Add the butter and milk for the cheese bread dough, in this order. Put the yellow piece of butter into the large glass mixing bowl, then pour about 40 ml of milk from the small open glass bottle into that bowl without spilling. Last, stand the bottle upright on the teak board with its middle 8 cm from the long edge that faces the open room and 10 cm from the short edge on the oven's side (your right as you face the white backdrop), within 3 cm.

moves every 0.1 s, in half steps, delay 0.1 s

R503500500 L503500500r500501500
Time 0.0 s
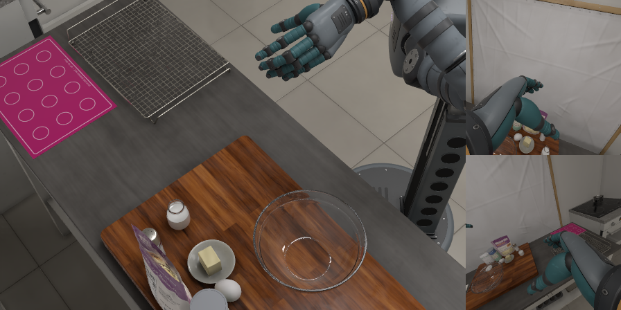C556 R528720541492558419400491504096t515488623i521606624m504606625r487607622l472604602e565744625 L505695439413549502522535591096t515512623i521394624m504394625r487393622l472396602e595713420

L509504487496498496500t500494501i500506501m500506500r500506500l500504502
L518508468488494489500t500489501i500511501m500512500r500512500l500509504
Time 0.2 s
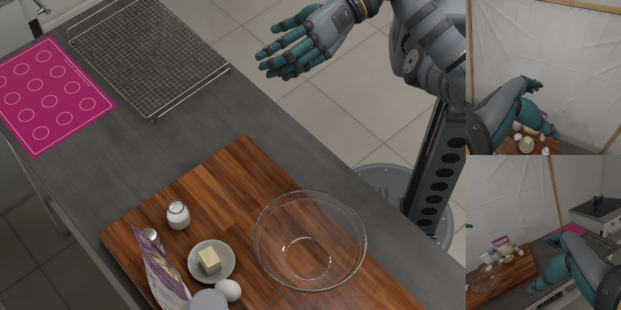C556 R528720541492558419400491504096t515488623i521606624m504606625r487607622l472604602e565744625 L505696438413550501522536591096t515511623i521396625m504395625r487395622l472397603e595714419

L525520447481492482500t500489501i500512501m500512500r500512500
L529534427473488476500t500488500i500512500m500512500r500512500
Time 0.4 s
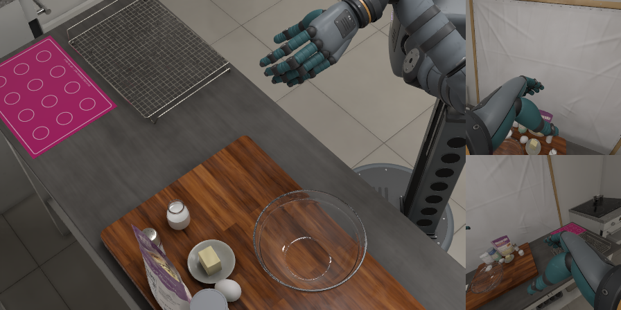C556 R528720541492558419400491504096t515488623i521606624m504606625r487607622l472604602e565744625 L508698432417556494522541589083t515502624i521405626m504404625r488404622l472403606e596717418

L525552420470488470500t500488500i500511500m500512500r500512500l501505503
L516570417469492466500t500488500i500511500m500512500r500512500l501509503
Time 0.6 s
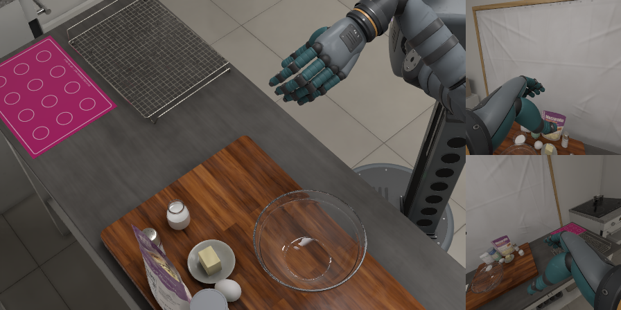C556 R529720541492558419400491504096t515488623i521606624m504606625r487607622l472604602e565744625 L511704422424563484523548585069t515495624i521412626m504411625r488411622l472405607e597722414

R501500501 L503586426472496466500t500495500i500502500m500501500r500506500l501510503
L489596441476498467500t501484499i500507500m500504500r500504500l500509501e482572472
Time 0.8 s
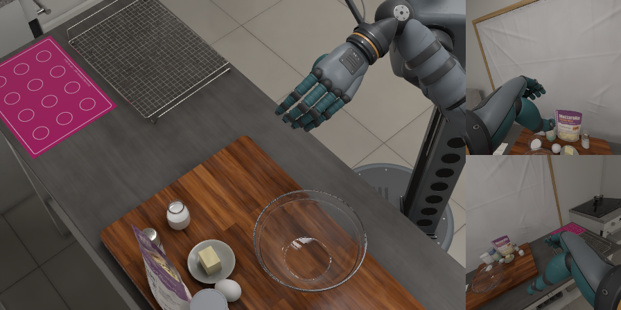C556 R528720541492558419400491504096t515488623i521606624m504606625r487607622l472604602e565744625 L512714413433571476529554579058t515489624i521417626m504417625r488417622l473412609e595732410

L478600456477502468500t500497500i500503500m500503500e495552485
L470604467482504470500t500491499i500506499e508526494
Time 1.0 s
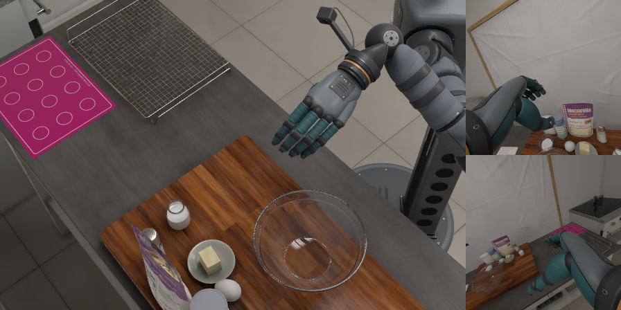C556 R528720541492558419400492504096t515488623i521606624m504606625r487607622l472604602e565744625 L509725407442576470536557574048t516482624i521420626m504418625r488418622l473417609e594738408

L464610477486506468500t499505500i500500499
L457612485487508467500i500499500
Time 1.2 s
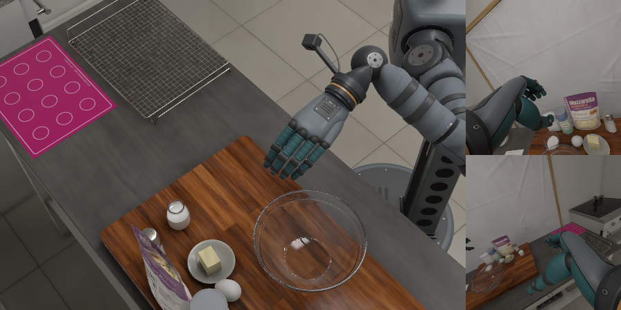C556 R528720541492558419400491504096t515488623i521606624m504606625r487607622l472604602e565744625 L505737404451581467545556570046t515482624i521422625m504419625r488419622l472417609e595739408

L450610492490510466500
L445608498492510468500
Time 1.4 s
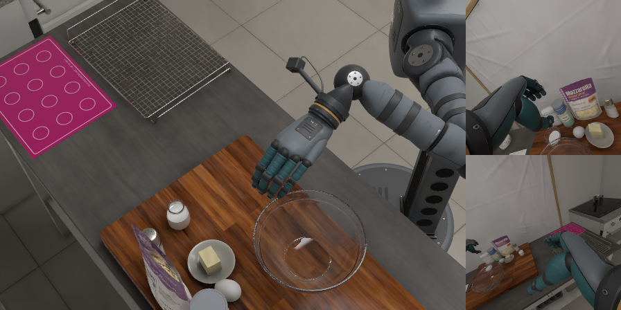C556 R528720541492558419400491504096t515488623i521606624m504606625r487607622l472604602e565744625 L500750403461585465554552566051t515486624i521420625m504419625r488419622l472417609e591740408

L441606503490510466500
L438604508490510464500
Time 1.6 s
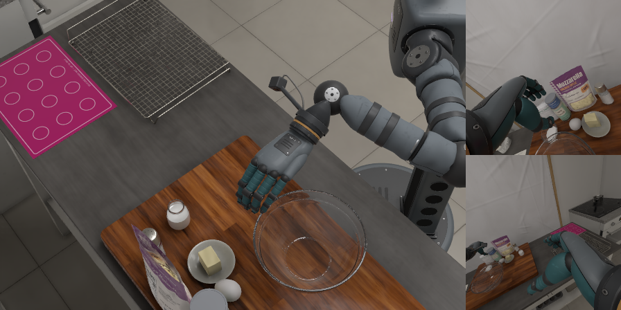C556 R528720541492558419400491504096t515488623i521606624m504606625r487607622l472604602e565744625 L493762403471588464564546562052t515487624i521420625m504419625r488419622l472417609e583746407

L437600513490510461500
L435598514487510458500e393606537
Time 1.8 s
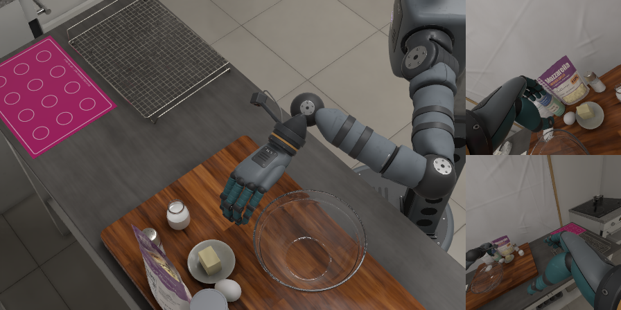C556 R528720541492558419400491504096t515488623i521606624m504606625r487607622l472604602e565744625 L486774404483591461572538558052t515487624i521420625m504419625r488419622l472417609e571758408

L436590520483508457500e395580553
L439578522480508457500
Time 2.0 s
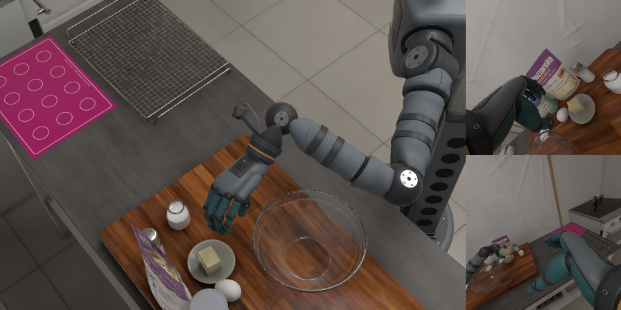C556 R528720541492558419400491504096t515488623i521606624m504606625r487607622l472604602e566744625 L479785405498590456580528553052t515487624i521420625m504419625r488419622l472417609e560767414

L444562522478508458500
L453548519476506461500
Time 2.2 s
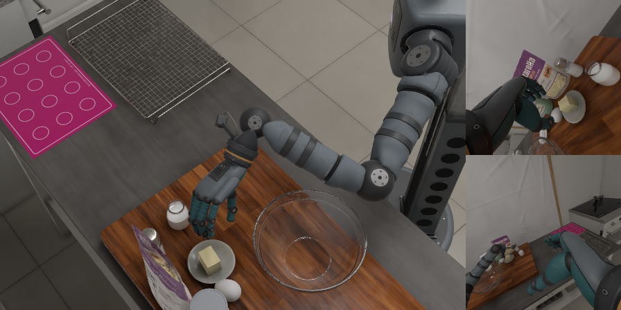C556 R528720541492558419400491504096t515488623i521606624m504606625r487607622l472604602e566744625 L473792408512585449585517549052t515487624i521420625m504419625r488419622l472417609e550772421

L462534514476504464500
L474520511476502470500
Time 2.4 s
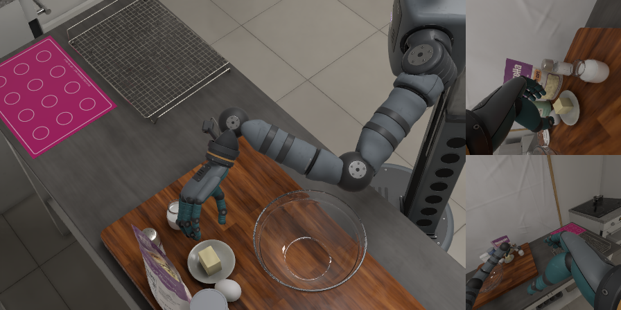C556 R528720541492558419400491504096t515488623i521606624m504606625r487607622l472604602e566744625 L469797409523578442588509547052t515487624i521420625m504419625r488419622l472417609e542773427

L482510508481502477500
L487504505484500482500
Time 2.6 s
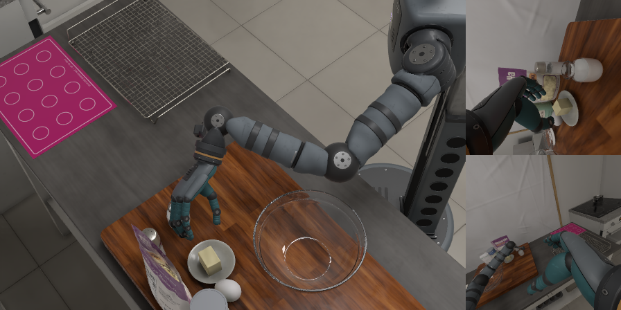C556 R528720541492558419400491504096t515488623i521606624m504606625r487607622l472604602e566744625 L467798410530570436589503546052t515487624i521420625m504419625r488419622l472417609e538773432

L492500503488500489500
hold
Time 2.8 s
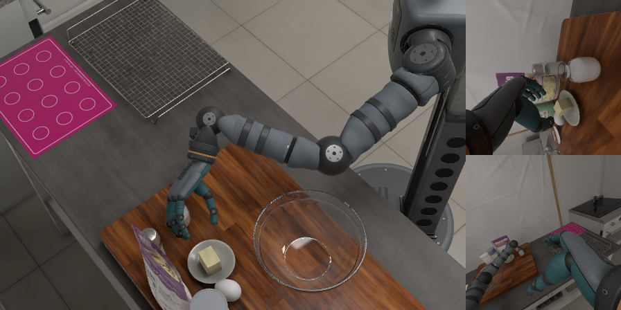C556 R528720541492558419400491504096t515488623i521606624m504606625r487607622l472604602e566744625 L466798410534566433589501546052t515487624i521420625m504419625r488419622l472417609e535772435

hold
hold
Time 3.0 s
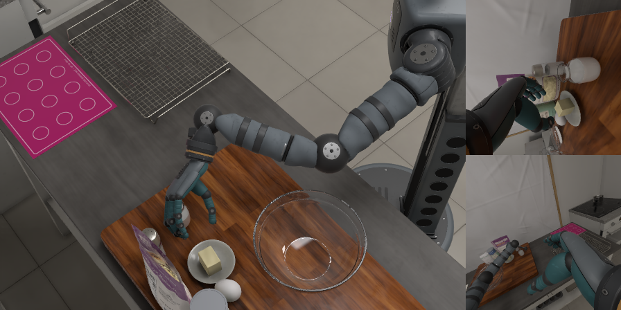C556 R528720541492558419400491504096t515488623i521606624m504606625r487607622l472604602e566744625 L465798410534565432589501545052t515487624i521420625m504419625r488419622l472417609e535772435

L504500501500500500500
L504502498
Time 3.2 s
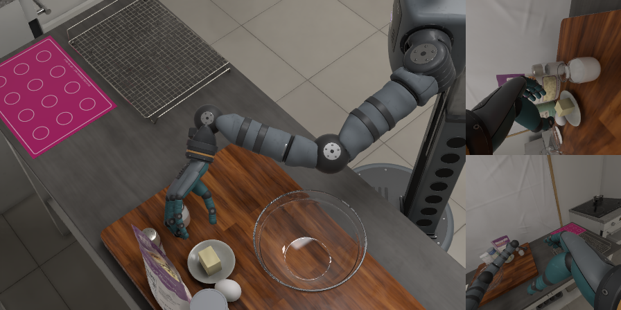C556 R528720541492558419400491504096t515488623i521606624m504606625r487607622l472604602e566744625 L466798410534565432589501546052t515487624i521420625m504419625r488419622l472417609e535772435

L509518490
L513534480500498500500
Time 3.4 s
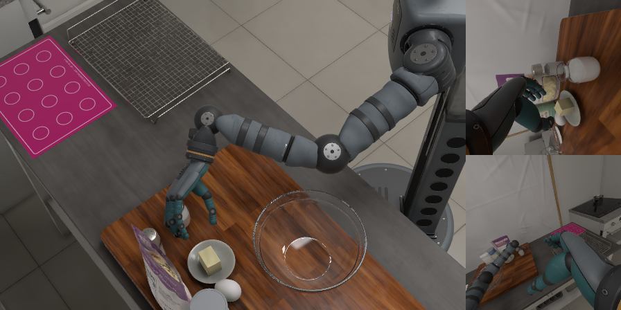C556 R528720541492558419400491504096t515488623i521606624m504606625r487607622l472604602e566744625 L466800409534565432589501545052t515487624i521420625m504419625r488419622l472417609e536773434

L516540471500496500500
L517542470500496500500
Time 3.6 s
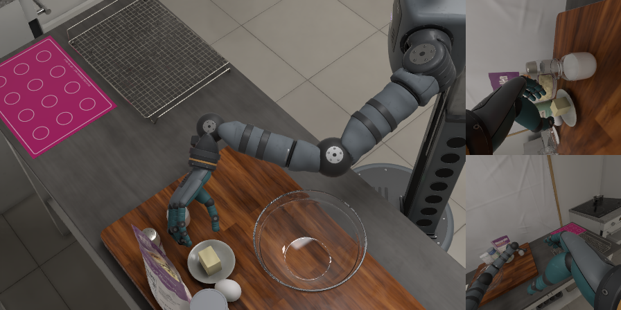C556 R528720541492558419400491504096t515488623i521606624m504606625r487607622l472604602e566744625 L468804406535565433588501547052t515487624i521420625m504419625r488419622l472417609e538775433

L517540472
L516534474
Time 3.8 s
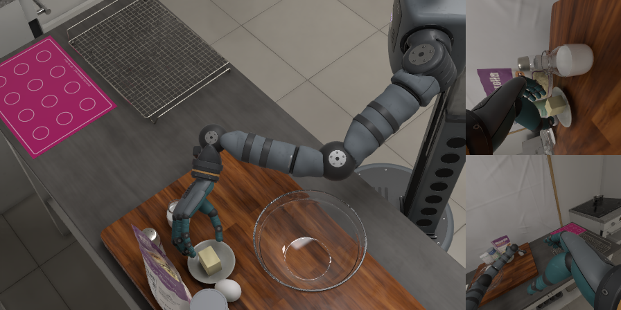C556 R528720541492558419400491504096t515488623i521606624m504606625r487607622l472604602e566744625 L469809402536565433588501548052t515487624i521420625m504419625r488419622l472417609e540776432

L513526477
L511518485
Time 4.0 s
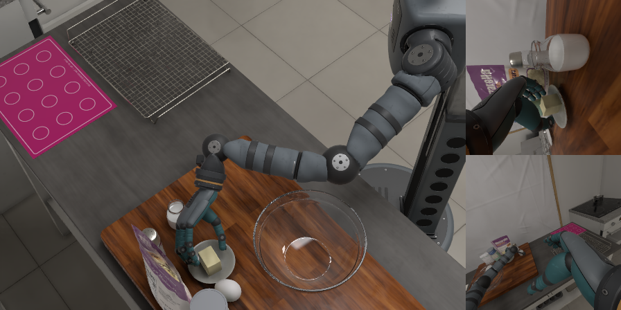C556 R528720541492558419400491504096t515488623i521606624m504606625r487607622l472604602e566744625 L470812400536565433588501547052t515487624i521420625m504419625r488419622l472417609e541778431

L507508493
hold
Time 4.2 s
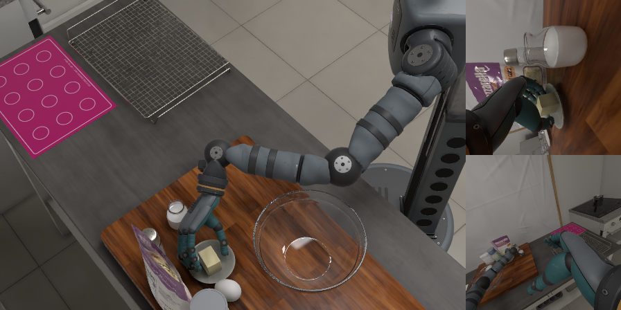C556 R528720541492558419400491504096t515488623i521606624m504606625r487607622l472604602e566744625 L471814399536565433588501547052t515487624i521420625m504419625r488419622l472417609e542778430

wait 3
L504498501
L506496503
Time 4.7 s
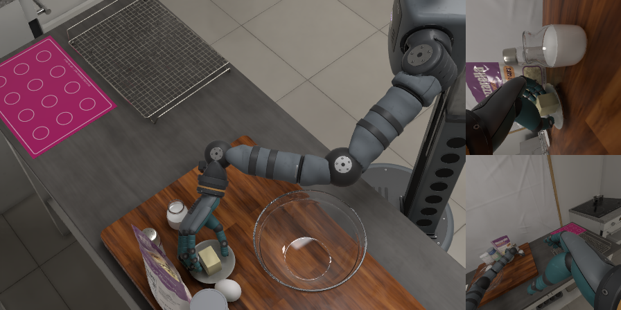C556 R528720541492558419400491504096t515488623i521606624m504606625r487607622l472604602e566744625 L471814399535565433588501547052t515487624i521420625m504419625r488419622l472417609e542778430

hold
hold
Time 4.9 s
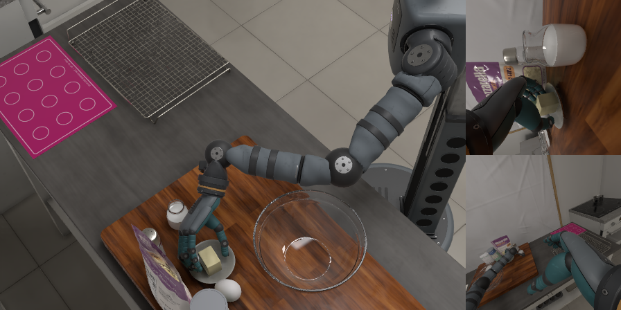C556 R528720541492558419400491504096t515488623i521606624m504606625r487607622l472604602e566744625 L471813399536565433588501547052t515487624i521420625m504419625r488419622l472417609e542778430

hold
Lt500494500i500506500m500506500r500506500l500506500
Lt500489500i500511500m500511500r500511500l500512500
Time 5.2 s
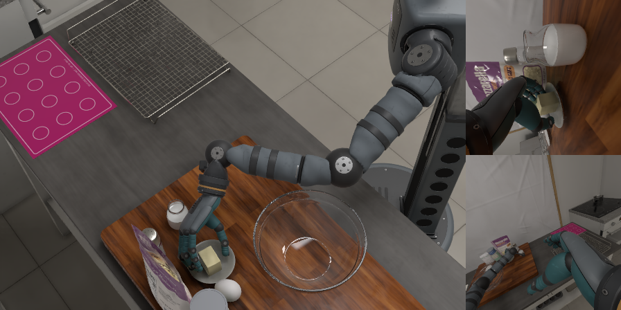C556 R528720541492558419400491504096t515488623i521606624m504606625r487607622l472604602e566744625 L471813399536565433588501548050t515486624i521421625m504421625r488420622l472418609e542778430

Lt500488500i500512500m500512500r500512500l500513500
Lt500490500i500505500m500507500r500507500l500505500
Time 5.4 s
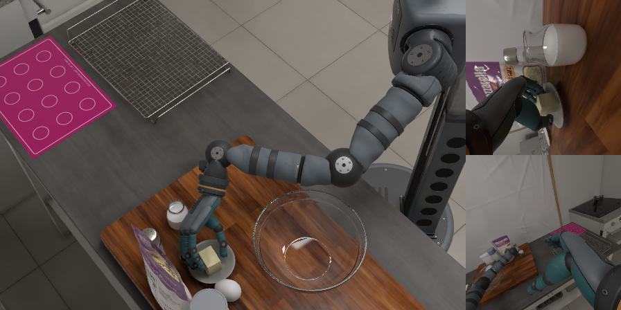C556 R528720541492558419400491504096t515488623i521606624m504606625r487607622l472604602e566744625 L471813399536565433588501547034t515478624i521429626m504429626r488429622l472428609e542778430

Lt500498500i500506500m500505500r500505500l500504500
Lt500497500r500503500
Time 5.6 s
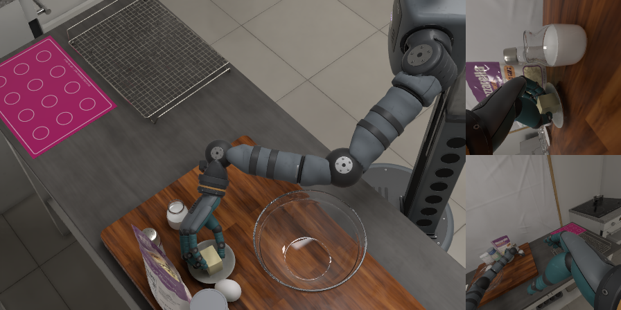C556 R528720541492558419400491504096t515488623i521606624m504606625r487607622l472604602e566744625 L471813399536565433588501547031t515476625i521430626m504430626r488432622l472429609e542778430

Lt500499500i500502500m500502500r500504500l500504500
Lt501493499i500503499m500503499r500505500l500505500
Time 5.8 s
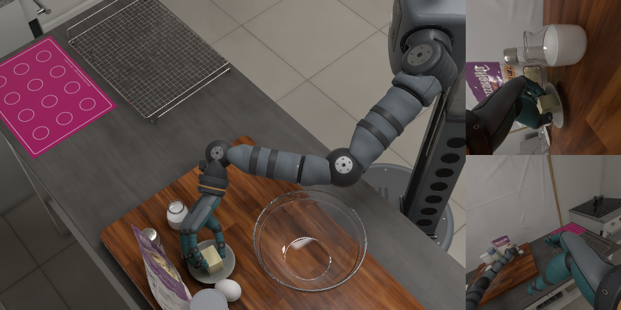C556 R528720541492558419400491504096t515488623i521606624m504606625r487607622l472604602e566744625 L471813399535565433588501547031t514478625i521432626m504432626r488434622l472432609e542778430

Lt501487497i500506498m500504498r500505500l500505500
Lt501485497i500508498m500505498
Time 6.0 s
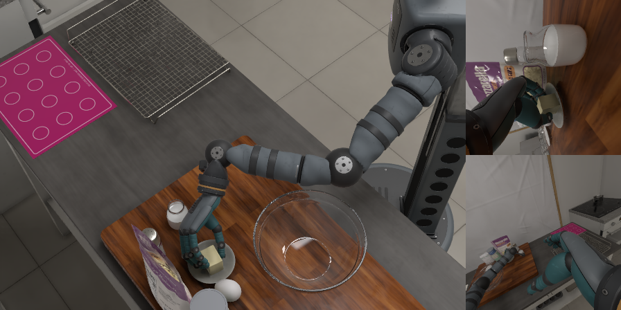C556 R528720541492558419400491504096t515488623i521606624m504606625r487607622l472604602e566744625 L471813399536565433588501547030t515477625i521432626m504432626r487436622l472435609e542778430

Lt501486497
hold
hold
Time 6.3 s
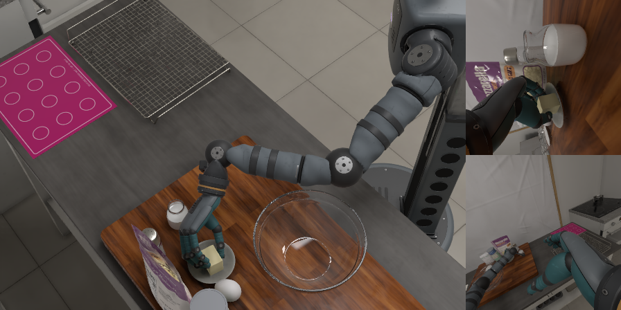C556 R528720541492558419400491504096t515488623i521606624m504606625r487607622l472604602e566744625 L471813399536565433588501547027t515475624i521433625m504433625r487437622l472437609e542778430

L507476501
L511452500501502499500
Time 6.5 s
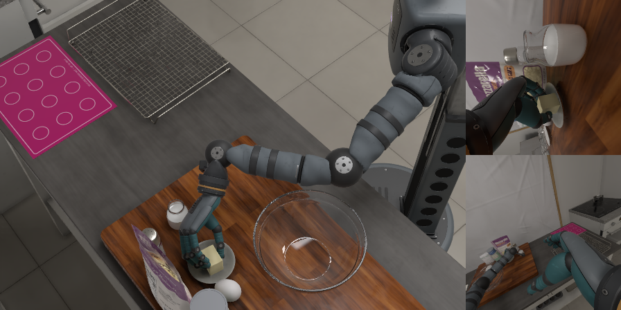C556 R528720541492558419400491504096t515488623i521606624m504606625r487607622l472604602e566744625 L472812399535565433588501547027t515475624i521433625m504433625r487438622l472437609e542777430

L524430495504508496500
L538418494504514493500e528462458
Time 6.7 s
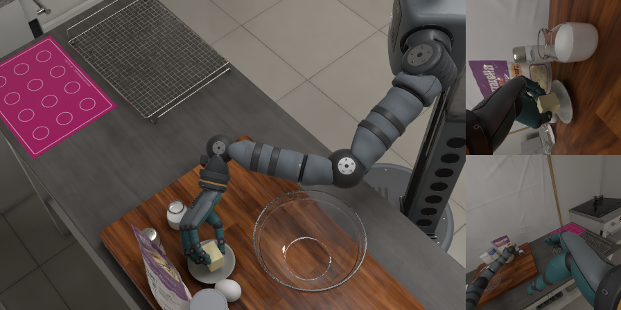C556 R528720541492558419400491504096t515488623i521606624m504606625r487607622l472604602e566744625 L474804398535566433589499545027t515475624i521433625m504433625r487438622l472437609e544775426

L548414492505518491500
L558416490508522488500t501488497
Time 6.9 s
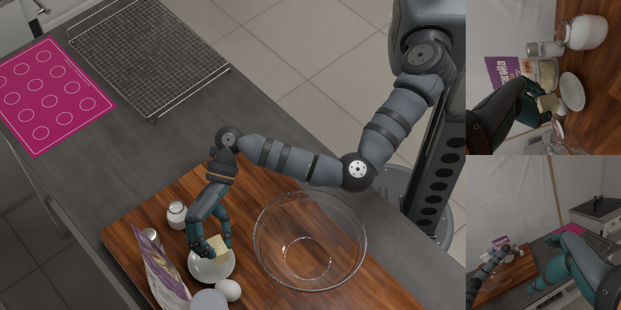C556 R528720541492558419400491504096t515488623i521606624m504606625r487607622l472604602e566744625 L478795397532566432592495538026t515474624i521433625m504433625r487438622l472437609e549770420

L565420489509524487500
L570424489508526486500
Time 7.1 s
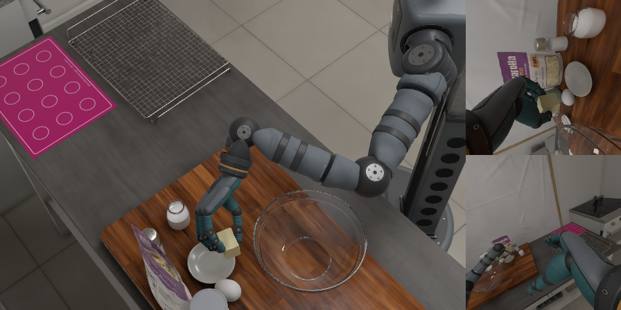C556 R528720541492558419400491504096t515488623i521606624m504606625r487607622l472604602e566744625 L485786396528567431595489529026t515474624i521433625m504433625r487438622l472437609e556765415

L573430488507528487500
L575438490505530486500
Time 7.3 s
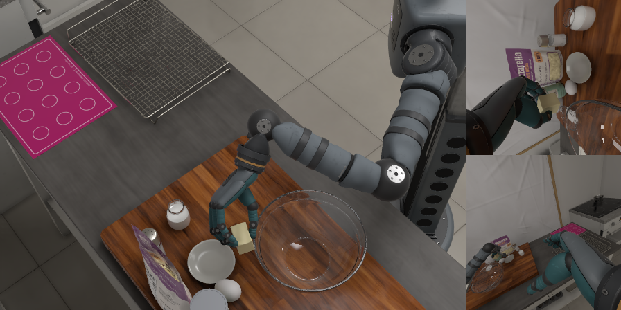C556 R528720541492558419400491504096t515488623i521606624m504606625r487607622l472604602e566744625 L493779395524567430597484518026t515474624i521433625m504433625r487438622l472437609e564760411

L577446490505530486500
L579456491507530487500
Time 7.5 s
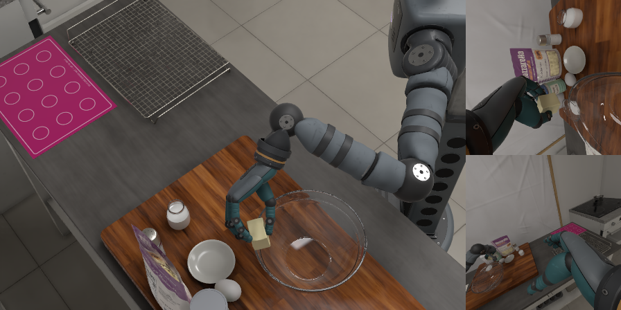C556 R528720541492558419400491504096t515488623i521606624m504606625r487607622l472604602e566744625 L501773393519567428597479506026t515473624i521433625m504433625r487438622l472437609e574754407

L580468492505532488500
L582482494505532491500e618442505
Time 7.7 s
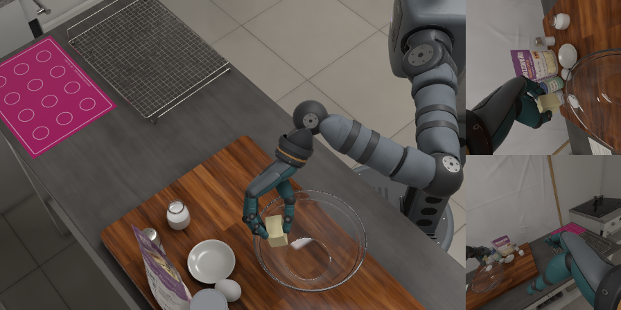C556 R528720541492558419400491504096t515488623i521606624m504606625r487607622l472604602e566744625 L509769392513567427596474493025t515473624i521433625m504433625r487438622l472437609e587745407

L582506497507532495500e621458519
L578532498508530500500
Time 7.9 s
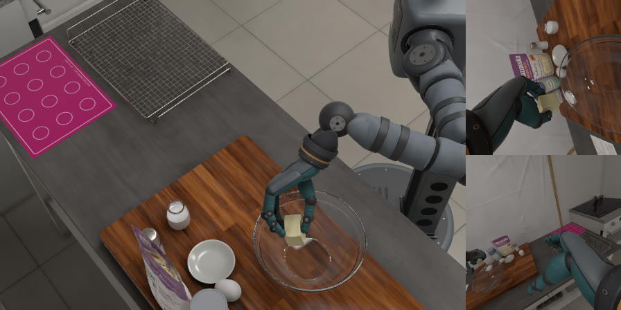C556 R528720541492558419400491504096t515488623i521606624m504606625r487607622l472604602e565744625 L518770392505569427594472481025t515473624i521433625m504433625r487438622l472437609e601740409

L561552502507522504500
L541562505509516508500m500504499
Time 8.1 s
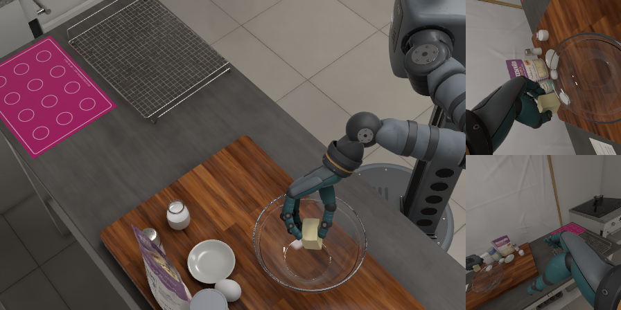C556 R529720541492558419400491504096t515488623i521606624m504606625r487607622l472604602e565744625 L525775392497570429592475471025t515473624i521433625m504433625r487438622l472437609e612739412

L524558509509510508500
L513546509507504507500
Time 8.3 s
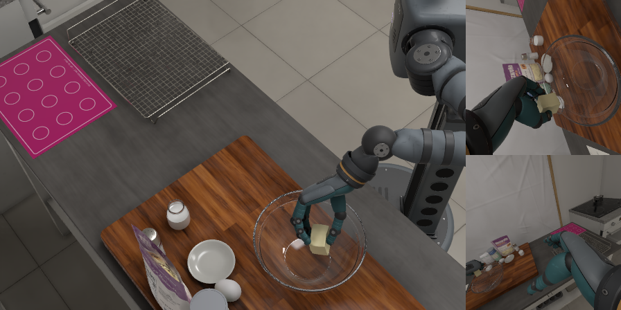C556 R528720541492558419400491504096t515488623i521606624m504606625r487607622l472604602e565744625 L527782393492573432592479467025t515473624i521433625m504433625r487438622l472437609e618740415

L507524507504502504500
L506506503
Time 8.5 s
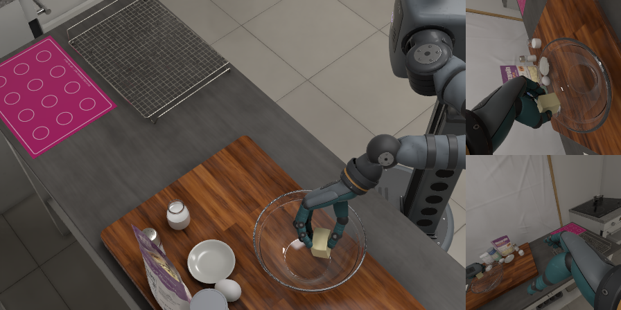C556 R528720541492558419400491504096t515488623i521606624m504606625r487607622l472604602e565744625 L528786393490574433592481465025t515473624i521433625m504434625r487438622l472437609e619740415

hold
hold
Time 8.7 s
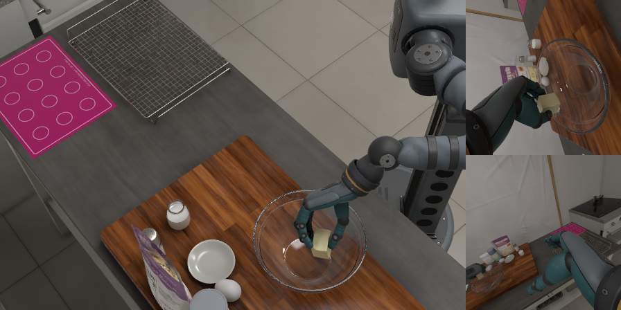C556 R528720541492558419400491504096t515488623i521606624m504606625r487607622l472604602e565744625 L528786393490574433592481465025t515473624i521433625m504434625r487438622l472437609e620740416

L493524510503500508500r500501500l500501500
L487552520508500518500
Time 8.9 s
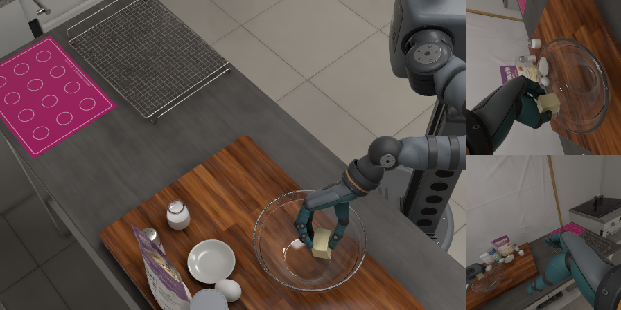C556 R528720541492558419400491504096t515488623i521606624m504606625r487607622l472604602e565744625 L527788394488574434592484465025t515473624i521433625m504434625r487438622l472437609e620741415

L485568525509500522500e508540497
L487576523508502521500e507552495
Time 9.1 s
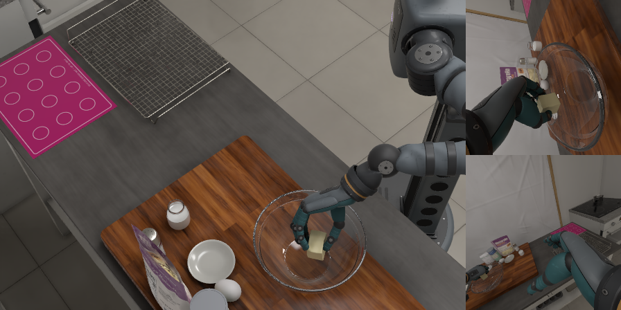C556 R528720541492558419400491504096t515488623i521606624m504606625r487607622l472604602e565744625 L525796396482575437593493465025t515473624i521433625m504434625r487438622l472438609e621745415

L490572520505502515500
L493562513502500510500
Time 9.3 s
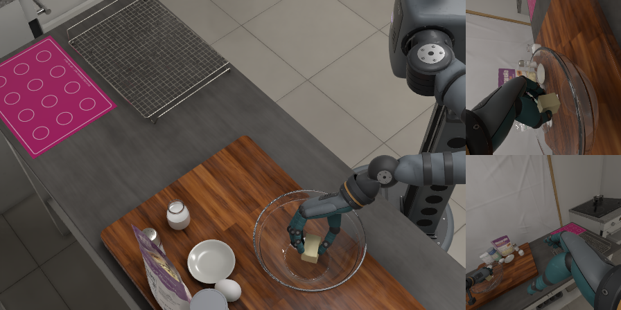C556 R528720541492558419400491504096t515488623i521606624m504606625r487607622l472604602e565744625 L523804399477575439593499464025t515473624i521433625m504434625r487439622l472438609e621751415

L499548507500500506500
L502532504
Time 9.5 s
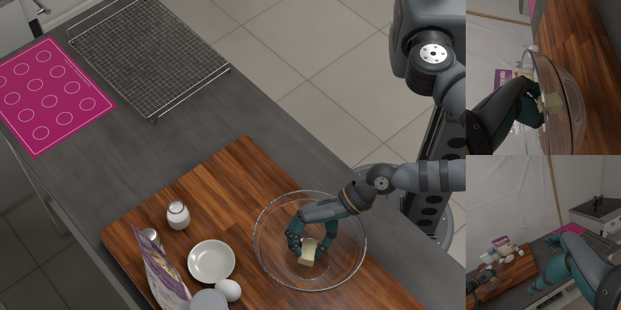C556 R528720541492558419400491504096t515488623i521606624m504606625r487607622l472604602e565744625 L523810399475575439593502464025t515473624i521433625m504434625r487439622l472438609e620755414

L503516503
hold
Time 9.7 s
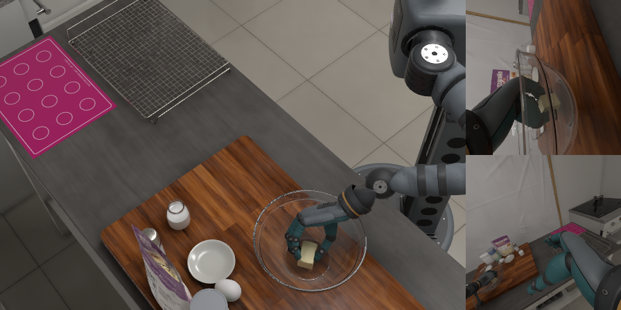C556 R528720541492558419400491504096t515488623i521606624m504606625r487607622l472604602e565744625 L523812400475575439593502464025t515473624i521433625m504434625r487439622l472438609e620756414

hold
hold
Lt500490498i499506499m500503499r500500499l500499500
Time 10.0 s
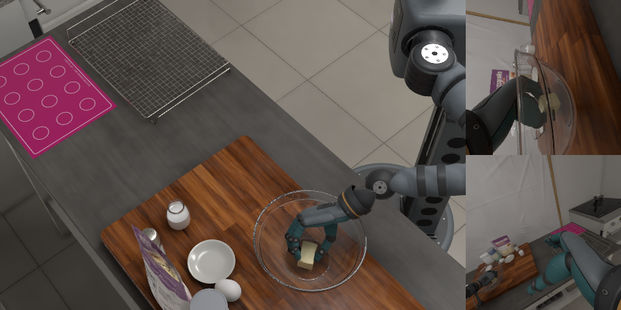C556 R528720541492558419400491504096t515488623i521606624m504606625r487607622l472604602e565744625 L523812400475575439593502464025t515473624i521433625m504434625r487439622l472438609e620756414

Lt500496499i499501499m500499499r500495500l500494500
Lt500503500i500496500m500495500r500491500l500490500
Lt500506500i500495500m500494500r500490500l500490500
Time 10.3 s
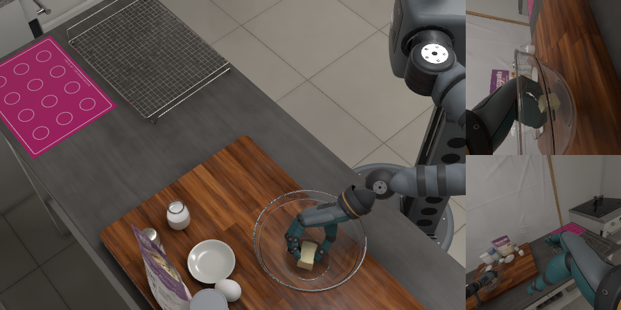C556 R528720541492558419400491504096t515488623i521606624m504606625r487607622l472604602e565744625 L523812400475575439593502464027t515473624i521431625m504432625r487434622l472432609e620756414

Li500496500l500493500
hold
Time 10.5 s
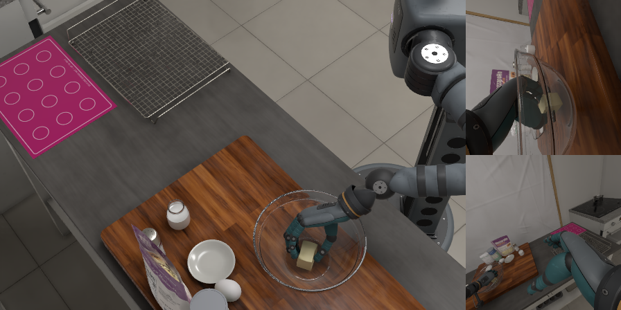C556 R528720541492558419400491504096t515488623i521606624m504606625r487607622l472604602e565744625 L523812400475575439593502464034t515478624i521428625m504428625r487429622l472427609e620756414

hold
hold
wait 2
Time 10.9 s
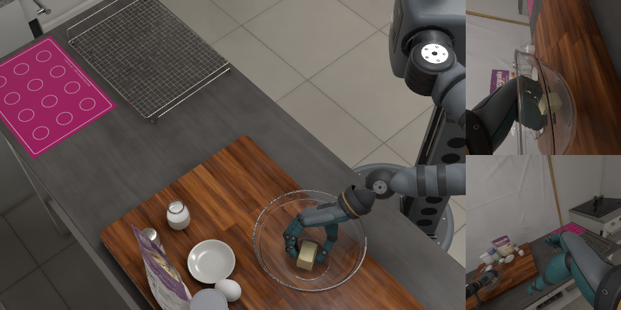C556 R528720541492558419400491504096t515488623i521606624m504606625r487607622l472604602e565744625 L523812400475575439593502464036t515479624i521427625m504427625r487428622l472426609e620756414

L494478500499498504500t500506500i500494500m500494500r500493500l501493500
L486452501498498509500t500512500i500489500m500488500r500488500l501489500
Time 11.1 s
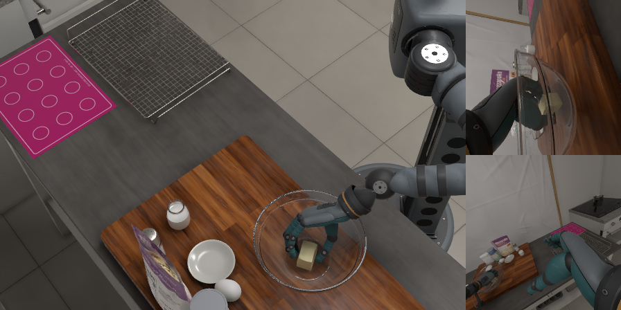C556 R528720541492558419400491504096t515488623i521606624m504606625r487607622l472604602e565744625 L522811399475574438594503465039t515480624i521426625m504426625r487426622l472424609e620756414

L476432505495498512500t500516500i500484500m500484500r500483500l501487500
L465422511493498513500t500514500i500486500m500487500r500486500l500490499e483508492
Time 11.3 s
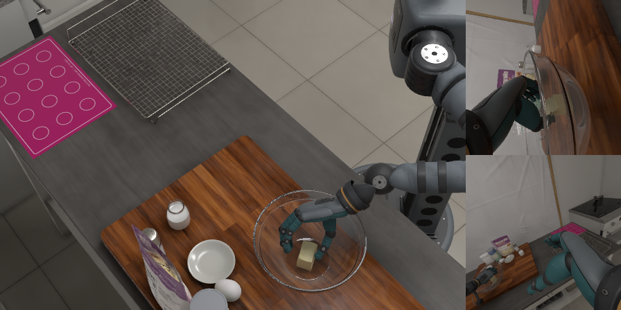C556 R528720541492558419400491504096t515488623i521606624m504606625r487607622l472604602e565744625 L519803400472572437594506465057t515489624i521417626m504417625r487416622l473414609e619755414

L449420526493500510500
L437428539495504509500i500497500l500495499
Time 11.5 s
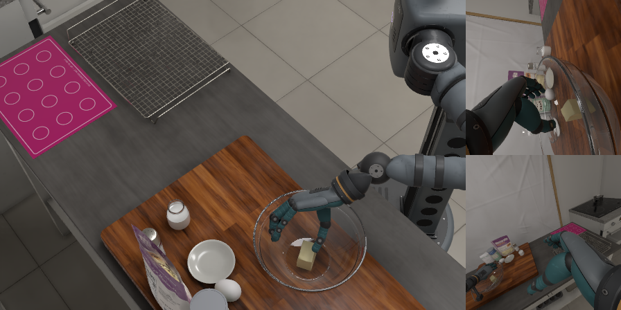C556 R528720541492558419400491504096t515488623i521606624m504606625r487607622l472604602e565744625 L513794402469570435593509465072t515497624i521409626m504410625r487409622l473410609e615756412

L426448554496512504500l500497499
L421468563497516500500l500498499
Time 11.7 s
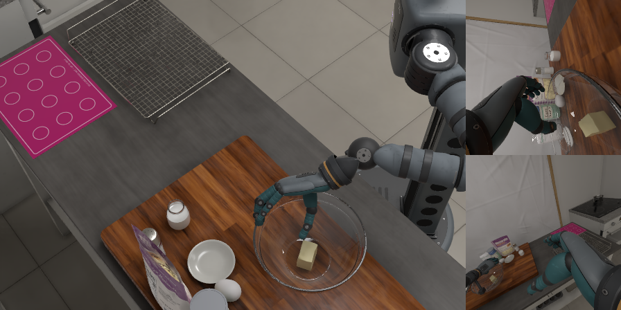C556 R528720541492558419400491504096t515488623i521606624m504606625r487607622l472604602e565744625 L505788408465568436592510461074t515498624i521409626m504409625r487408622l473407608e607755409

L421490568497516497500
L421508571498516496500
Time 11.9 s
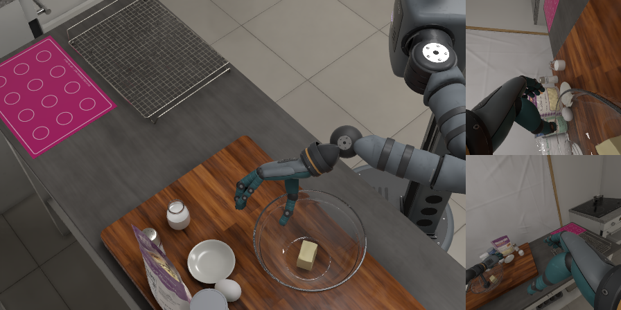C556 R528720541492558419400491504096t515488623i521606624m504606625r487607622l472604602e565744625 L495787415462568437589508456074t515498624i521409626m504409625r487408622l473410609e595754406

L424524571497516494500
L428536570496516496500
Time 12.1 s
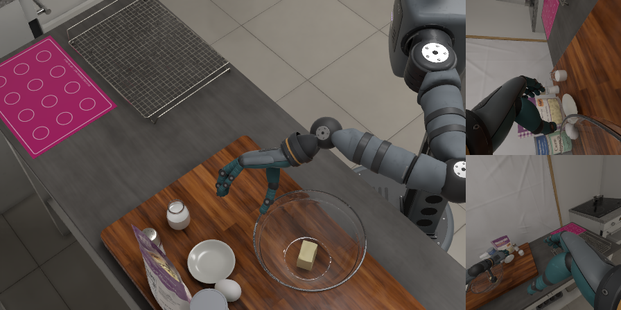C556 R528720541492558419400491504096t515488623i521606624m504606625r487607622l472604602e566744625 L486790423460568439587506450074t515498624i521409626m504409625r487408622l473410609e583754406

L433546564496514496500
L437550556496512496500
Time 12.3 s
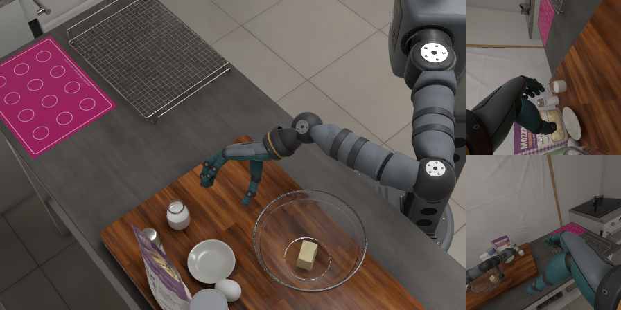C556 R528720541492558419400491504096t515488623i521606624m504606625r487607622l472604602e566744625 L478795430458568440584503446074t515498624i521409626m504409625r487408622l473410609e572754408

L447548546497510497500
L456544539499510499500
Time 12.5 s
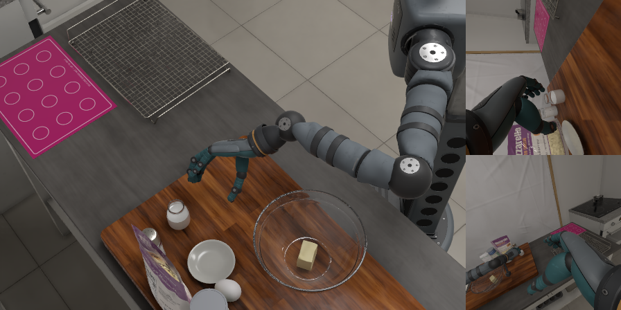C556 R528720541492558419400491504096t515488623i521606624m504606625r487607622l472604602e566744625 L471800436457568440582501442074t515498624i521409626m504409625r487408622l473410609e564755410

L467538530499508501500
L475530521499506501500
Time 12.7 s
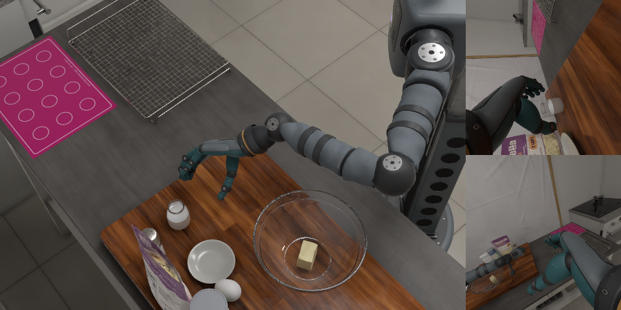C556 R528720541492558419400491504096t515488623i521606624m504606625r487607622l472604602e566744625 L467805439456568441580501440074t515498624i521409626m504409625r487408622l473410609e559757412

L488516510e481502509
L499504504e490496505
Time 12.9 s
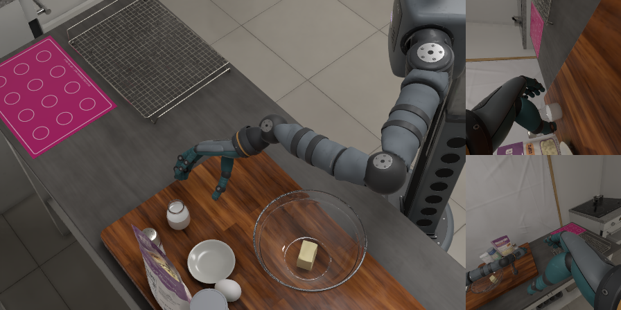C556 R528720541492558419400491504096t515488623i521606624m504606625r487607622l472604602e566744625 L465807440455568442579500439074t515498624i521409626m504409625r487408622l473410609e557757414

hold
hold
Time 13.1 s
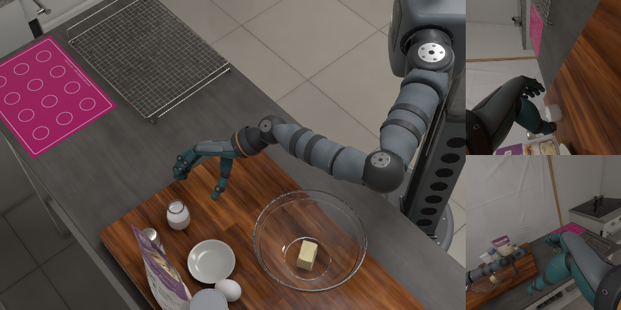C556 R528720541492558419400491504096t515488623i521606624m504606625r487607622l472604602e566744625 L465807441455568442579501439074t515498624i521409626m504409625r487408622l473410609e557757414

L489508485
L476518470499500499500
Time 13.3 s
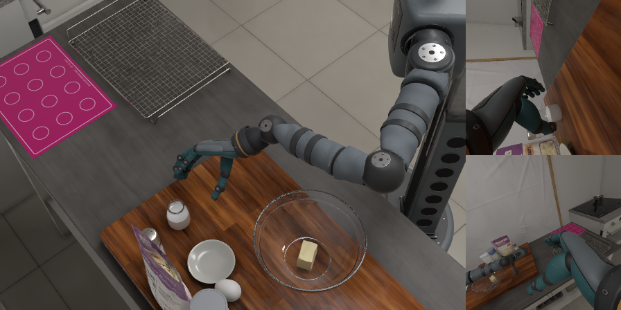C556 R529720541492558419400491504096t515488623i521606624m504606625r487607622l472604602e566744625 L464808439455567442579501439074t515498624i521409626m504409625r487408622l473410609e557757414

L473522464
L473522464
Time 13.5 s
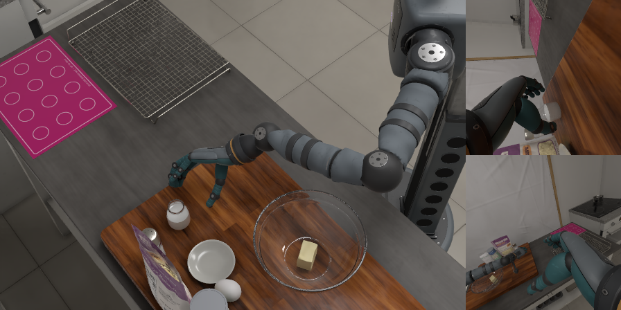C556 R528720541492558419400491504096t515488623i521606624m504606625r487607622l472604602e566744625 L460810435455568441579500439074t515498624i521409626m504409625r487408622l473410609e555757414

L474522466
L477518468
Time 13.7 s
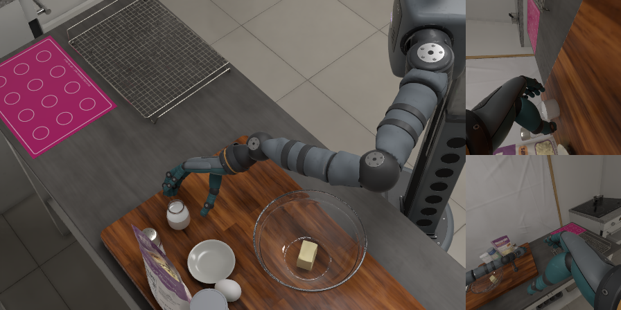C556 R528720541492558419400491504096t515488623i521606624m504606625r487607622l472604602e566744625 L457813431455568441579500439074t515498624i521409626m504409625r487408622l473410609e554758415

L482512475
L489510482
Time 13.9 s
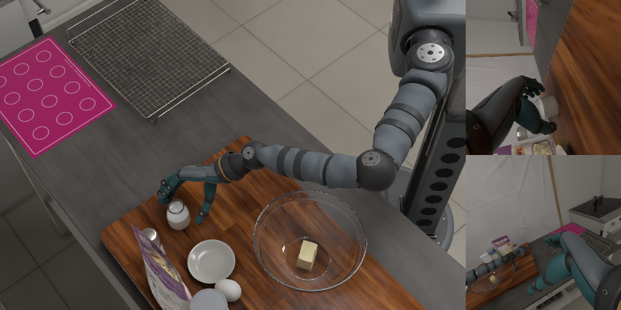C556 R528720541492558419400491504096t515488623i521606624m504606625r487607622l472604602e566744625 L455815428455568442579500439074t515498624i521409626m504409625r487408622l473410609e553759416

L495504490
hold
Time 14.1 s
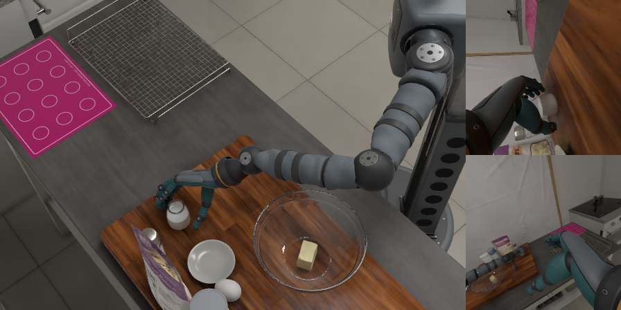C556 R528720541492558419400491504096t515488623i521606624m504606625r487607622l472604602e566744625 L454816426455568442579500439074t515498624i521409626m504409625r487408622l473410609e553759416

hold
L503498503
Lt500495500i500502500m500503500r500503500l499502500
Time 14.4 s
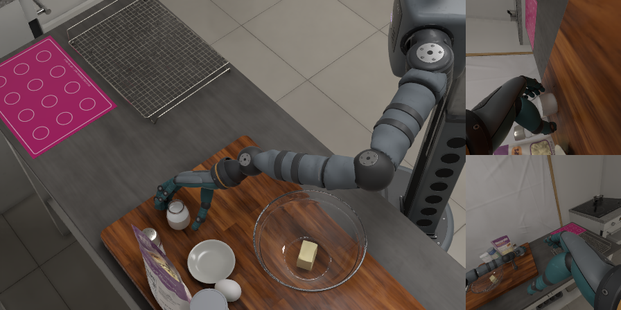C556 R528720541492558419400491504096t515488623i521606624m504606625r487607622l472604602e566744625 L454815426455568442579500439074t515498624i521409626m504409625r487408622l473410609e553759416

Lt500490500i500508500m500508500r500508500l499507500
Lt500486500i500511500m500512500r500512500l499510500
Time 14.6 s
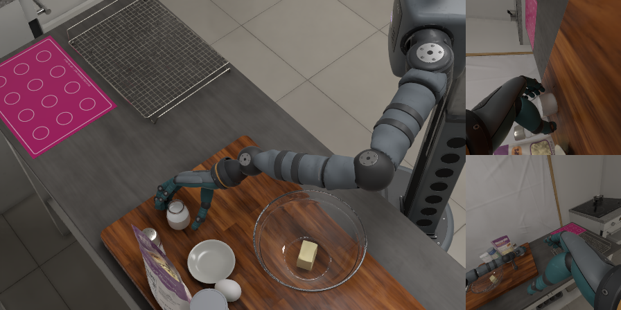C556 R528720541492558419400491504096t515488623i521606624m504606625r487607622l472604602e566744625 L454815427455568442579500439067t515494624i521411626m504412625r487411622l473414610e553759416

Lt500487500i500511500m500512500r500512500
Lt500489500i500511500m500512500r500512500l500507499
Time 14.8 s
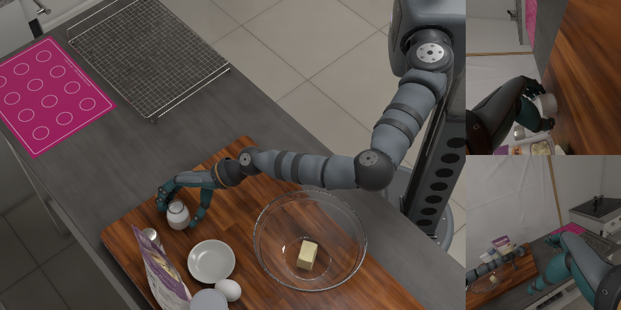C556 R528720541492558419400491504096t515488623i521606624m504606625r487607622l472604602e566744625 L454816427455568442579500439050t515485624i521419626m504420625r487419622l472421609e553759416

Lt500498500i500501500m501500500r500505500l500501500
Lt501489498i500504499m501501499
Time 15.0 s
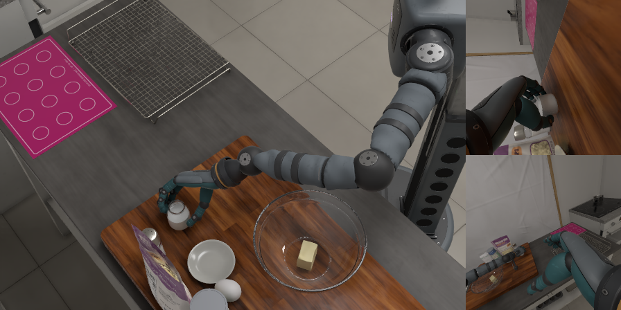C556 R528720541492558419400491504096t515488623i521606624m504606625r487607622l472604602e566744625 L454815427455568442579500439046t515484624i521422626m504423626r487425622l472423609e553759416

Lt502475494i500510498m501504498
Lt502469491i500515497m500508497
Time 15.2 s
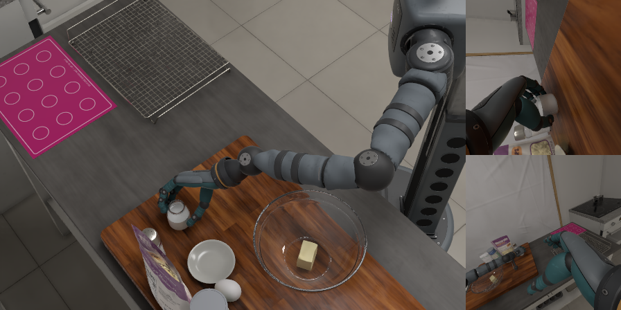C556 R528720541492558419400491504096t515488623i521606624m504606625r487607622l472604602e566744625 L454816427455568442579500439045t516481624i521421625m504421625r487424622l472422609e553759416

Lt502472492i499516497
Lt502470491i499521496m500514497r500504500l500505500
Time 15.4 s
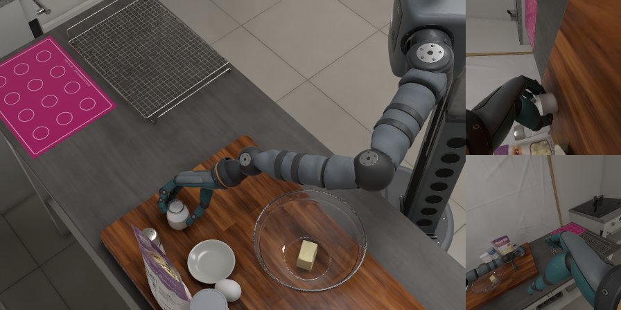C556 R528720541492558419400491504096t515488623i521606624m504606625r487607622l472604602e566744625 L454816427455568442579500439043t515479623i521421625m504421625r487424622l472422609e553759416

hold
hold
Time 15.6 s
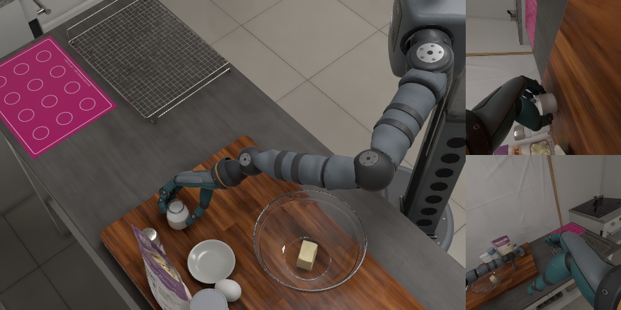C556 R528720541492558419400491504096t515488623i521606624m504606625r487607622l472604602e566744625 L454816427455568442579500439043t515480624i521422625m504422625r487427622l472425609e553759416

L501482501t503469491
L504464501
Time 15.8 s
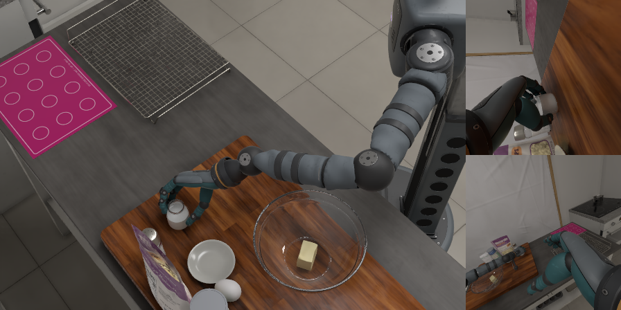C556 R528720541492558419400491504096t515488623i521606624m504606625r487607622l472604602e566744625 L454814427455568442579500439043t516480624i521422625m504422625r487428622l472427609e553759416

L508444500t502471491i499519496m500512497
L513430498t501472492i499518497
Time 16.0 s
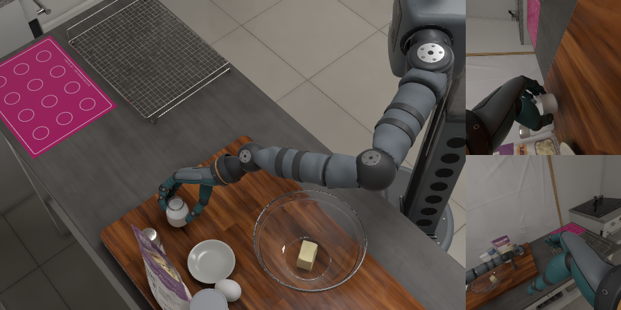C556 R528720541492558419400491504096t515488623i521606624m504606625r487607622l472604602e566744625 L454809426455568442579500439043t516480624i521422625m504422625r487428622l472427609e554757415

L521418495t501473493i500517497m500511498
L532412492500502500500i500517497
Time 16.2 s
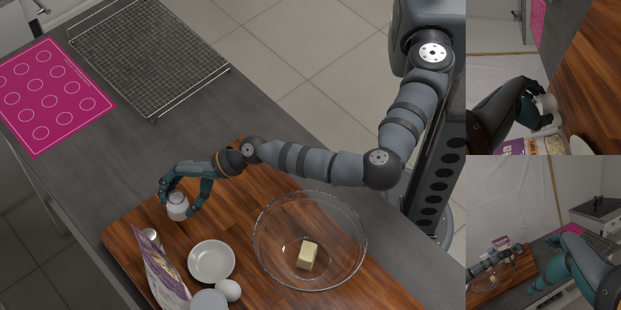C556 R528720541492558419400491504096t515488623i521606624m504606625r487607622l472604602e566744625 L456800426455568442579500439043t516480624i521422625m503422625r487428622l472427609e557754413

L546414488500504500500t501474493
L557420485
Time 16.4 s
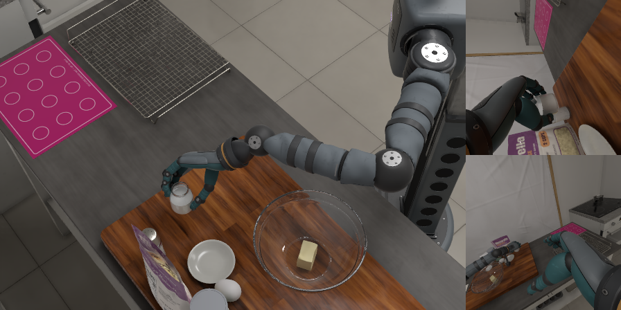C556 R528720541492558419400491504096t515488623i521606624m504606625r487607622l472604602e566744625 L461790424454568442578500438043t516480624i521422625m503422626r487428622l472427609e563752411

L568430479500502500500t501475493i499516497m501510497
L575438477500504500500t501476494
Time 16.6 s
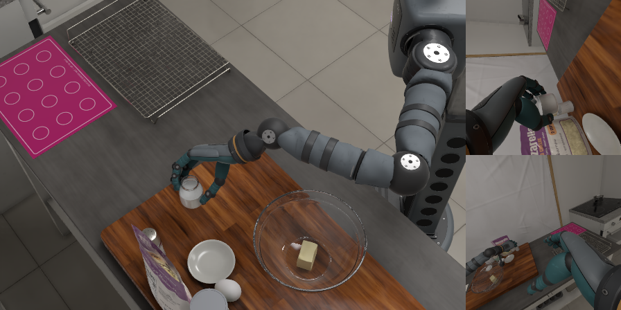C556 R528720541492558419400491504096t515488623i521606624m504606625r487607622l472604602e566744625 L468782422453567443578500437043t516480624i521422625m504422626r487428622l472427609e570752408

L582448475
L587458474499502499500
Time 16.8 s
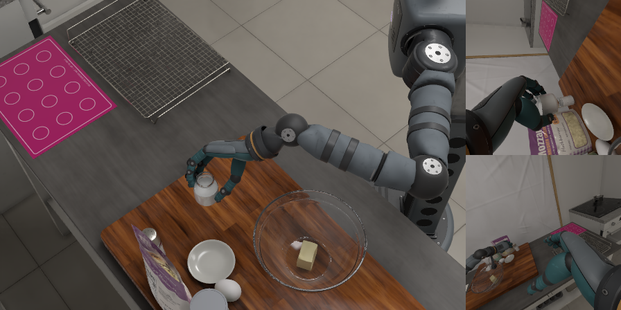C556 R528720541492558419400491504096t515488623i521606624m504606625r487607622l472604602e566744625 L477777419452567444577500436043t516480624i521422625m504422625r487428622l472427609e579753407

L591466475t500475493e576524497
L594474475501502499500e581534501
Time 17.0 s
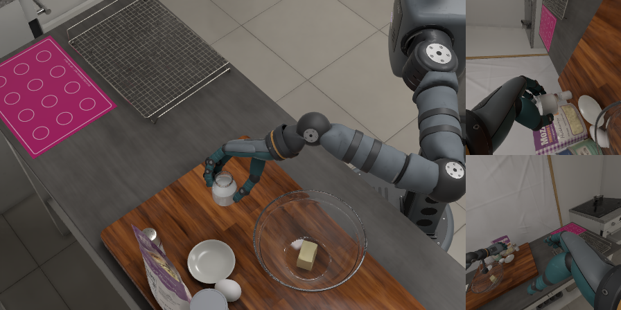C556 R528720541492558419400491504096t515488623i521606624m504606625r487607622l472604602e565744625 L487773416452567443576500435043t516481624i521422625m504422625r487428622l472427609e588756406

L595488476507500498500e580536508
L594504478511500497500t501474493
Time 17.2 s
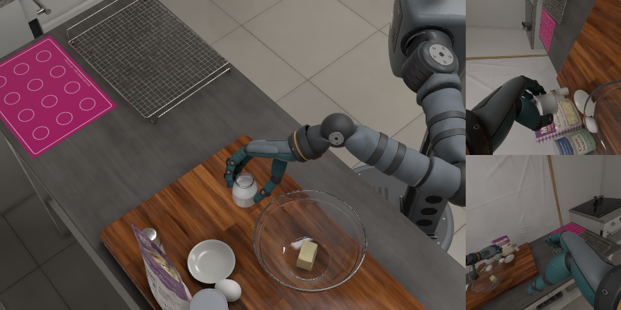C556 R528720541492558419400491504096t515488623i521606624m504606625r487607622l472604602e565744625 L498771414452569445576501435043t515480624i521422625m504422625r487428622l472427609e597760407

R503500503 L591524481517500494500
L584540485521498492500
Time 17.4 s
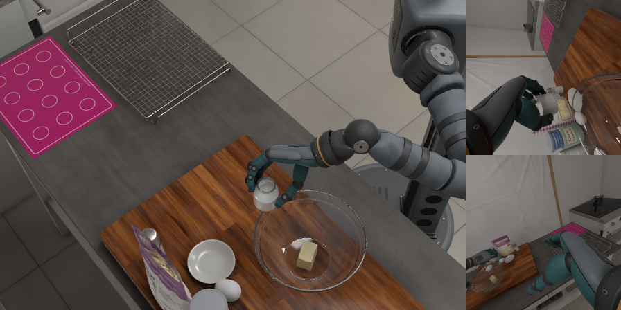C556 R528720541492558419400491504096t515488623i521606624m504606625r487607622l472604602e565744625 L508774412453572450575504434043t515480624i521422625m504422625r487428622l472427609e607764410

L569550490525496490500e559530527
L556556495525498490500e544530526
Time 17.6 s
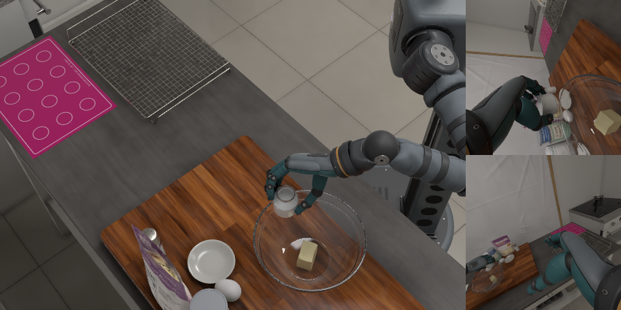C556 R529720541492558419400491504096t515488623i521606624m504606625r487607622l472604602e565744625 L516780411456578456576507436043t515480624i521422625m504422625r487428622l472427609e614767413

L544552497524498492500
L534546499521498492500
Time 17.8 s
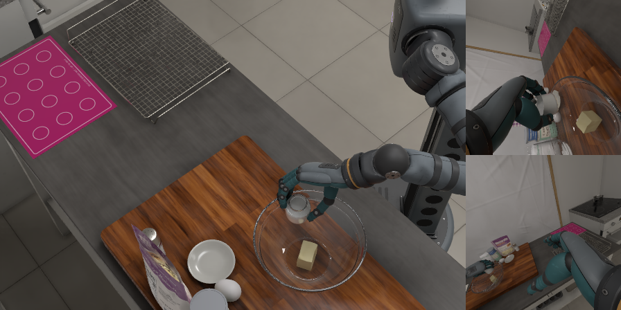C556 R528720541492558419400491504096t515488623i521606624m504606625r487607622l472604602e565744625 L521786411458583464577511437043t515480624i521422625m504422625r487428622l472427609e619770416

L525536499517498494500
L518528501513500495500
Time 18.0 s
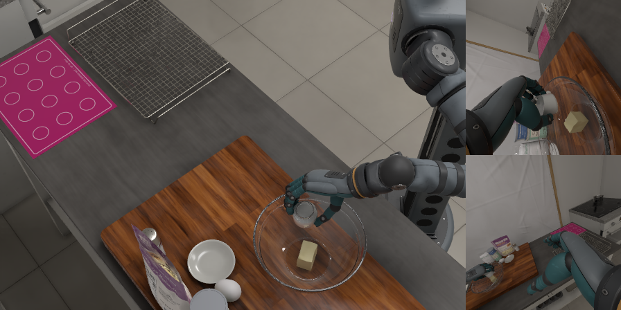C556 R528720541492558419400491504096t515488623i521606624m504606625r487607622l472604602e565744625 L523791411460587469577513438043t515480624i521422625m504422625r487428622l472427609e621771417

L511516502
L506502503501500499500
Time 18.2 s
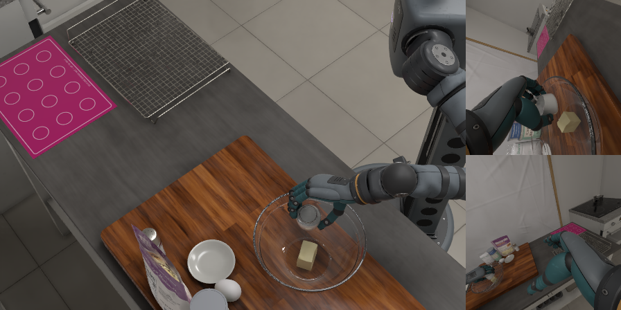C556 R528720541492558419400491504096t515488623i521606624m504606625r487607622l472604602e565744625 L524793411461588472577514438043t515480624i521422625m504422625r487428622l472427609e622771418

hold
L501498501
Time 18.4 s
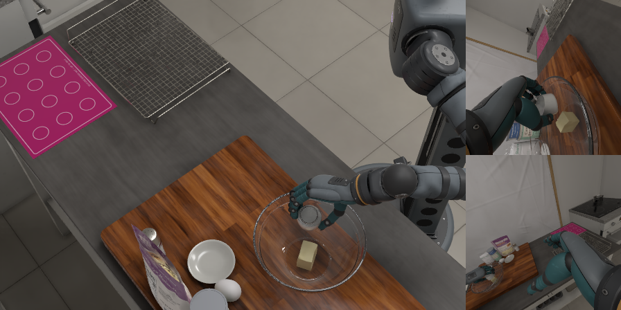C556 R528720541492558419400491504096t515488623i521606624m504606625r487607622l472604602e565744625 L525793411462588472577514438043t515480624i521422625m504422625r487428622l472427609e622771418

L501500501503500500500
L504506501511500497500
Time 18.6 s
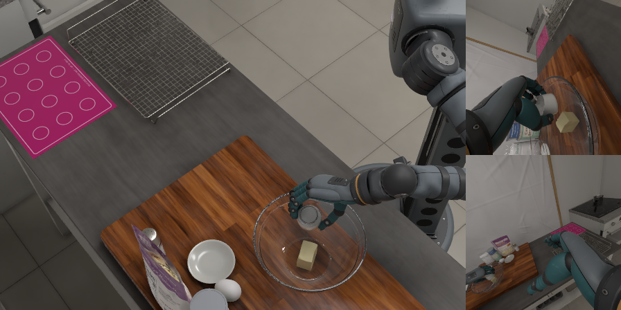C556 R528720541492558419400491504096t515488623i521606624m504606625r487607622l472604602e565744625 L525793411462588473577515438043t515480624i521422625m504422625r487428622l472427609e622771418

L506514503521500495500
L506516503525500493500
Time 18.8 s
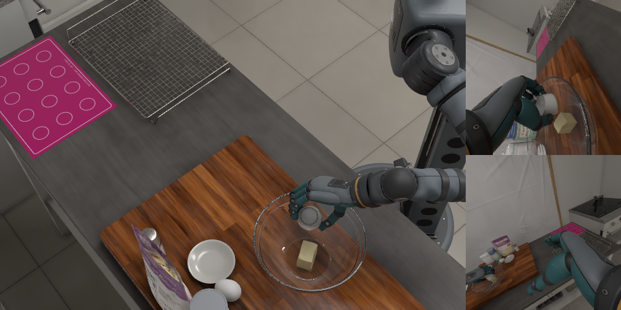C556 R528720541492558419400491504096t515488623i521606624m504606625r487607622l472604602e565744625 L525795411464591480578518440043t515480624i521422625m504422625r487428622l472427609e621772418

L507512501527500492500
L507510501527500492500
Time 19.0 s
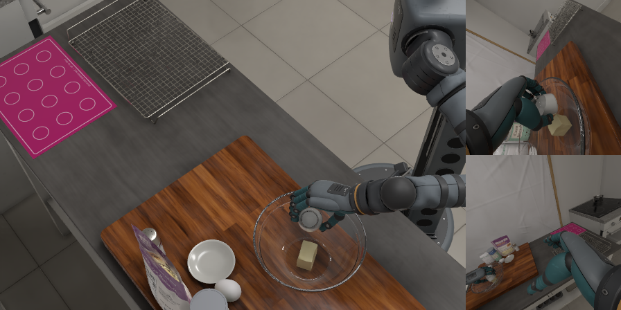C556 R528720541492558419400491504096t515488623i521606624m504606625r487607622l472604602e565744625 L526797411467594490578521442043t515480624i521422625m504422625r487428622l472427609e620772417

L504510501527500492500t502471492i500518497m500511498r500502500l500502500
L504508501525500490500e483504492
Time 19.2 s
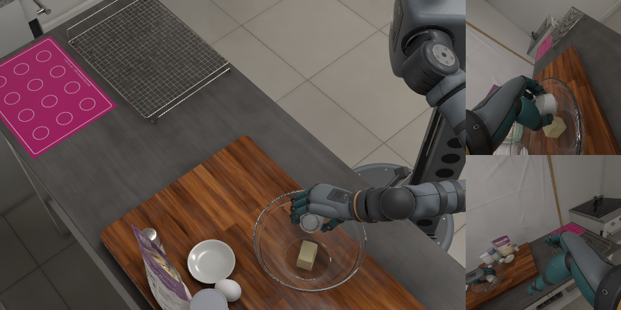C556 R528720541492558419400491504096t515488623i521606624m504606625r487607622l472604602e565744625 L526798412470595500579525444043t515480624i521422625m504422625r487428622l472427609e618772416

L504504501524500492500e480506492
L504500501525500493500r501504499
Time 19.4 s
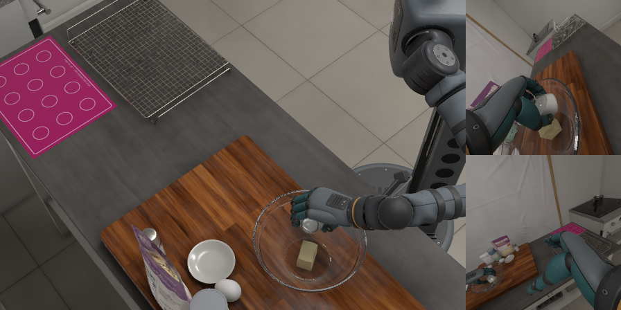C556 R528720541492558419400491504096t515488623i521606624m504606625r487607622l472604602e565744625 L526799412473596509580527446043t515480624i522422625m504422626r487429622l472428609e617772415

L504496501527500492500t502472493
L503494500527500492500
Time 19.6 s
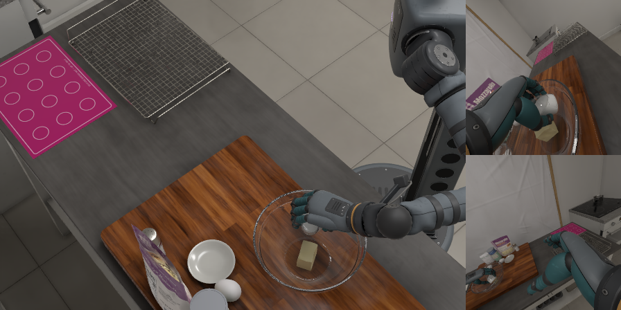C556 R528720541492558419400491504096t515488623i521606624m504606625r487607622l472604602e565744625 L527799412476595519581530449043t516481624i522423625m504422626r488430622l472428609e615772414

L501490499524500492500t502473493i499516497
L501490499524500492500
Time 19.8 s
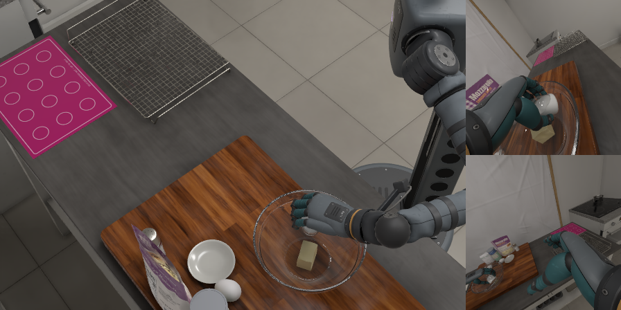C556 R528720541492558419400491504096t515488623i521606624m504606625r487607622l472604602e565744625 L527798412479594528582533452043t516481624i521423625m504423626r488430622l472428609e613772413

L503490500524500492500t501474494l500501500
L501490499522500493500t501475494i499515498
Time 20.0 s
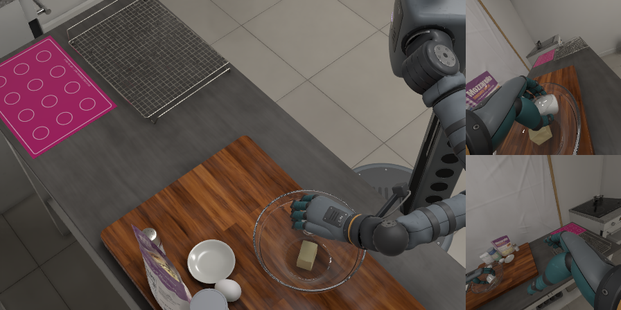C556 R528720541492558419400491504096t515488623i521606624m504606625r487607622l472604602e565744625 L527797412482591537583534456043t516481624i521423625m504423626r488430621l472429609e611771412

L501490499520500494500t501476494
L501492499520500494500
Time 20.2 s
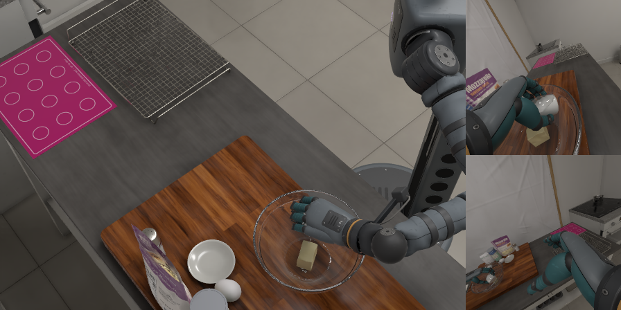C556 R528720541492558419400491504096t515488623i521606624m504606625r487607622l472604602e565744625 L527796412484588544584536458043t516482624i521423626m504423626r488431621l472429609e609770412

L501492499520500494500t501476494i500514497m501509498
L501492499518500495500t501477495
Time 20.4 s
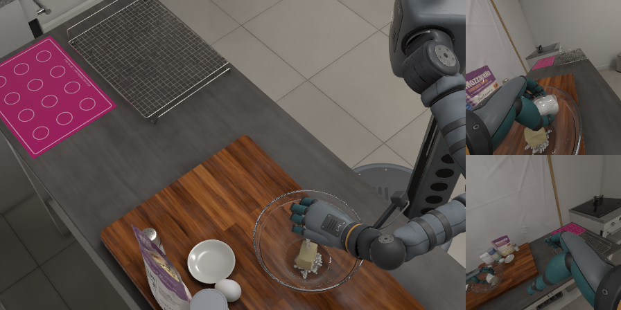C556 R528720541492558419400491504096t515488623i521606624m504606625r487607622l472604602e566744625 L527795412486585551585537461043t516482624i521423626m504423626r488431621l472429609e607770411

L500492500518500495500
L501492499517498494500i499513498m500509498
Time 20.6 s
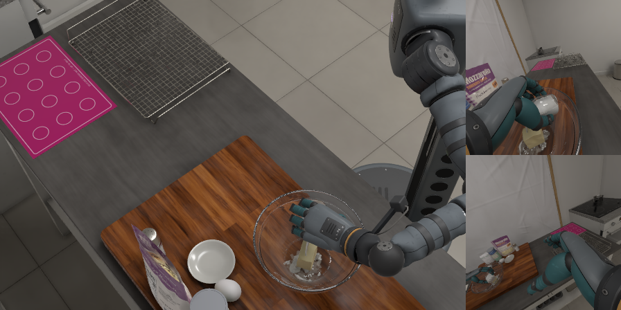C556 R528720541492558419400491504096t515488623i521606624m504606625r487607622l472604602e566744625 L527794412488581557585538464043t516482625i521424625m504423626r488431621l472429609e605770410

L501492499515500495500
L501494499514500497500
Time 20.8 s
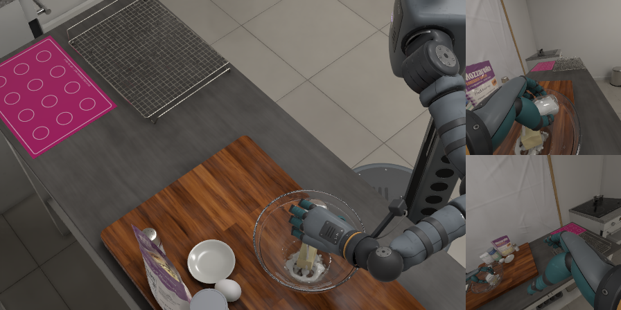C556 R528720541492558419400491504096t515488623i521606624m504606625r487607622l472604602e566744625 L527793412489578562586538467044t516482625i521423626m504424626r488431621l472429609e604769410

L501494499513500495500
L501494499511500497500
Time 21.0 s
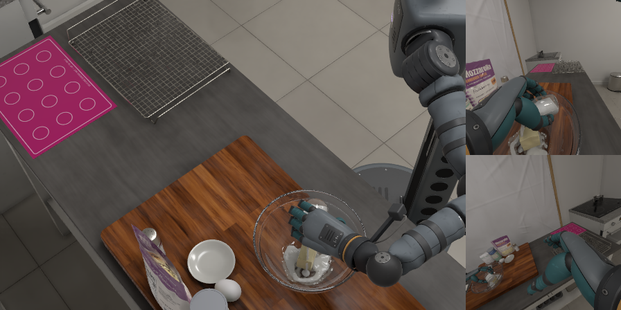C556 R528720541492558419400491504096t515488623i521606624m504606625r487607622l472604602e566744625 L527793412491575566587538469044t516482625i521423626m504424626r488431621l472429609e602769409

L501496499511500497500
L503496500510500498500
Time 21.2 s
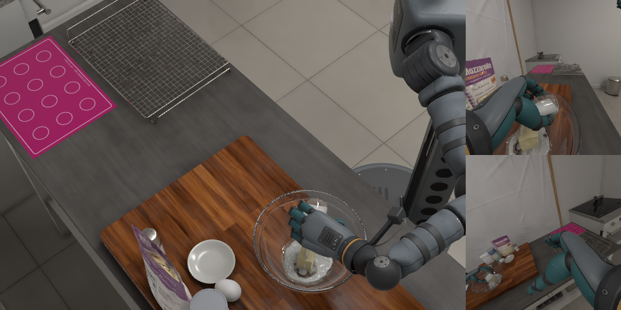C556 R528720541492558419400491504096t515488623i521606624m504606625r487607622l472604602e566744625 L527792412492572569587539470044t516482625i521423626m504424626r488431621l472429609e601769409

L501496501507500498500
hold
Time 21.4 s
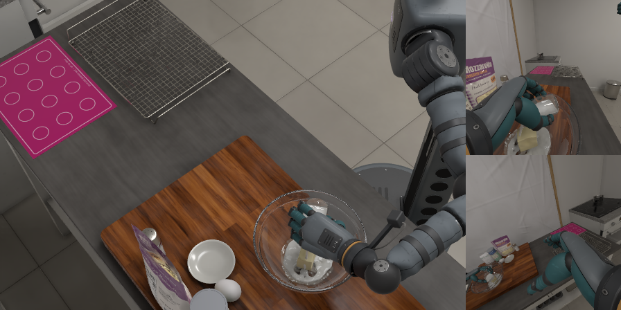C556 R528720541492558419400491504096t515488623i521606624m504606625r487607622l472604602e566744625 L527792412492570571588539471044t516482625i521423626m504424626r488431621l472429609e601769409

hold
hold
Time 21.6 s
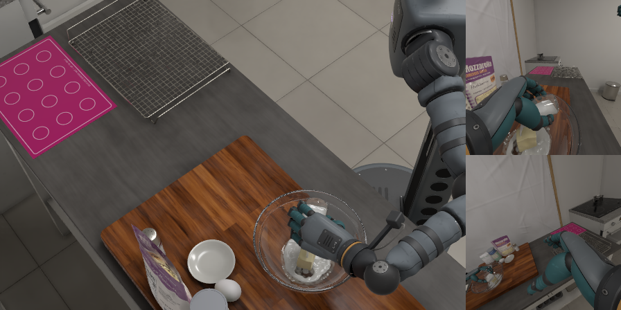C556 R528720541492558419400491504096t515488623i521606624m504606625r487607622l472604602e566744625 L526792412492570571588539471044t516482625i521423626m504424626r488431621l472429609e600769409

hold
hold
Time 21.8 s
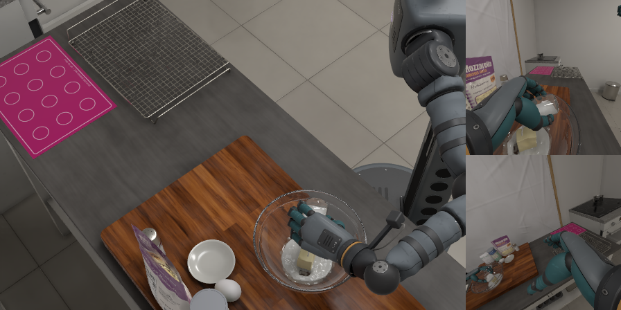C556 R528720541492558419400491504096t515488623i521606624m504606625r487607622l472604602e566744625 L526792412492570571588539471044t516482625i521423626m504424626r488431621l472429609e600769409

hold
hold
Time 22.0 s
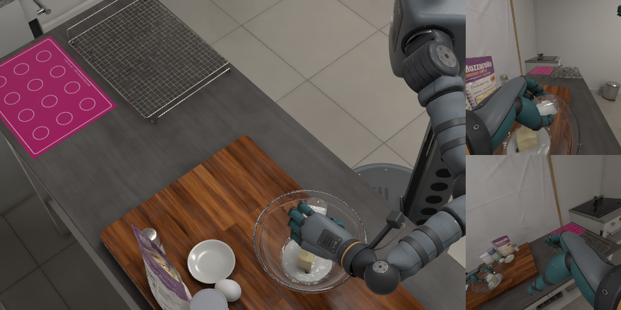C556 R528720541492558419400491504096t515488623i521606624m504606625r487607622l472604602e566744625 L526792412492570571588539471044t516482625i521423626m504424626r488431621l472429609e600769409

L503500503493500502500
L503502506486500503500
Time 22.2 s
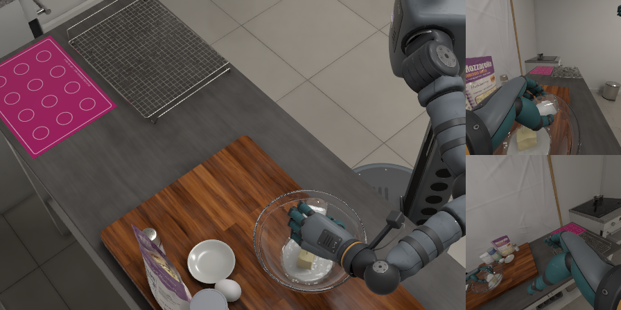C556 R528720541492558419400491504096t515488623i521606624m504606625r487607622l472604602e566744625 L526792412492571570587539471044t516482625i521423626m504424626r488431621l472429609e601769409

L505504507478500507500
L506504508471500511500
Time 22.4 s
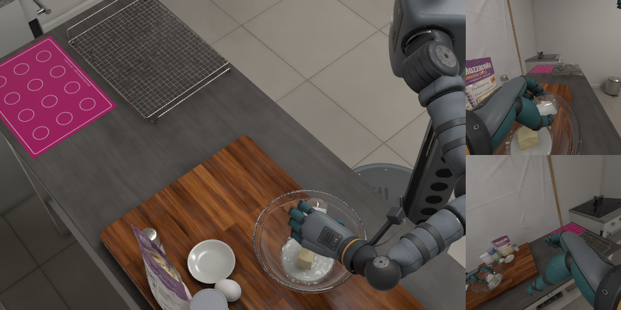C556 R528720541492558419400491504096t515488623i521606624m504606625r487607622l472604602e566744625 L527793412490576564587538467044t516482625i521423626m504424626r488431621l472429609e603769410

L506504508468500511500
L503504508469500510500
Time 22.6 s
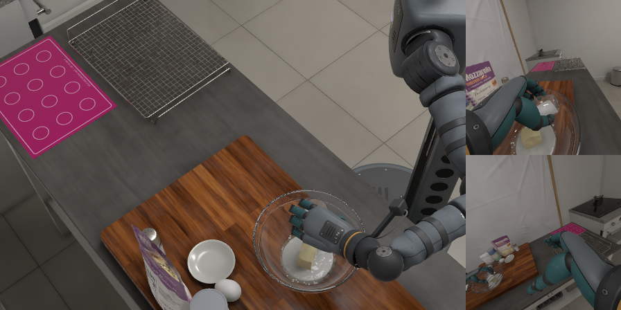C556 R528720541492558419400491504096t515488623i521606624m504606625r487607622l472604602e566744625 L527794412487583554585537463044t516482625i521423626m504424626r488431621l472429609e606769411

L503504508469500510500
L505504507469500510500
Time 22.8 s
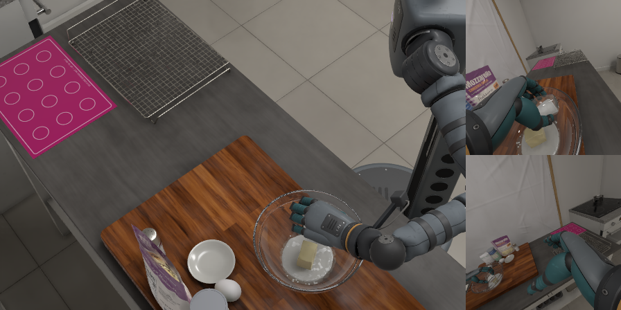C556 R528720541492558419400491504096t515488623i521606624m504606625r487607622l472604602e566744625 L527795413484589544584536458044t516482625i521423626m504424626r488431621l472429609e609770412

L503504506468500511500
L503504506468500511500e520510510
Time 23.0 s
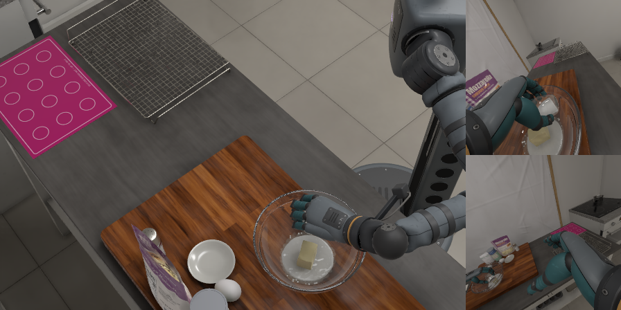C556 R528720541492558419400491504096t515488623i521606624m504606625r487607622l472604602e565744625 L527796413480593532582534454044t516482625i521423626m504424626r488431621l472429609e612770413

L504502504469500510500
L502498504469502510500
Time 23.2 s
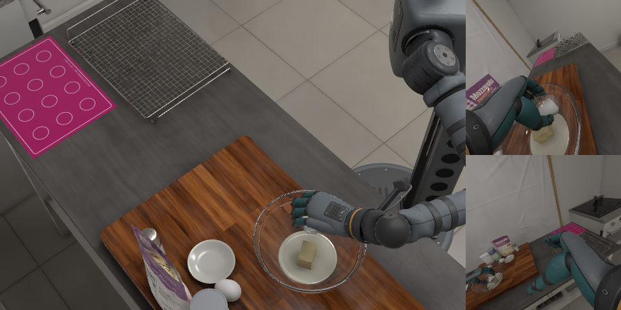C556 R528720541492558419400491504096t515488623i521606624m504606625r487607622l472604602e565744625 L527796412477595521581531450044t516482625i521423626m504424626r488431621l472429609e614771414

L499492507471506511500
L495486509471512511500
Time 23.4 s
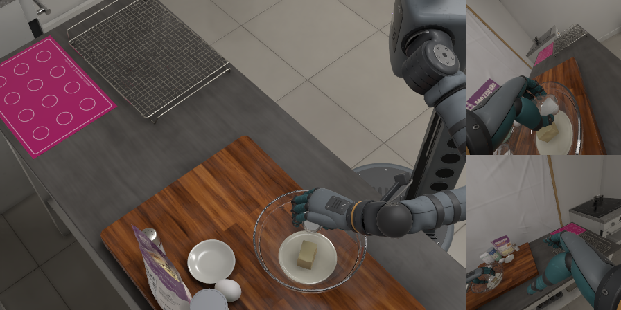C556 R528720541492558419400491504096t515488623i521606624m504606625r487607622l472604602e565744625 L526796412473596510579528445044t516482625i521423626m504424626r488431621l472429609e616771415

L493480510471516511500
L492480512471516511500
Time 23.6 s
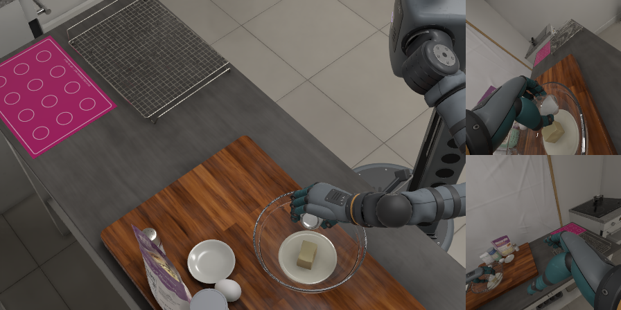C556 R528720541492558419400491504096t515488623i521606624m504606625r487607622l472604602e565744625 L525794413469595501574524437044t516482625i521423626m504424626r488431621l472429609e616771414

L492480512472516512500
L492480514472516515500
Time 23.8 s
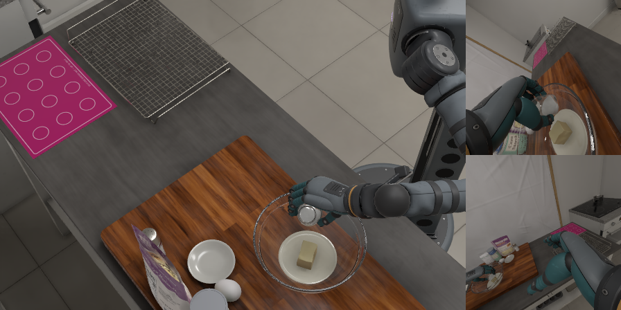C556 R528720541492558419400491504096t515488623i521606624m504606625r487607622l472604602e565744625 L524792414465593492569520431044t516482625i521423626m504424626r488431621l472429609e615770414

L494480516472516515500
L492480517474516514500e497506500
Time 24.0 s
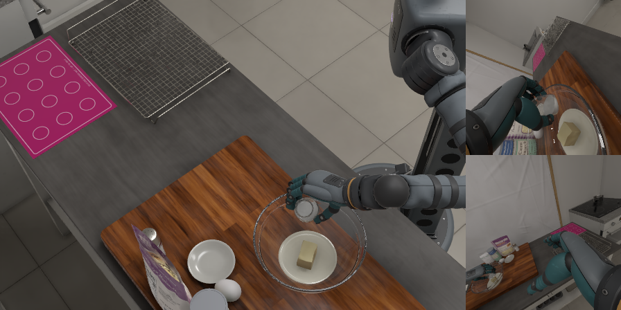C556 R528720541492558419400491504096t515488623i521606624m504606625r487607622l472604602e565744625 L523790415459590484564516424044t516482625i521423626m504424626r488431621l472429609e616771414

L491480522475518515500e494510500
L488480527475520518500
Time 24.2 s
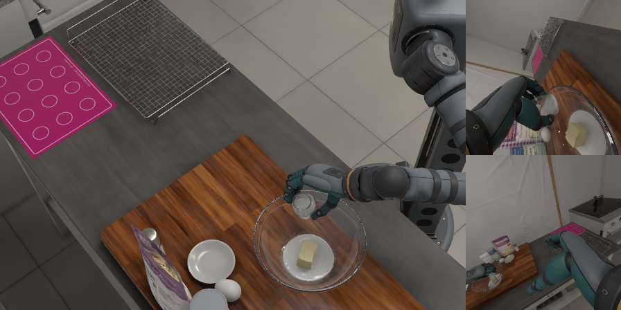C556 R528720541492558419400491504096t515488623i521606624m504606625r487607622l472604602e565744625 L521787417453585479557512419044t516482625i521423626m504424626r488431621l472429609e615772414

L487482535478520518500
L483486545479522516500
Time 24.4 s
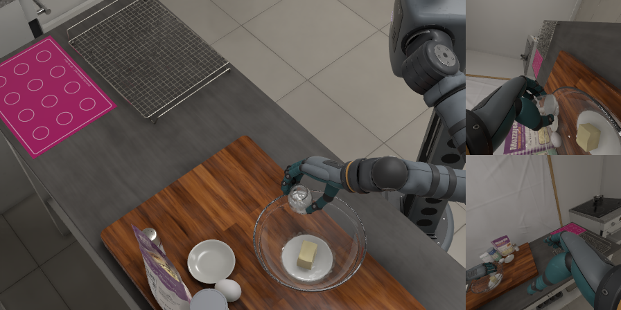C556 R528720541492558419400491504096t515488623i521606624m504606625r487607622l472604602e565744625 L519785420445580475550508414044t516482625i521423626m504424626r488431621l472429609e615772415

L474494558482526516500
L465502568485528513500
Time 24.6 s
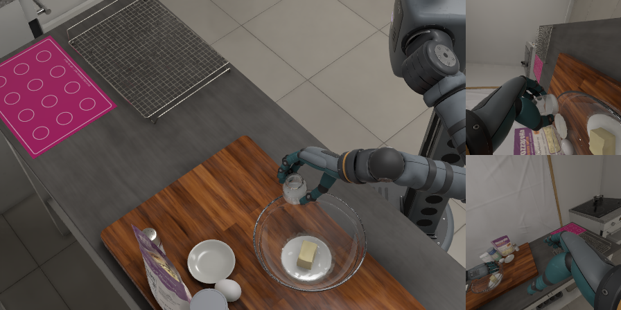C556 R529720541492558419400491504096t515488623i521606624m504606625r487607622l472604602e565744625 L516784426438574475541504409044t516482625i521423626m504424626r488431621l472429609e613772414

L454512574491528510500
L445522575495528509500
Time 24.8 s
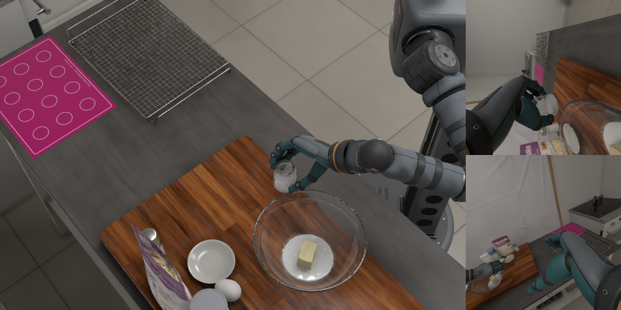C556 R528720541492558419400491504096t515488623i521606624m504606625r487607622l472604602e565744625 L510786435433571479531502405044t516482625i521423626m504424626r488431621l472429609e609770411

L442536569496528507500e435480479
L446548562499526504500
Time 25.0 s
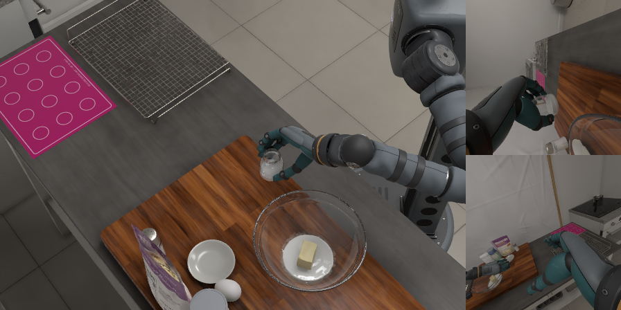C556 R528720541492558419400491504096t515488623i521606624m504606625r487607622l472604602e565744625 L503790443429569486520501402044t516482625i521423626m504424626r488431621l472429609e601767409

L453558552500520503500
L462566541499516501500
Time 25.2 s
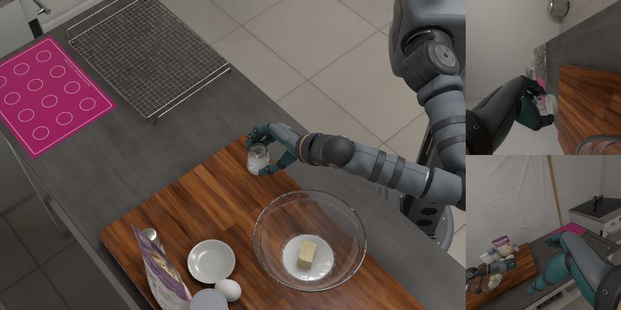C556 R528720541492558419400491504096t515488623i521606624m504606625r487607622l472604602e565744625 L497796449428568491512501401044t516482625i521423626m504424626r488431621l472429609e594764407

L474568528499510501500e449466494
L485564516501506501500e457468496
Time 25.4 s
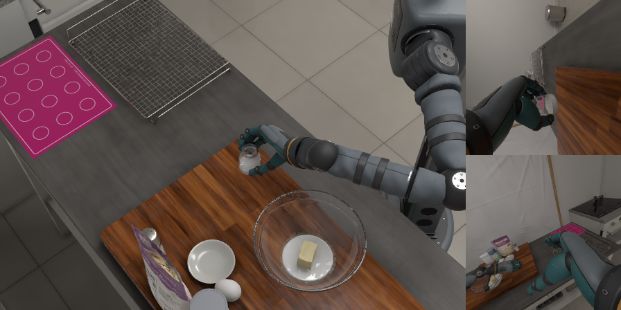C556 R528720541492558419400491504096t515488623i521606624m504606625r487607622l472604602e566744625 L493803452427568494508500400044t516482625i521423626m504424626r488431621l472429609e589760406

L492556509
L496544504500502500500
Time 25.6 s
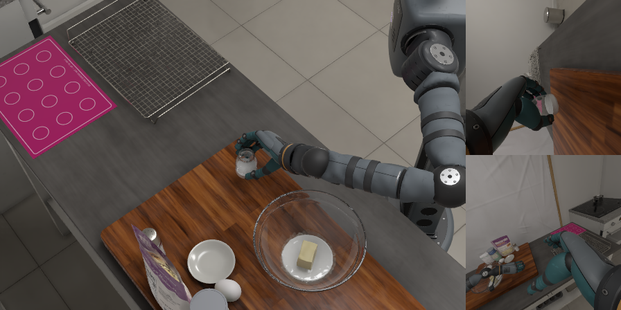C556 R528720541492558419400491504096t515488623i521606624m504606625r487607622l472604602e566744625 L492810453427568496506500400044t516482625i521423626m504424626r488431621l472429609e585758406

L500532503
L501522501
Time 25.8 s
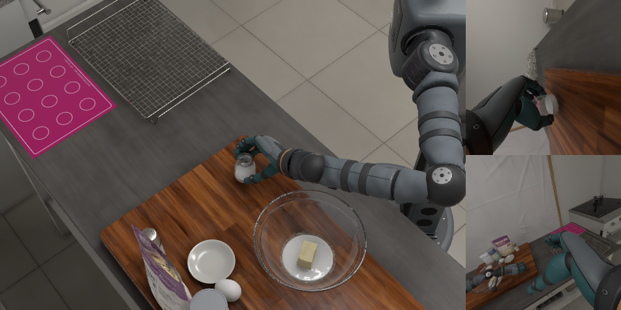C556 R528720541492558419400491504096t515488623i521606624m504606625r487607622l472604602e565744625 L492814454427568496506500400044t516482625i521423626m504424626r488431621l472429609e583758406

L503510500
hold
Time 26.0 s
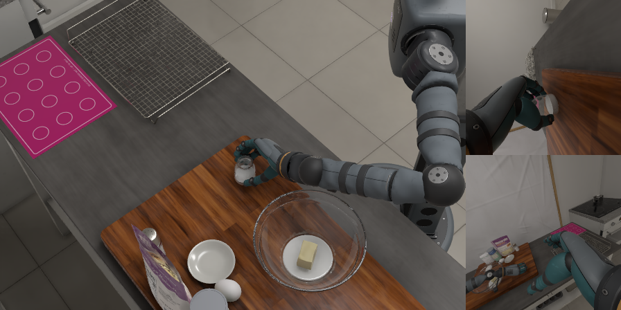C556 R528720541492558419400491504096t515488623i521606624m504606625r487607622l472604602e565744625 L492815454427568496506500400044t516482625i521423626m504424626r488431621l472429609e582758406

hold
hold
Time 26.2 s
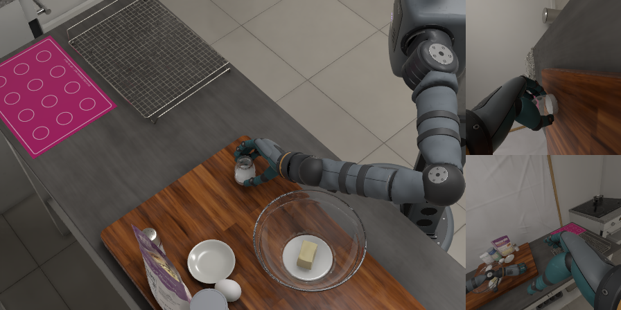C556 R528720541492558419400491504096t515488623i521606624m504606625r487607622l472604602e565744625 L492815454427568496506500400044t516482625i521423626m504424626r488431621l472429609e583758406

hold
hold
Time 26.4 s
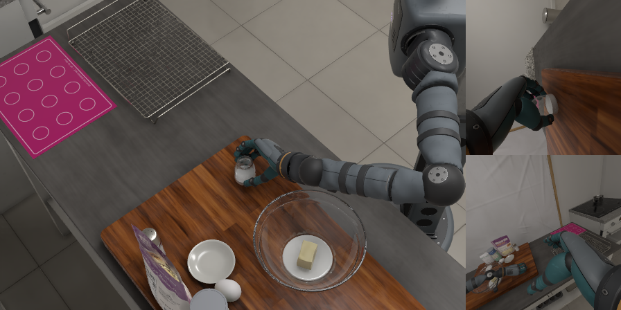C556 R528720541492558419400491504096t515488623i521606624m504606625r487607622l472604602e565744625 L492815454427568496506500400044t516482625i521423626m504424626r488431621l472429609e583758406

hold
hold
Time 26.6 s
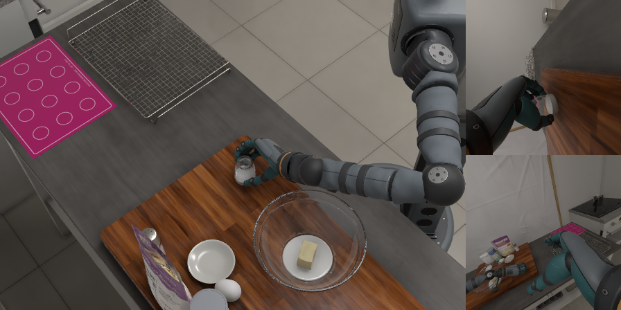C556 R528720541492558419400491504096t515488623i521606624m504606625r487607622l472604602e565744625 L492815454427568496506500400044t516482625i521423626m504424626r488431621l472429609e582758406

hold
hold
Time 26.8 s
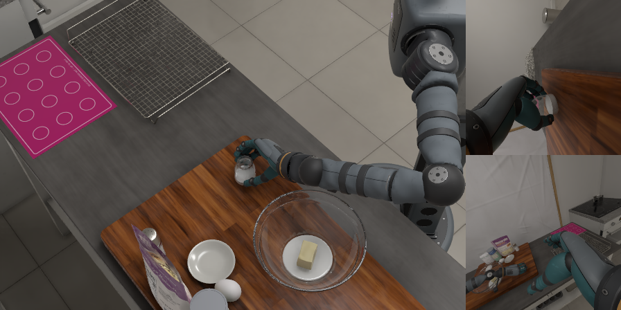C556 R528720541492558419400491504096t515488623i521606624m504606625r487607622l472604602e565744625 L492815454427568496506500400044t516482625i521423626m504424626r488431621l472429609e582758406

L504500501t500486498i500508499m500505499r500501500
Lt500498500i500501500m500501500r500501500
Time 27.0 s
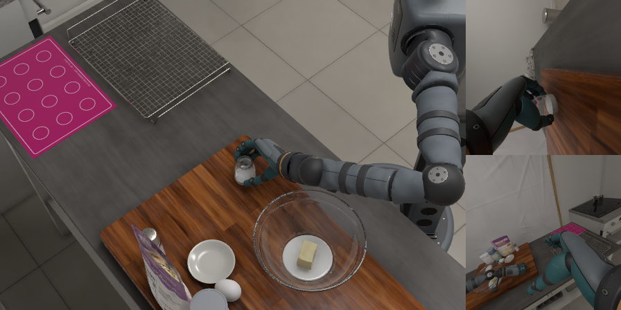C556 R528720541492558419400491504096t515488623i521606624m504606625r487607622l472604602e565744625 L492815454427568496506500400044t515482625i521423626m504423626r488431621l472429609e583758406

L504498501t500501500i500499500m500499500r500499500l500499500
Lt501501500i500498500m500498500r500498500l500498500e496494499
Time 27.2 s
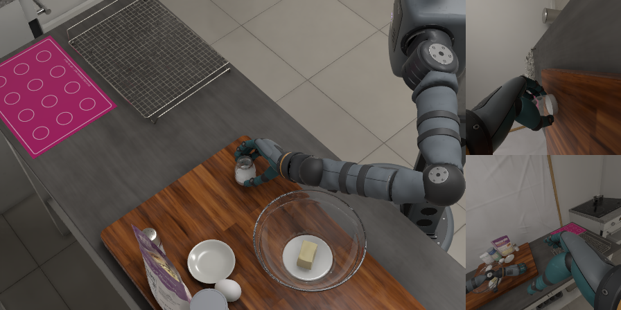C556 R528720541492558419400491504096t515488623i521606624m504606625r487607622l472604602e565744625 L492815454427568496506500400046t515484625i521422626m504423626r488430622l472429609e583758406

L504496501t501501500i500498500m500498500r500497500l500497500
L504496501t501502500i500497500m500497500r500497500l500496500
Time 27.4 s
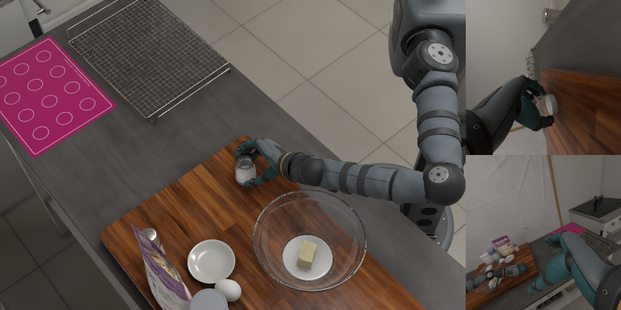C556 R528720541492558419400491504096t515488623i521606624m504606625r487607622l472604602e566744625 L492815454427568496506500400048t515484625i521421626m504421626r488429622l472428609e583757406

L504496501t500507500i500493500m500494500r500490500l500490500
L507494501t500512500i500489500m500489500r500486500l501485500
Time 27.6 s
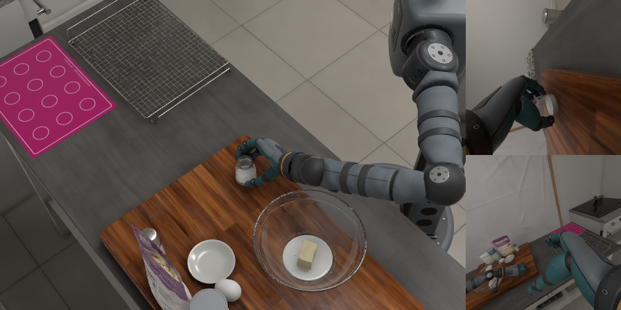C556 R528720541492558419400491504096t515488623i521606624m504606625r487607622l472604602e566744625 L493815454427568496506500400053t516486625i521418626m504419626r488425622l472424610e583757406

L516490501t499515500i500485500m500485500r500484501l501483498
L526482502i500491499m500490499r500485500
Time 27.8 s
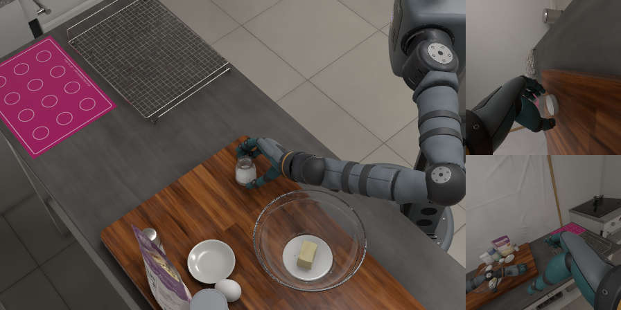C556 R528720541492558419400491504096t515488623i521606624m504606625r487607622l472604602e566744625 L494814454427568496506500400071t515495625i521410626m503410626r488415622l472411609e585757406

L540470501l500493497e545500498
L552460502
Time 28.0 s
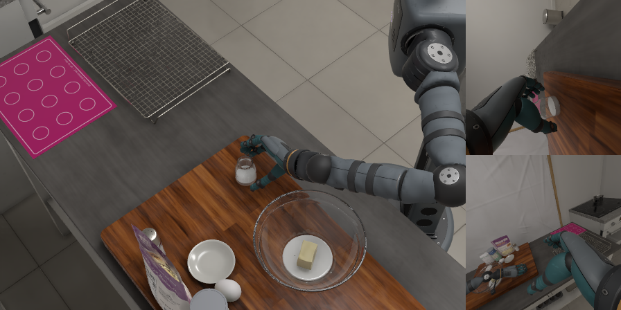C556 R528720541492558419400491504096t515488623i521606624m504606625r487607622l472604602e566744625 L498811454427568496506500400080t515501625i521406625m503406625r488407622l473408608e590758406

L555454502
L554450501
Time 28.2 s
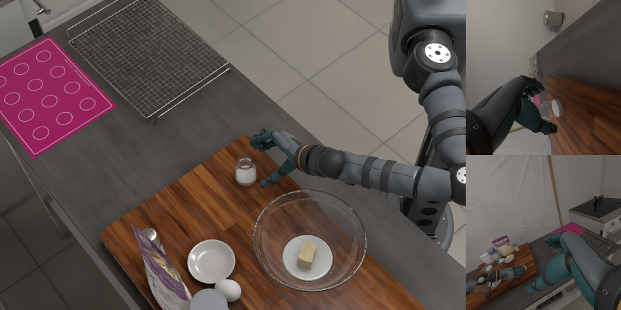C556 R529720541492558419400491504096t515488623i521606624m504606625r487607622l472604602e566744625 L504806454427568496506500400081t515502625i521406625m503405625r488405622l473408608e598758407

L550450502
L544454502
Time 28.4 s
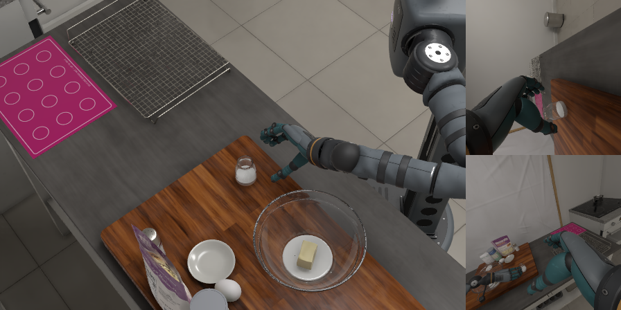C556 R529720541492558419400491504096t515488623i521606624m504606625r487607622l472604602e565744625 L510800454427568496506500400081t515502625i521406625m503405625r488405622l473408608e605759408

L534460501
L526468502
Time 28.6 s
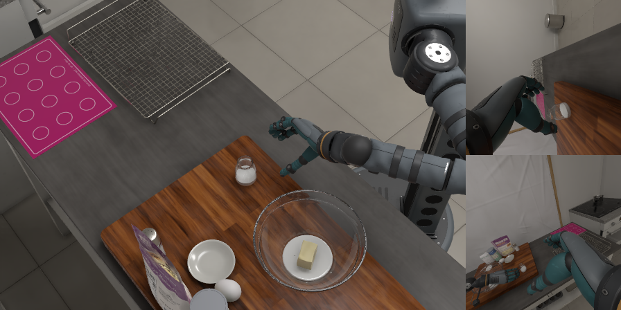C556 R528720541492558419400491504096t515488623i521606624m504606625r487607622l472604602e565744625 L514796454427568496506500400081t515502625i521406625m503405625r488405622l473408608e610759410

L516482501
hold
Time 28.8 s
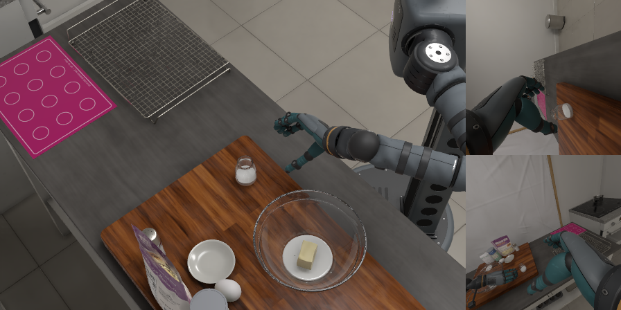C556 R528720541492558419400491504096t515488623i521606624m504606625r487607622l472604602e565744625 L515794454427568496506500400081t515502625i521406625m503405625r488405622l473408608e612759411

hold
hold
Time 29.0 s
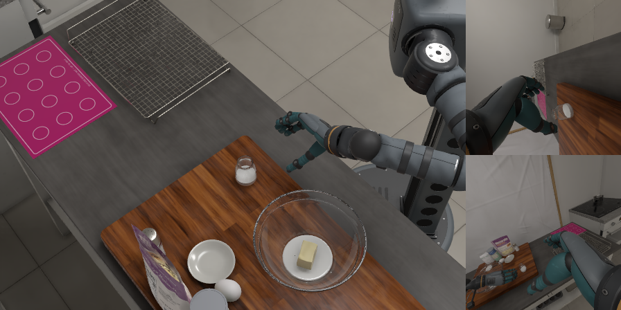C556 R528720541492558419400491504096t515488623i521606624m504606625r487607622l472604602e565744625 L515794454427568496506500400081t515502625i521406625m503405625r488405622l473408608e612759411

hold
hold
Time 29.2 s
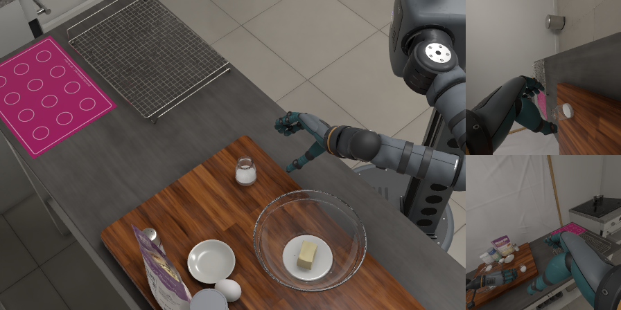C556 R528720541492558419400491504096t515488623i521606624m504606625r487607622l472604602e565744625 L515794454427568496506500400081t515502625i521406625m503405625r488405622l473408608e612759411

hold
hold
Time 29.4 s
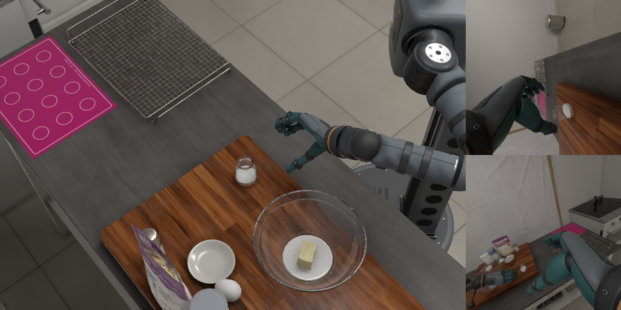C556 R528720541492558419400491504096t515488623i521606624m504606625r487607622l472604602e565744625 L515794454427568496506500400081t515502625i521406625m503405625r488405622l473408608e612759411

hold
hold
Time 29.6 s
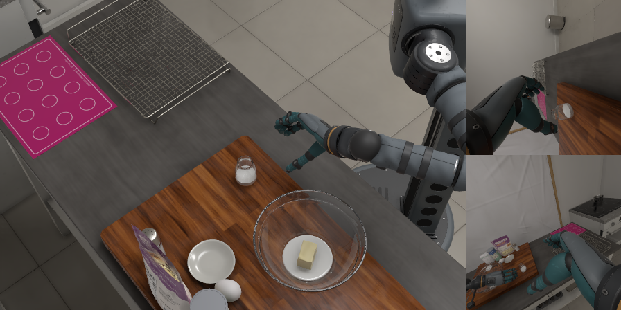C556 R528720541492558419400491504096t515488623i521606624m504606625r487607622l472604602e565744625 L515794454427568496506500400081t515502625i521406625m503405625r488405622l473408608e612759411

hold
hold
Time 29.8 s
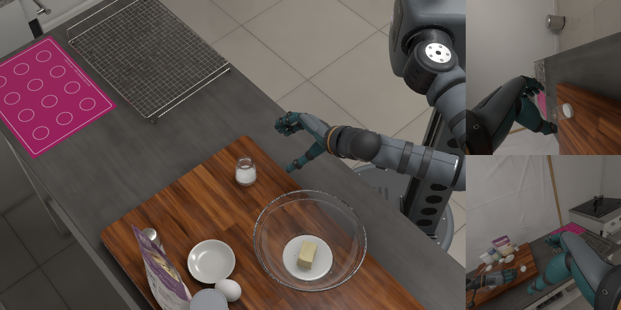C556 R528720541492558419400491504096t515488623i521606624m504606625r487607622l472604602e565744625 L515794454427568496506500400081t515502625i521406625m503405625r488405622l473408608e611759411

hold
hold
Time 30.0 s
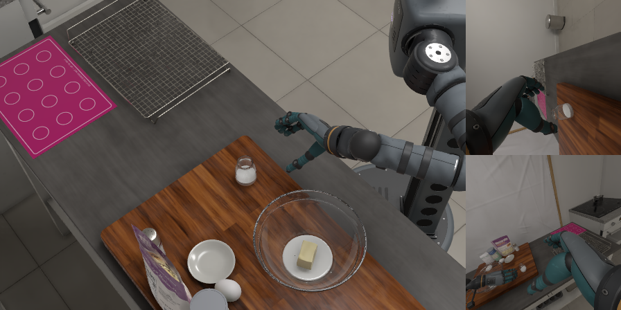C556 R528720541492558419400491504096t515488623i521606624m504606625r487607622l472604602e565744625 L515794454427568496506500400081t515502625i521406625m503405625r488405622l473408608e611759411

hold
hold
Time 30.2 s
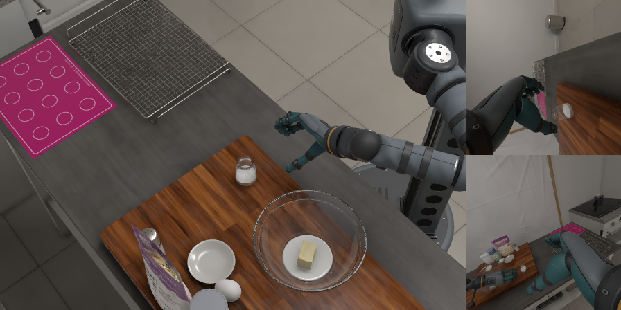C556 R528720541492558419400491504096t515488623i521606624m504606625r487607622l472604602e565744625 L515794454427568496506500400081t515502625i521406625m503405625r488405622l473408608e611759411

hold
hold
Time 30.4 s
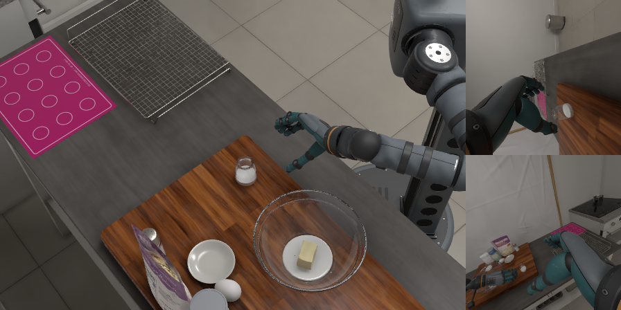C556 R528720541492558419400491504096t515488623i521606624m504606625r487607622l472604602e565744625 L515794454427568496506500400081t515502625i521406625m503405625r488405622l473408608e611759411

hold
hold
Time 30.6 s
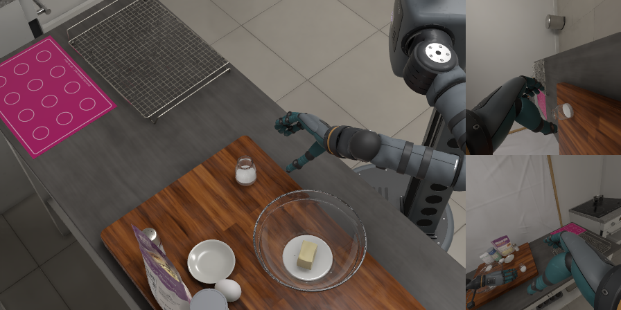C556 R528720541492558419400491504096t515488623i521606624m504606625r487607622l472604602e565744625 L515794454427568496506500400081t515502625i521406625m503405625r488405622l473408608e611759411

done
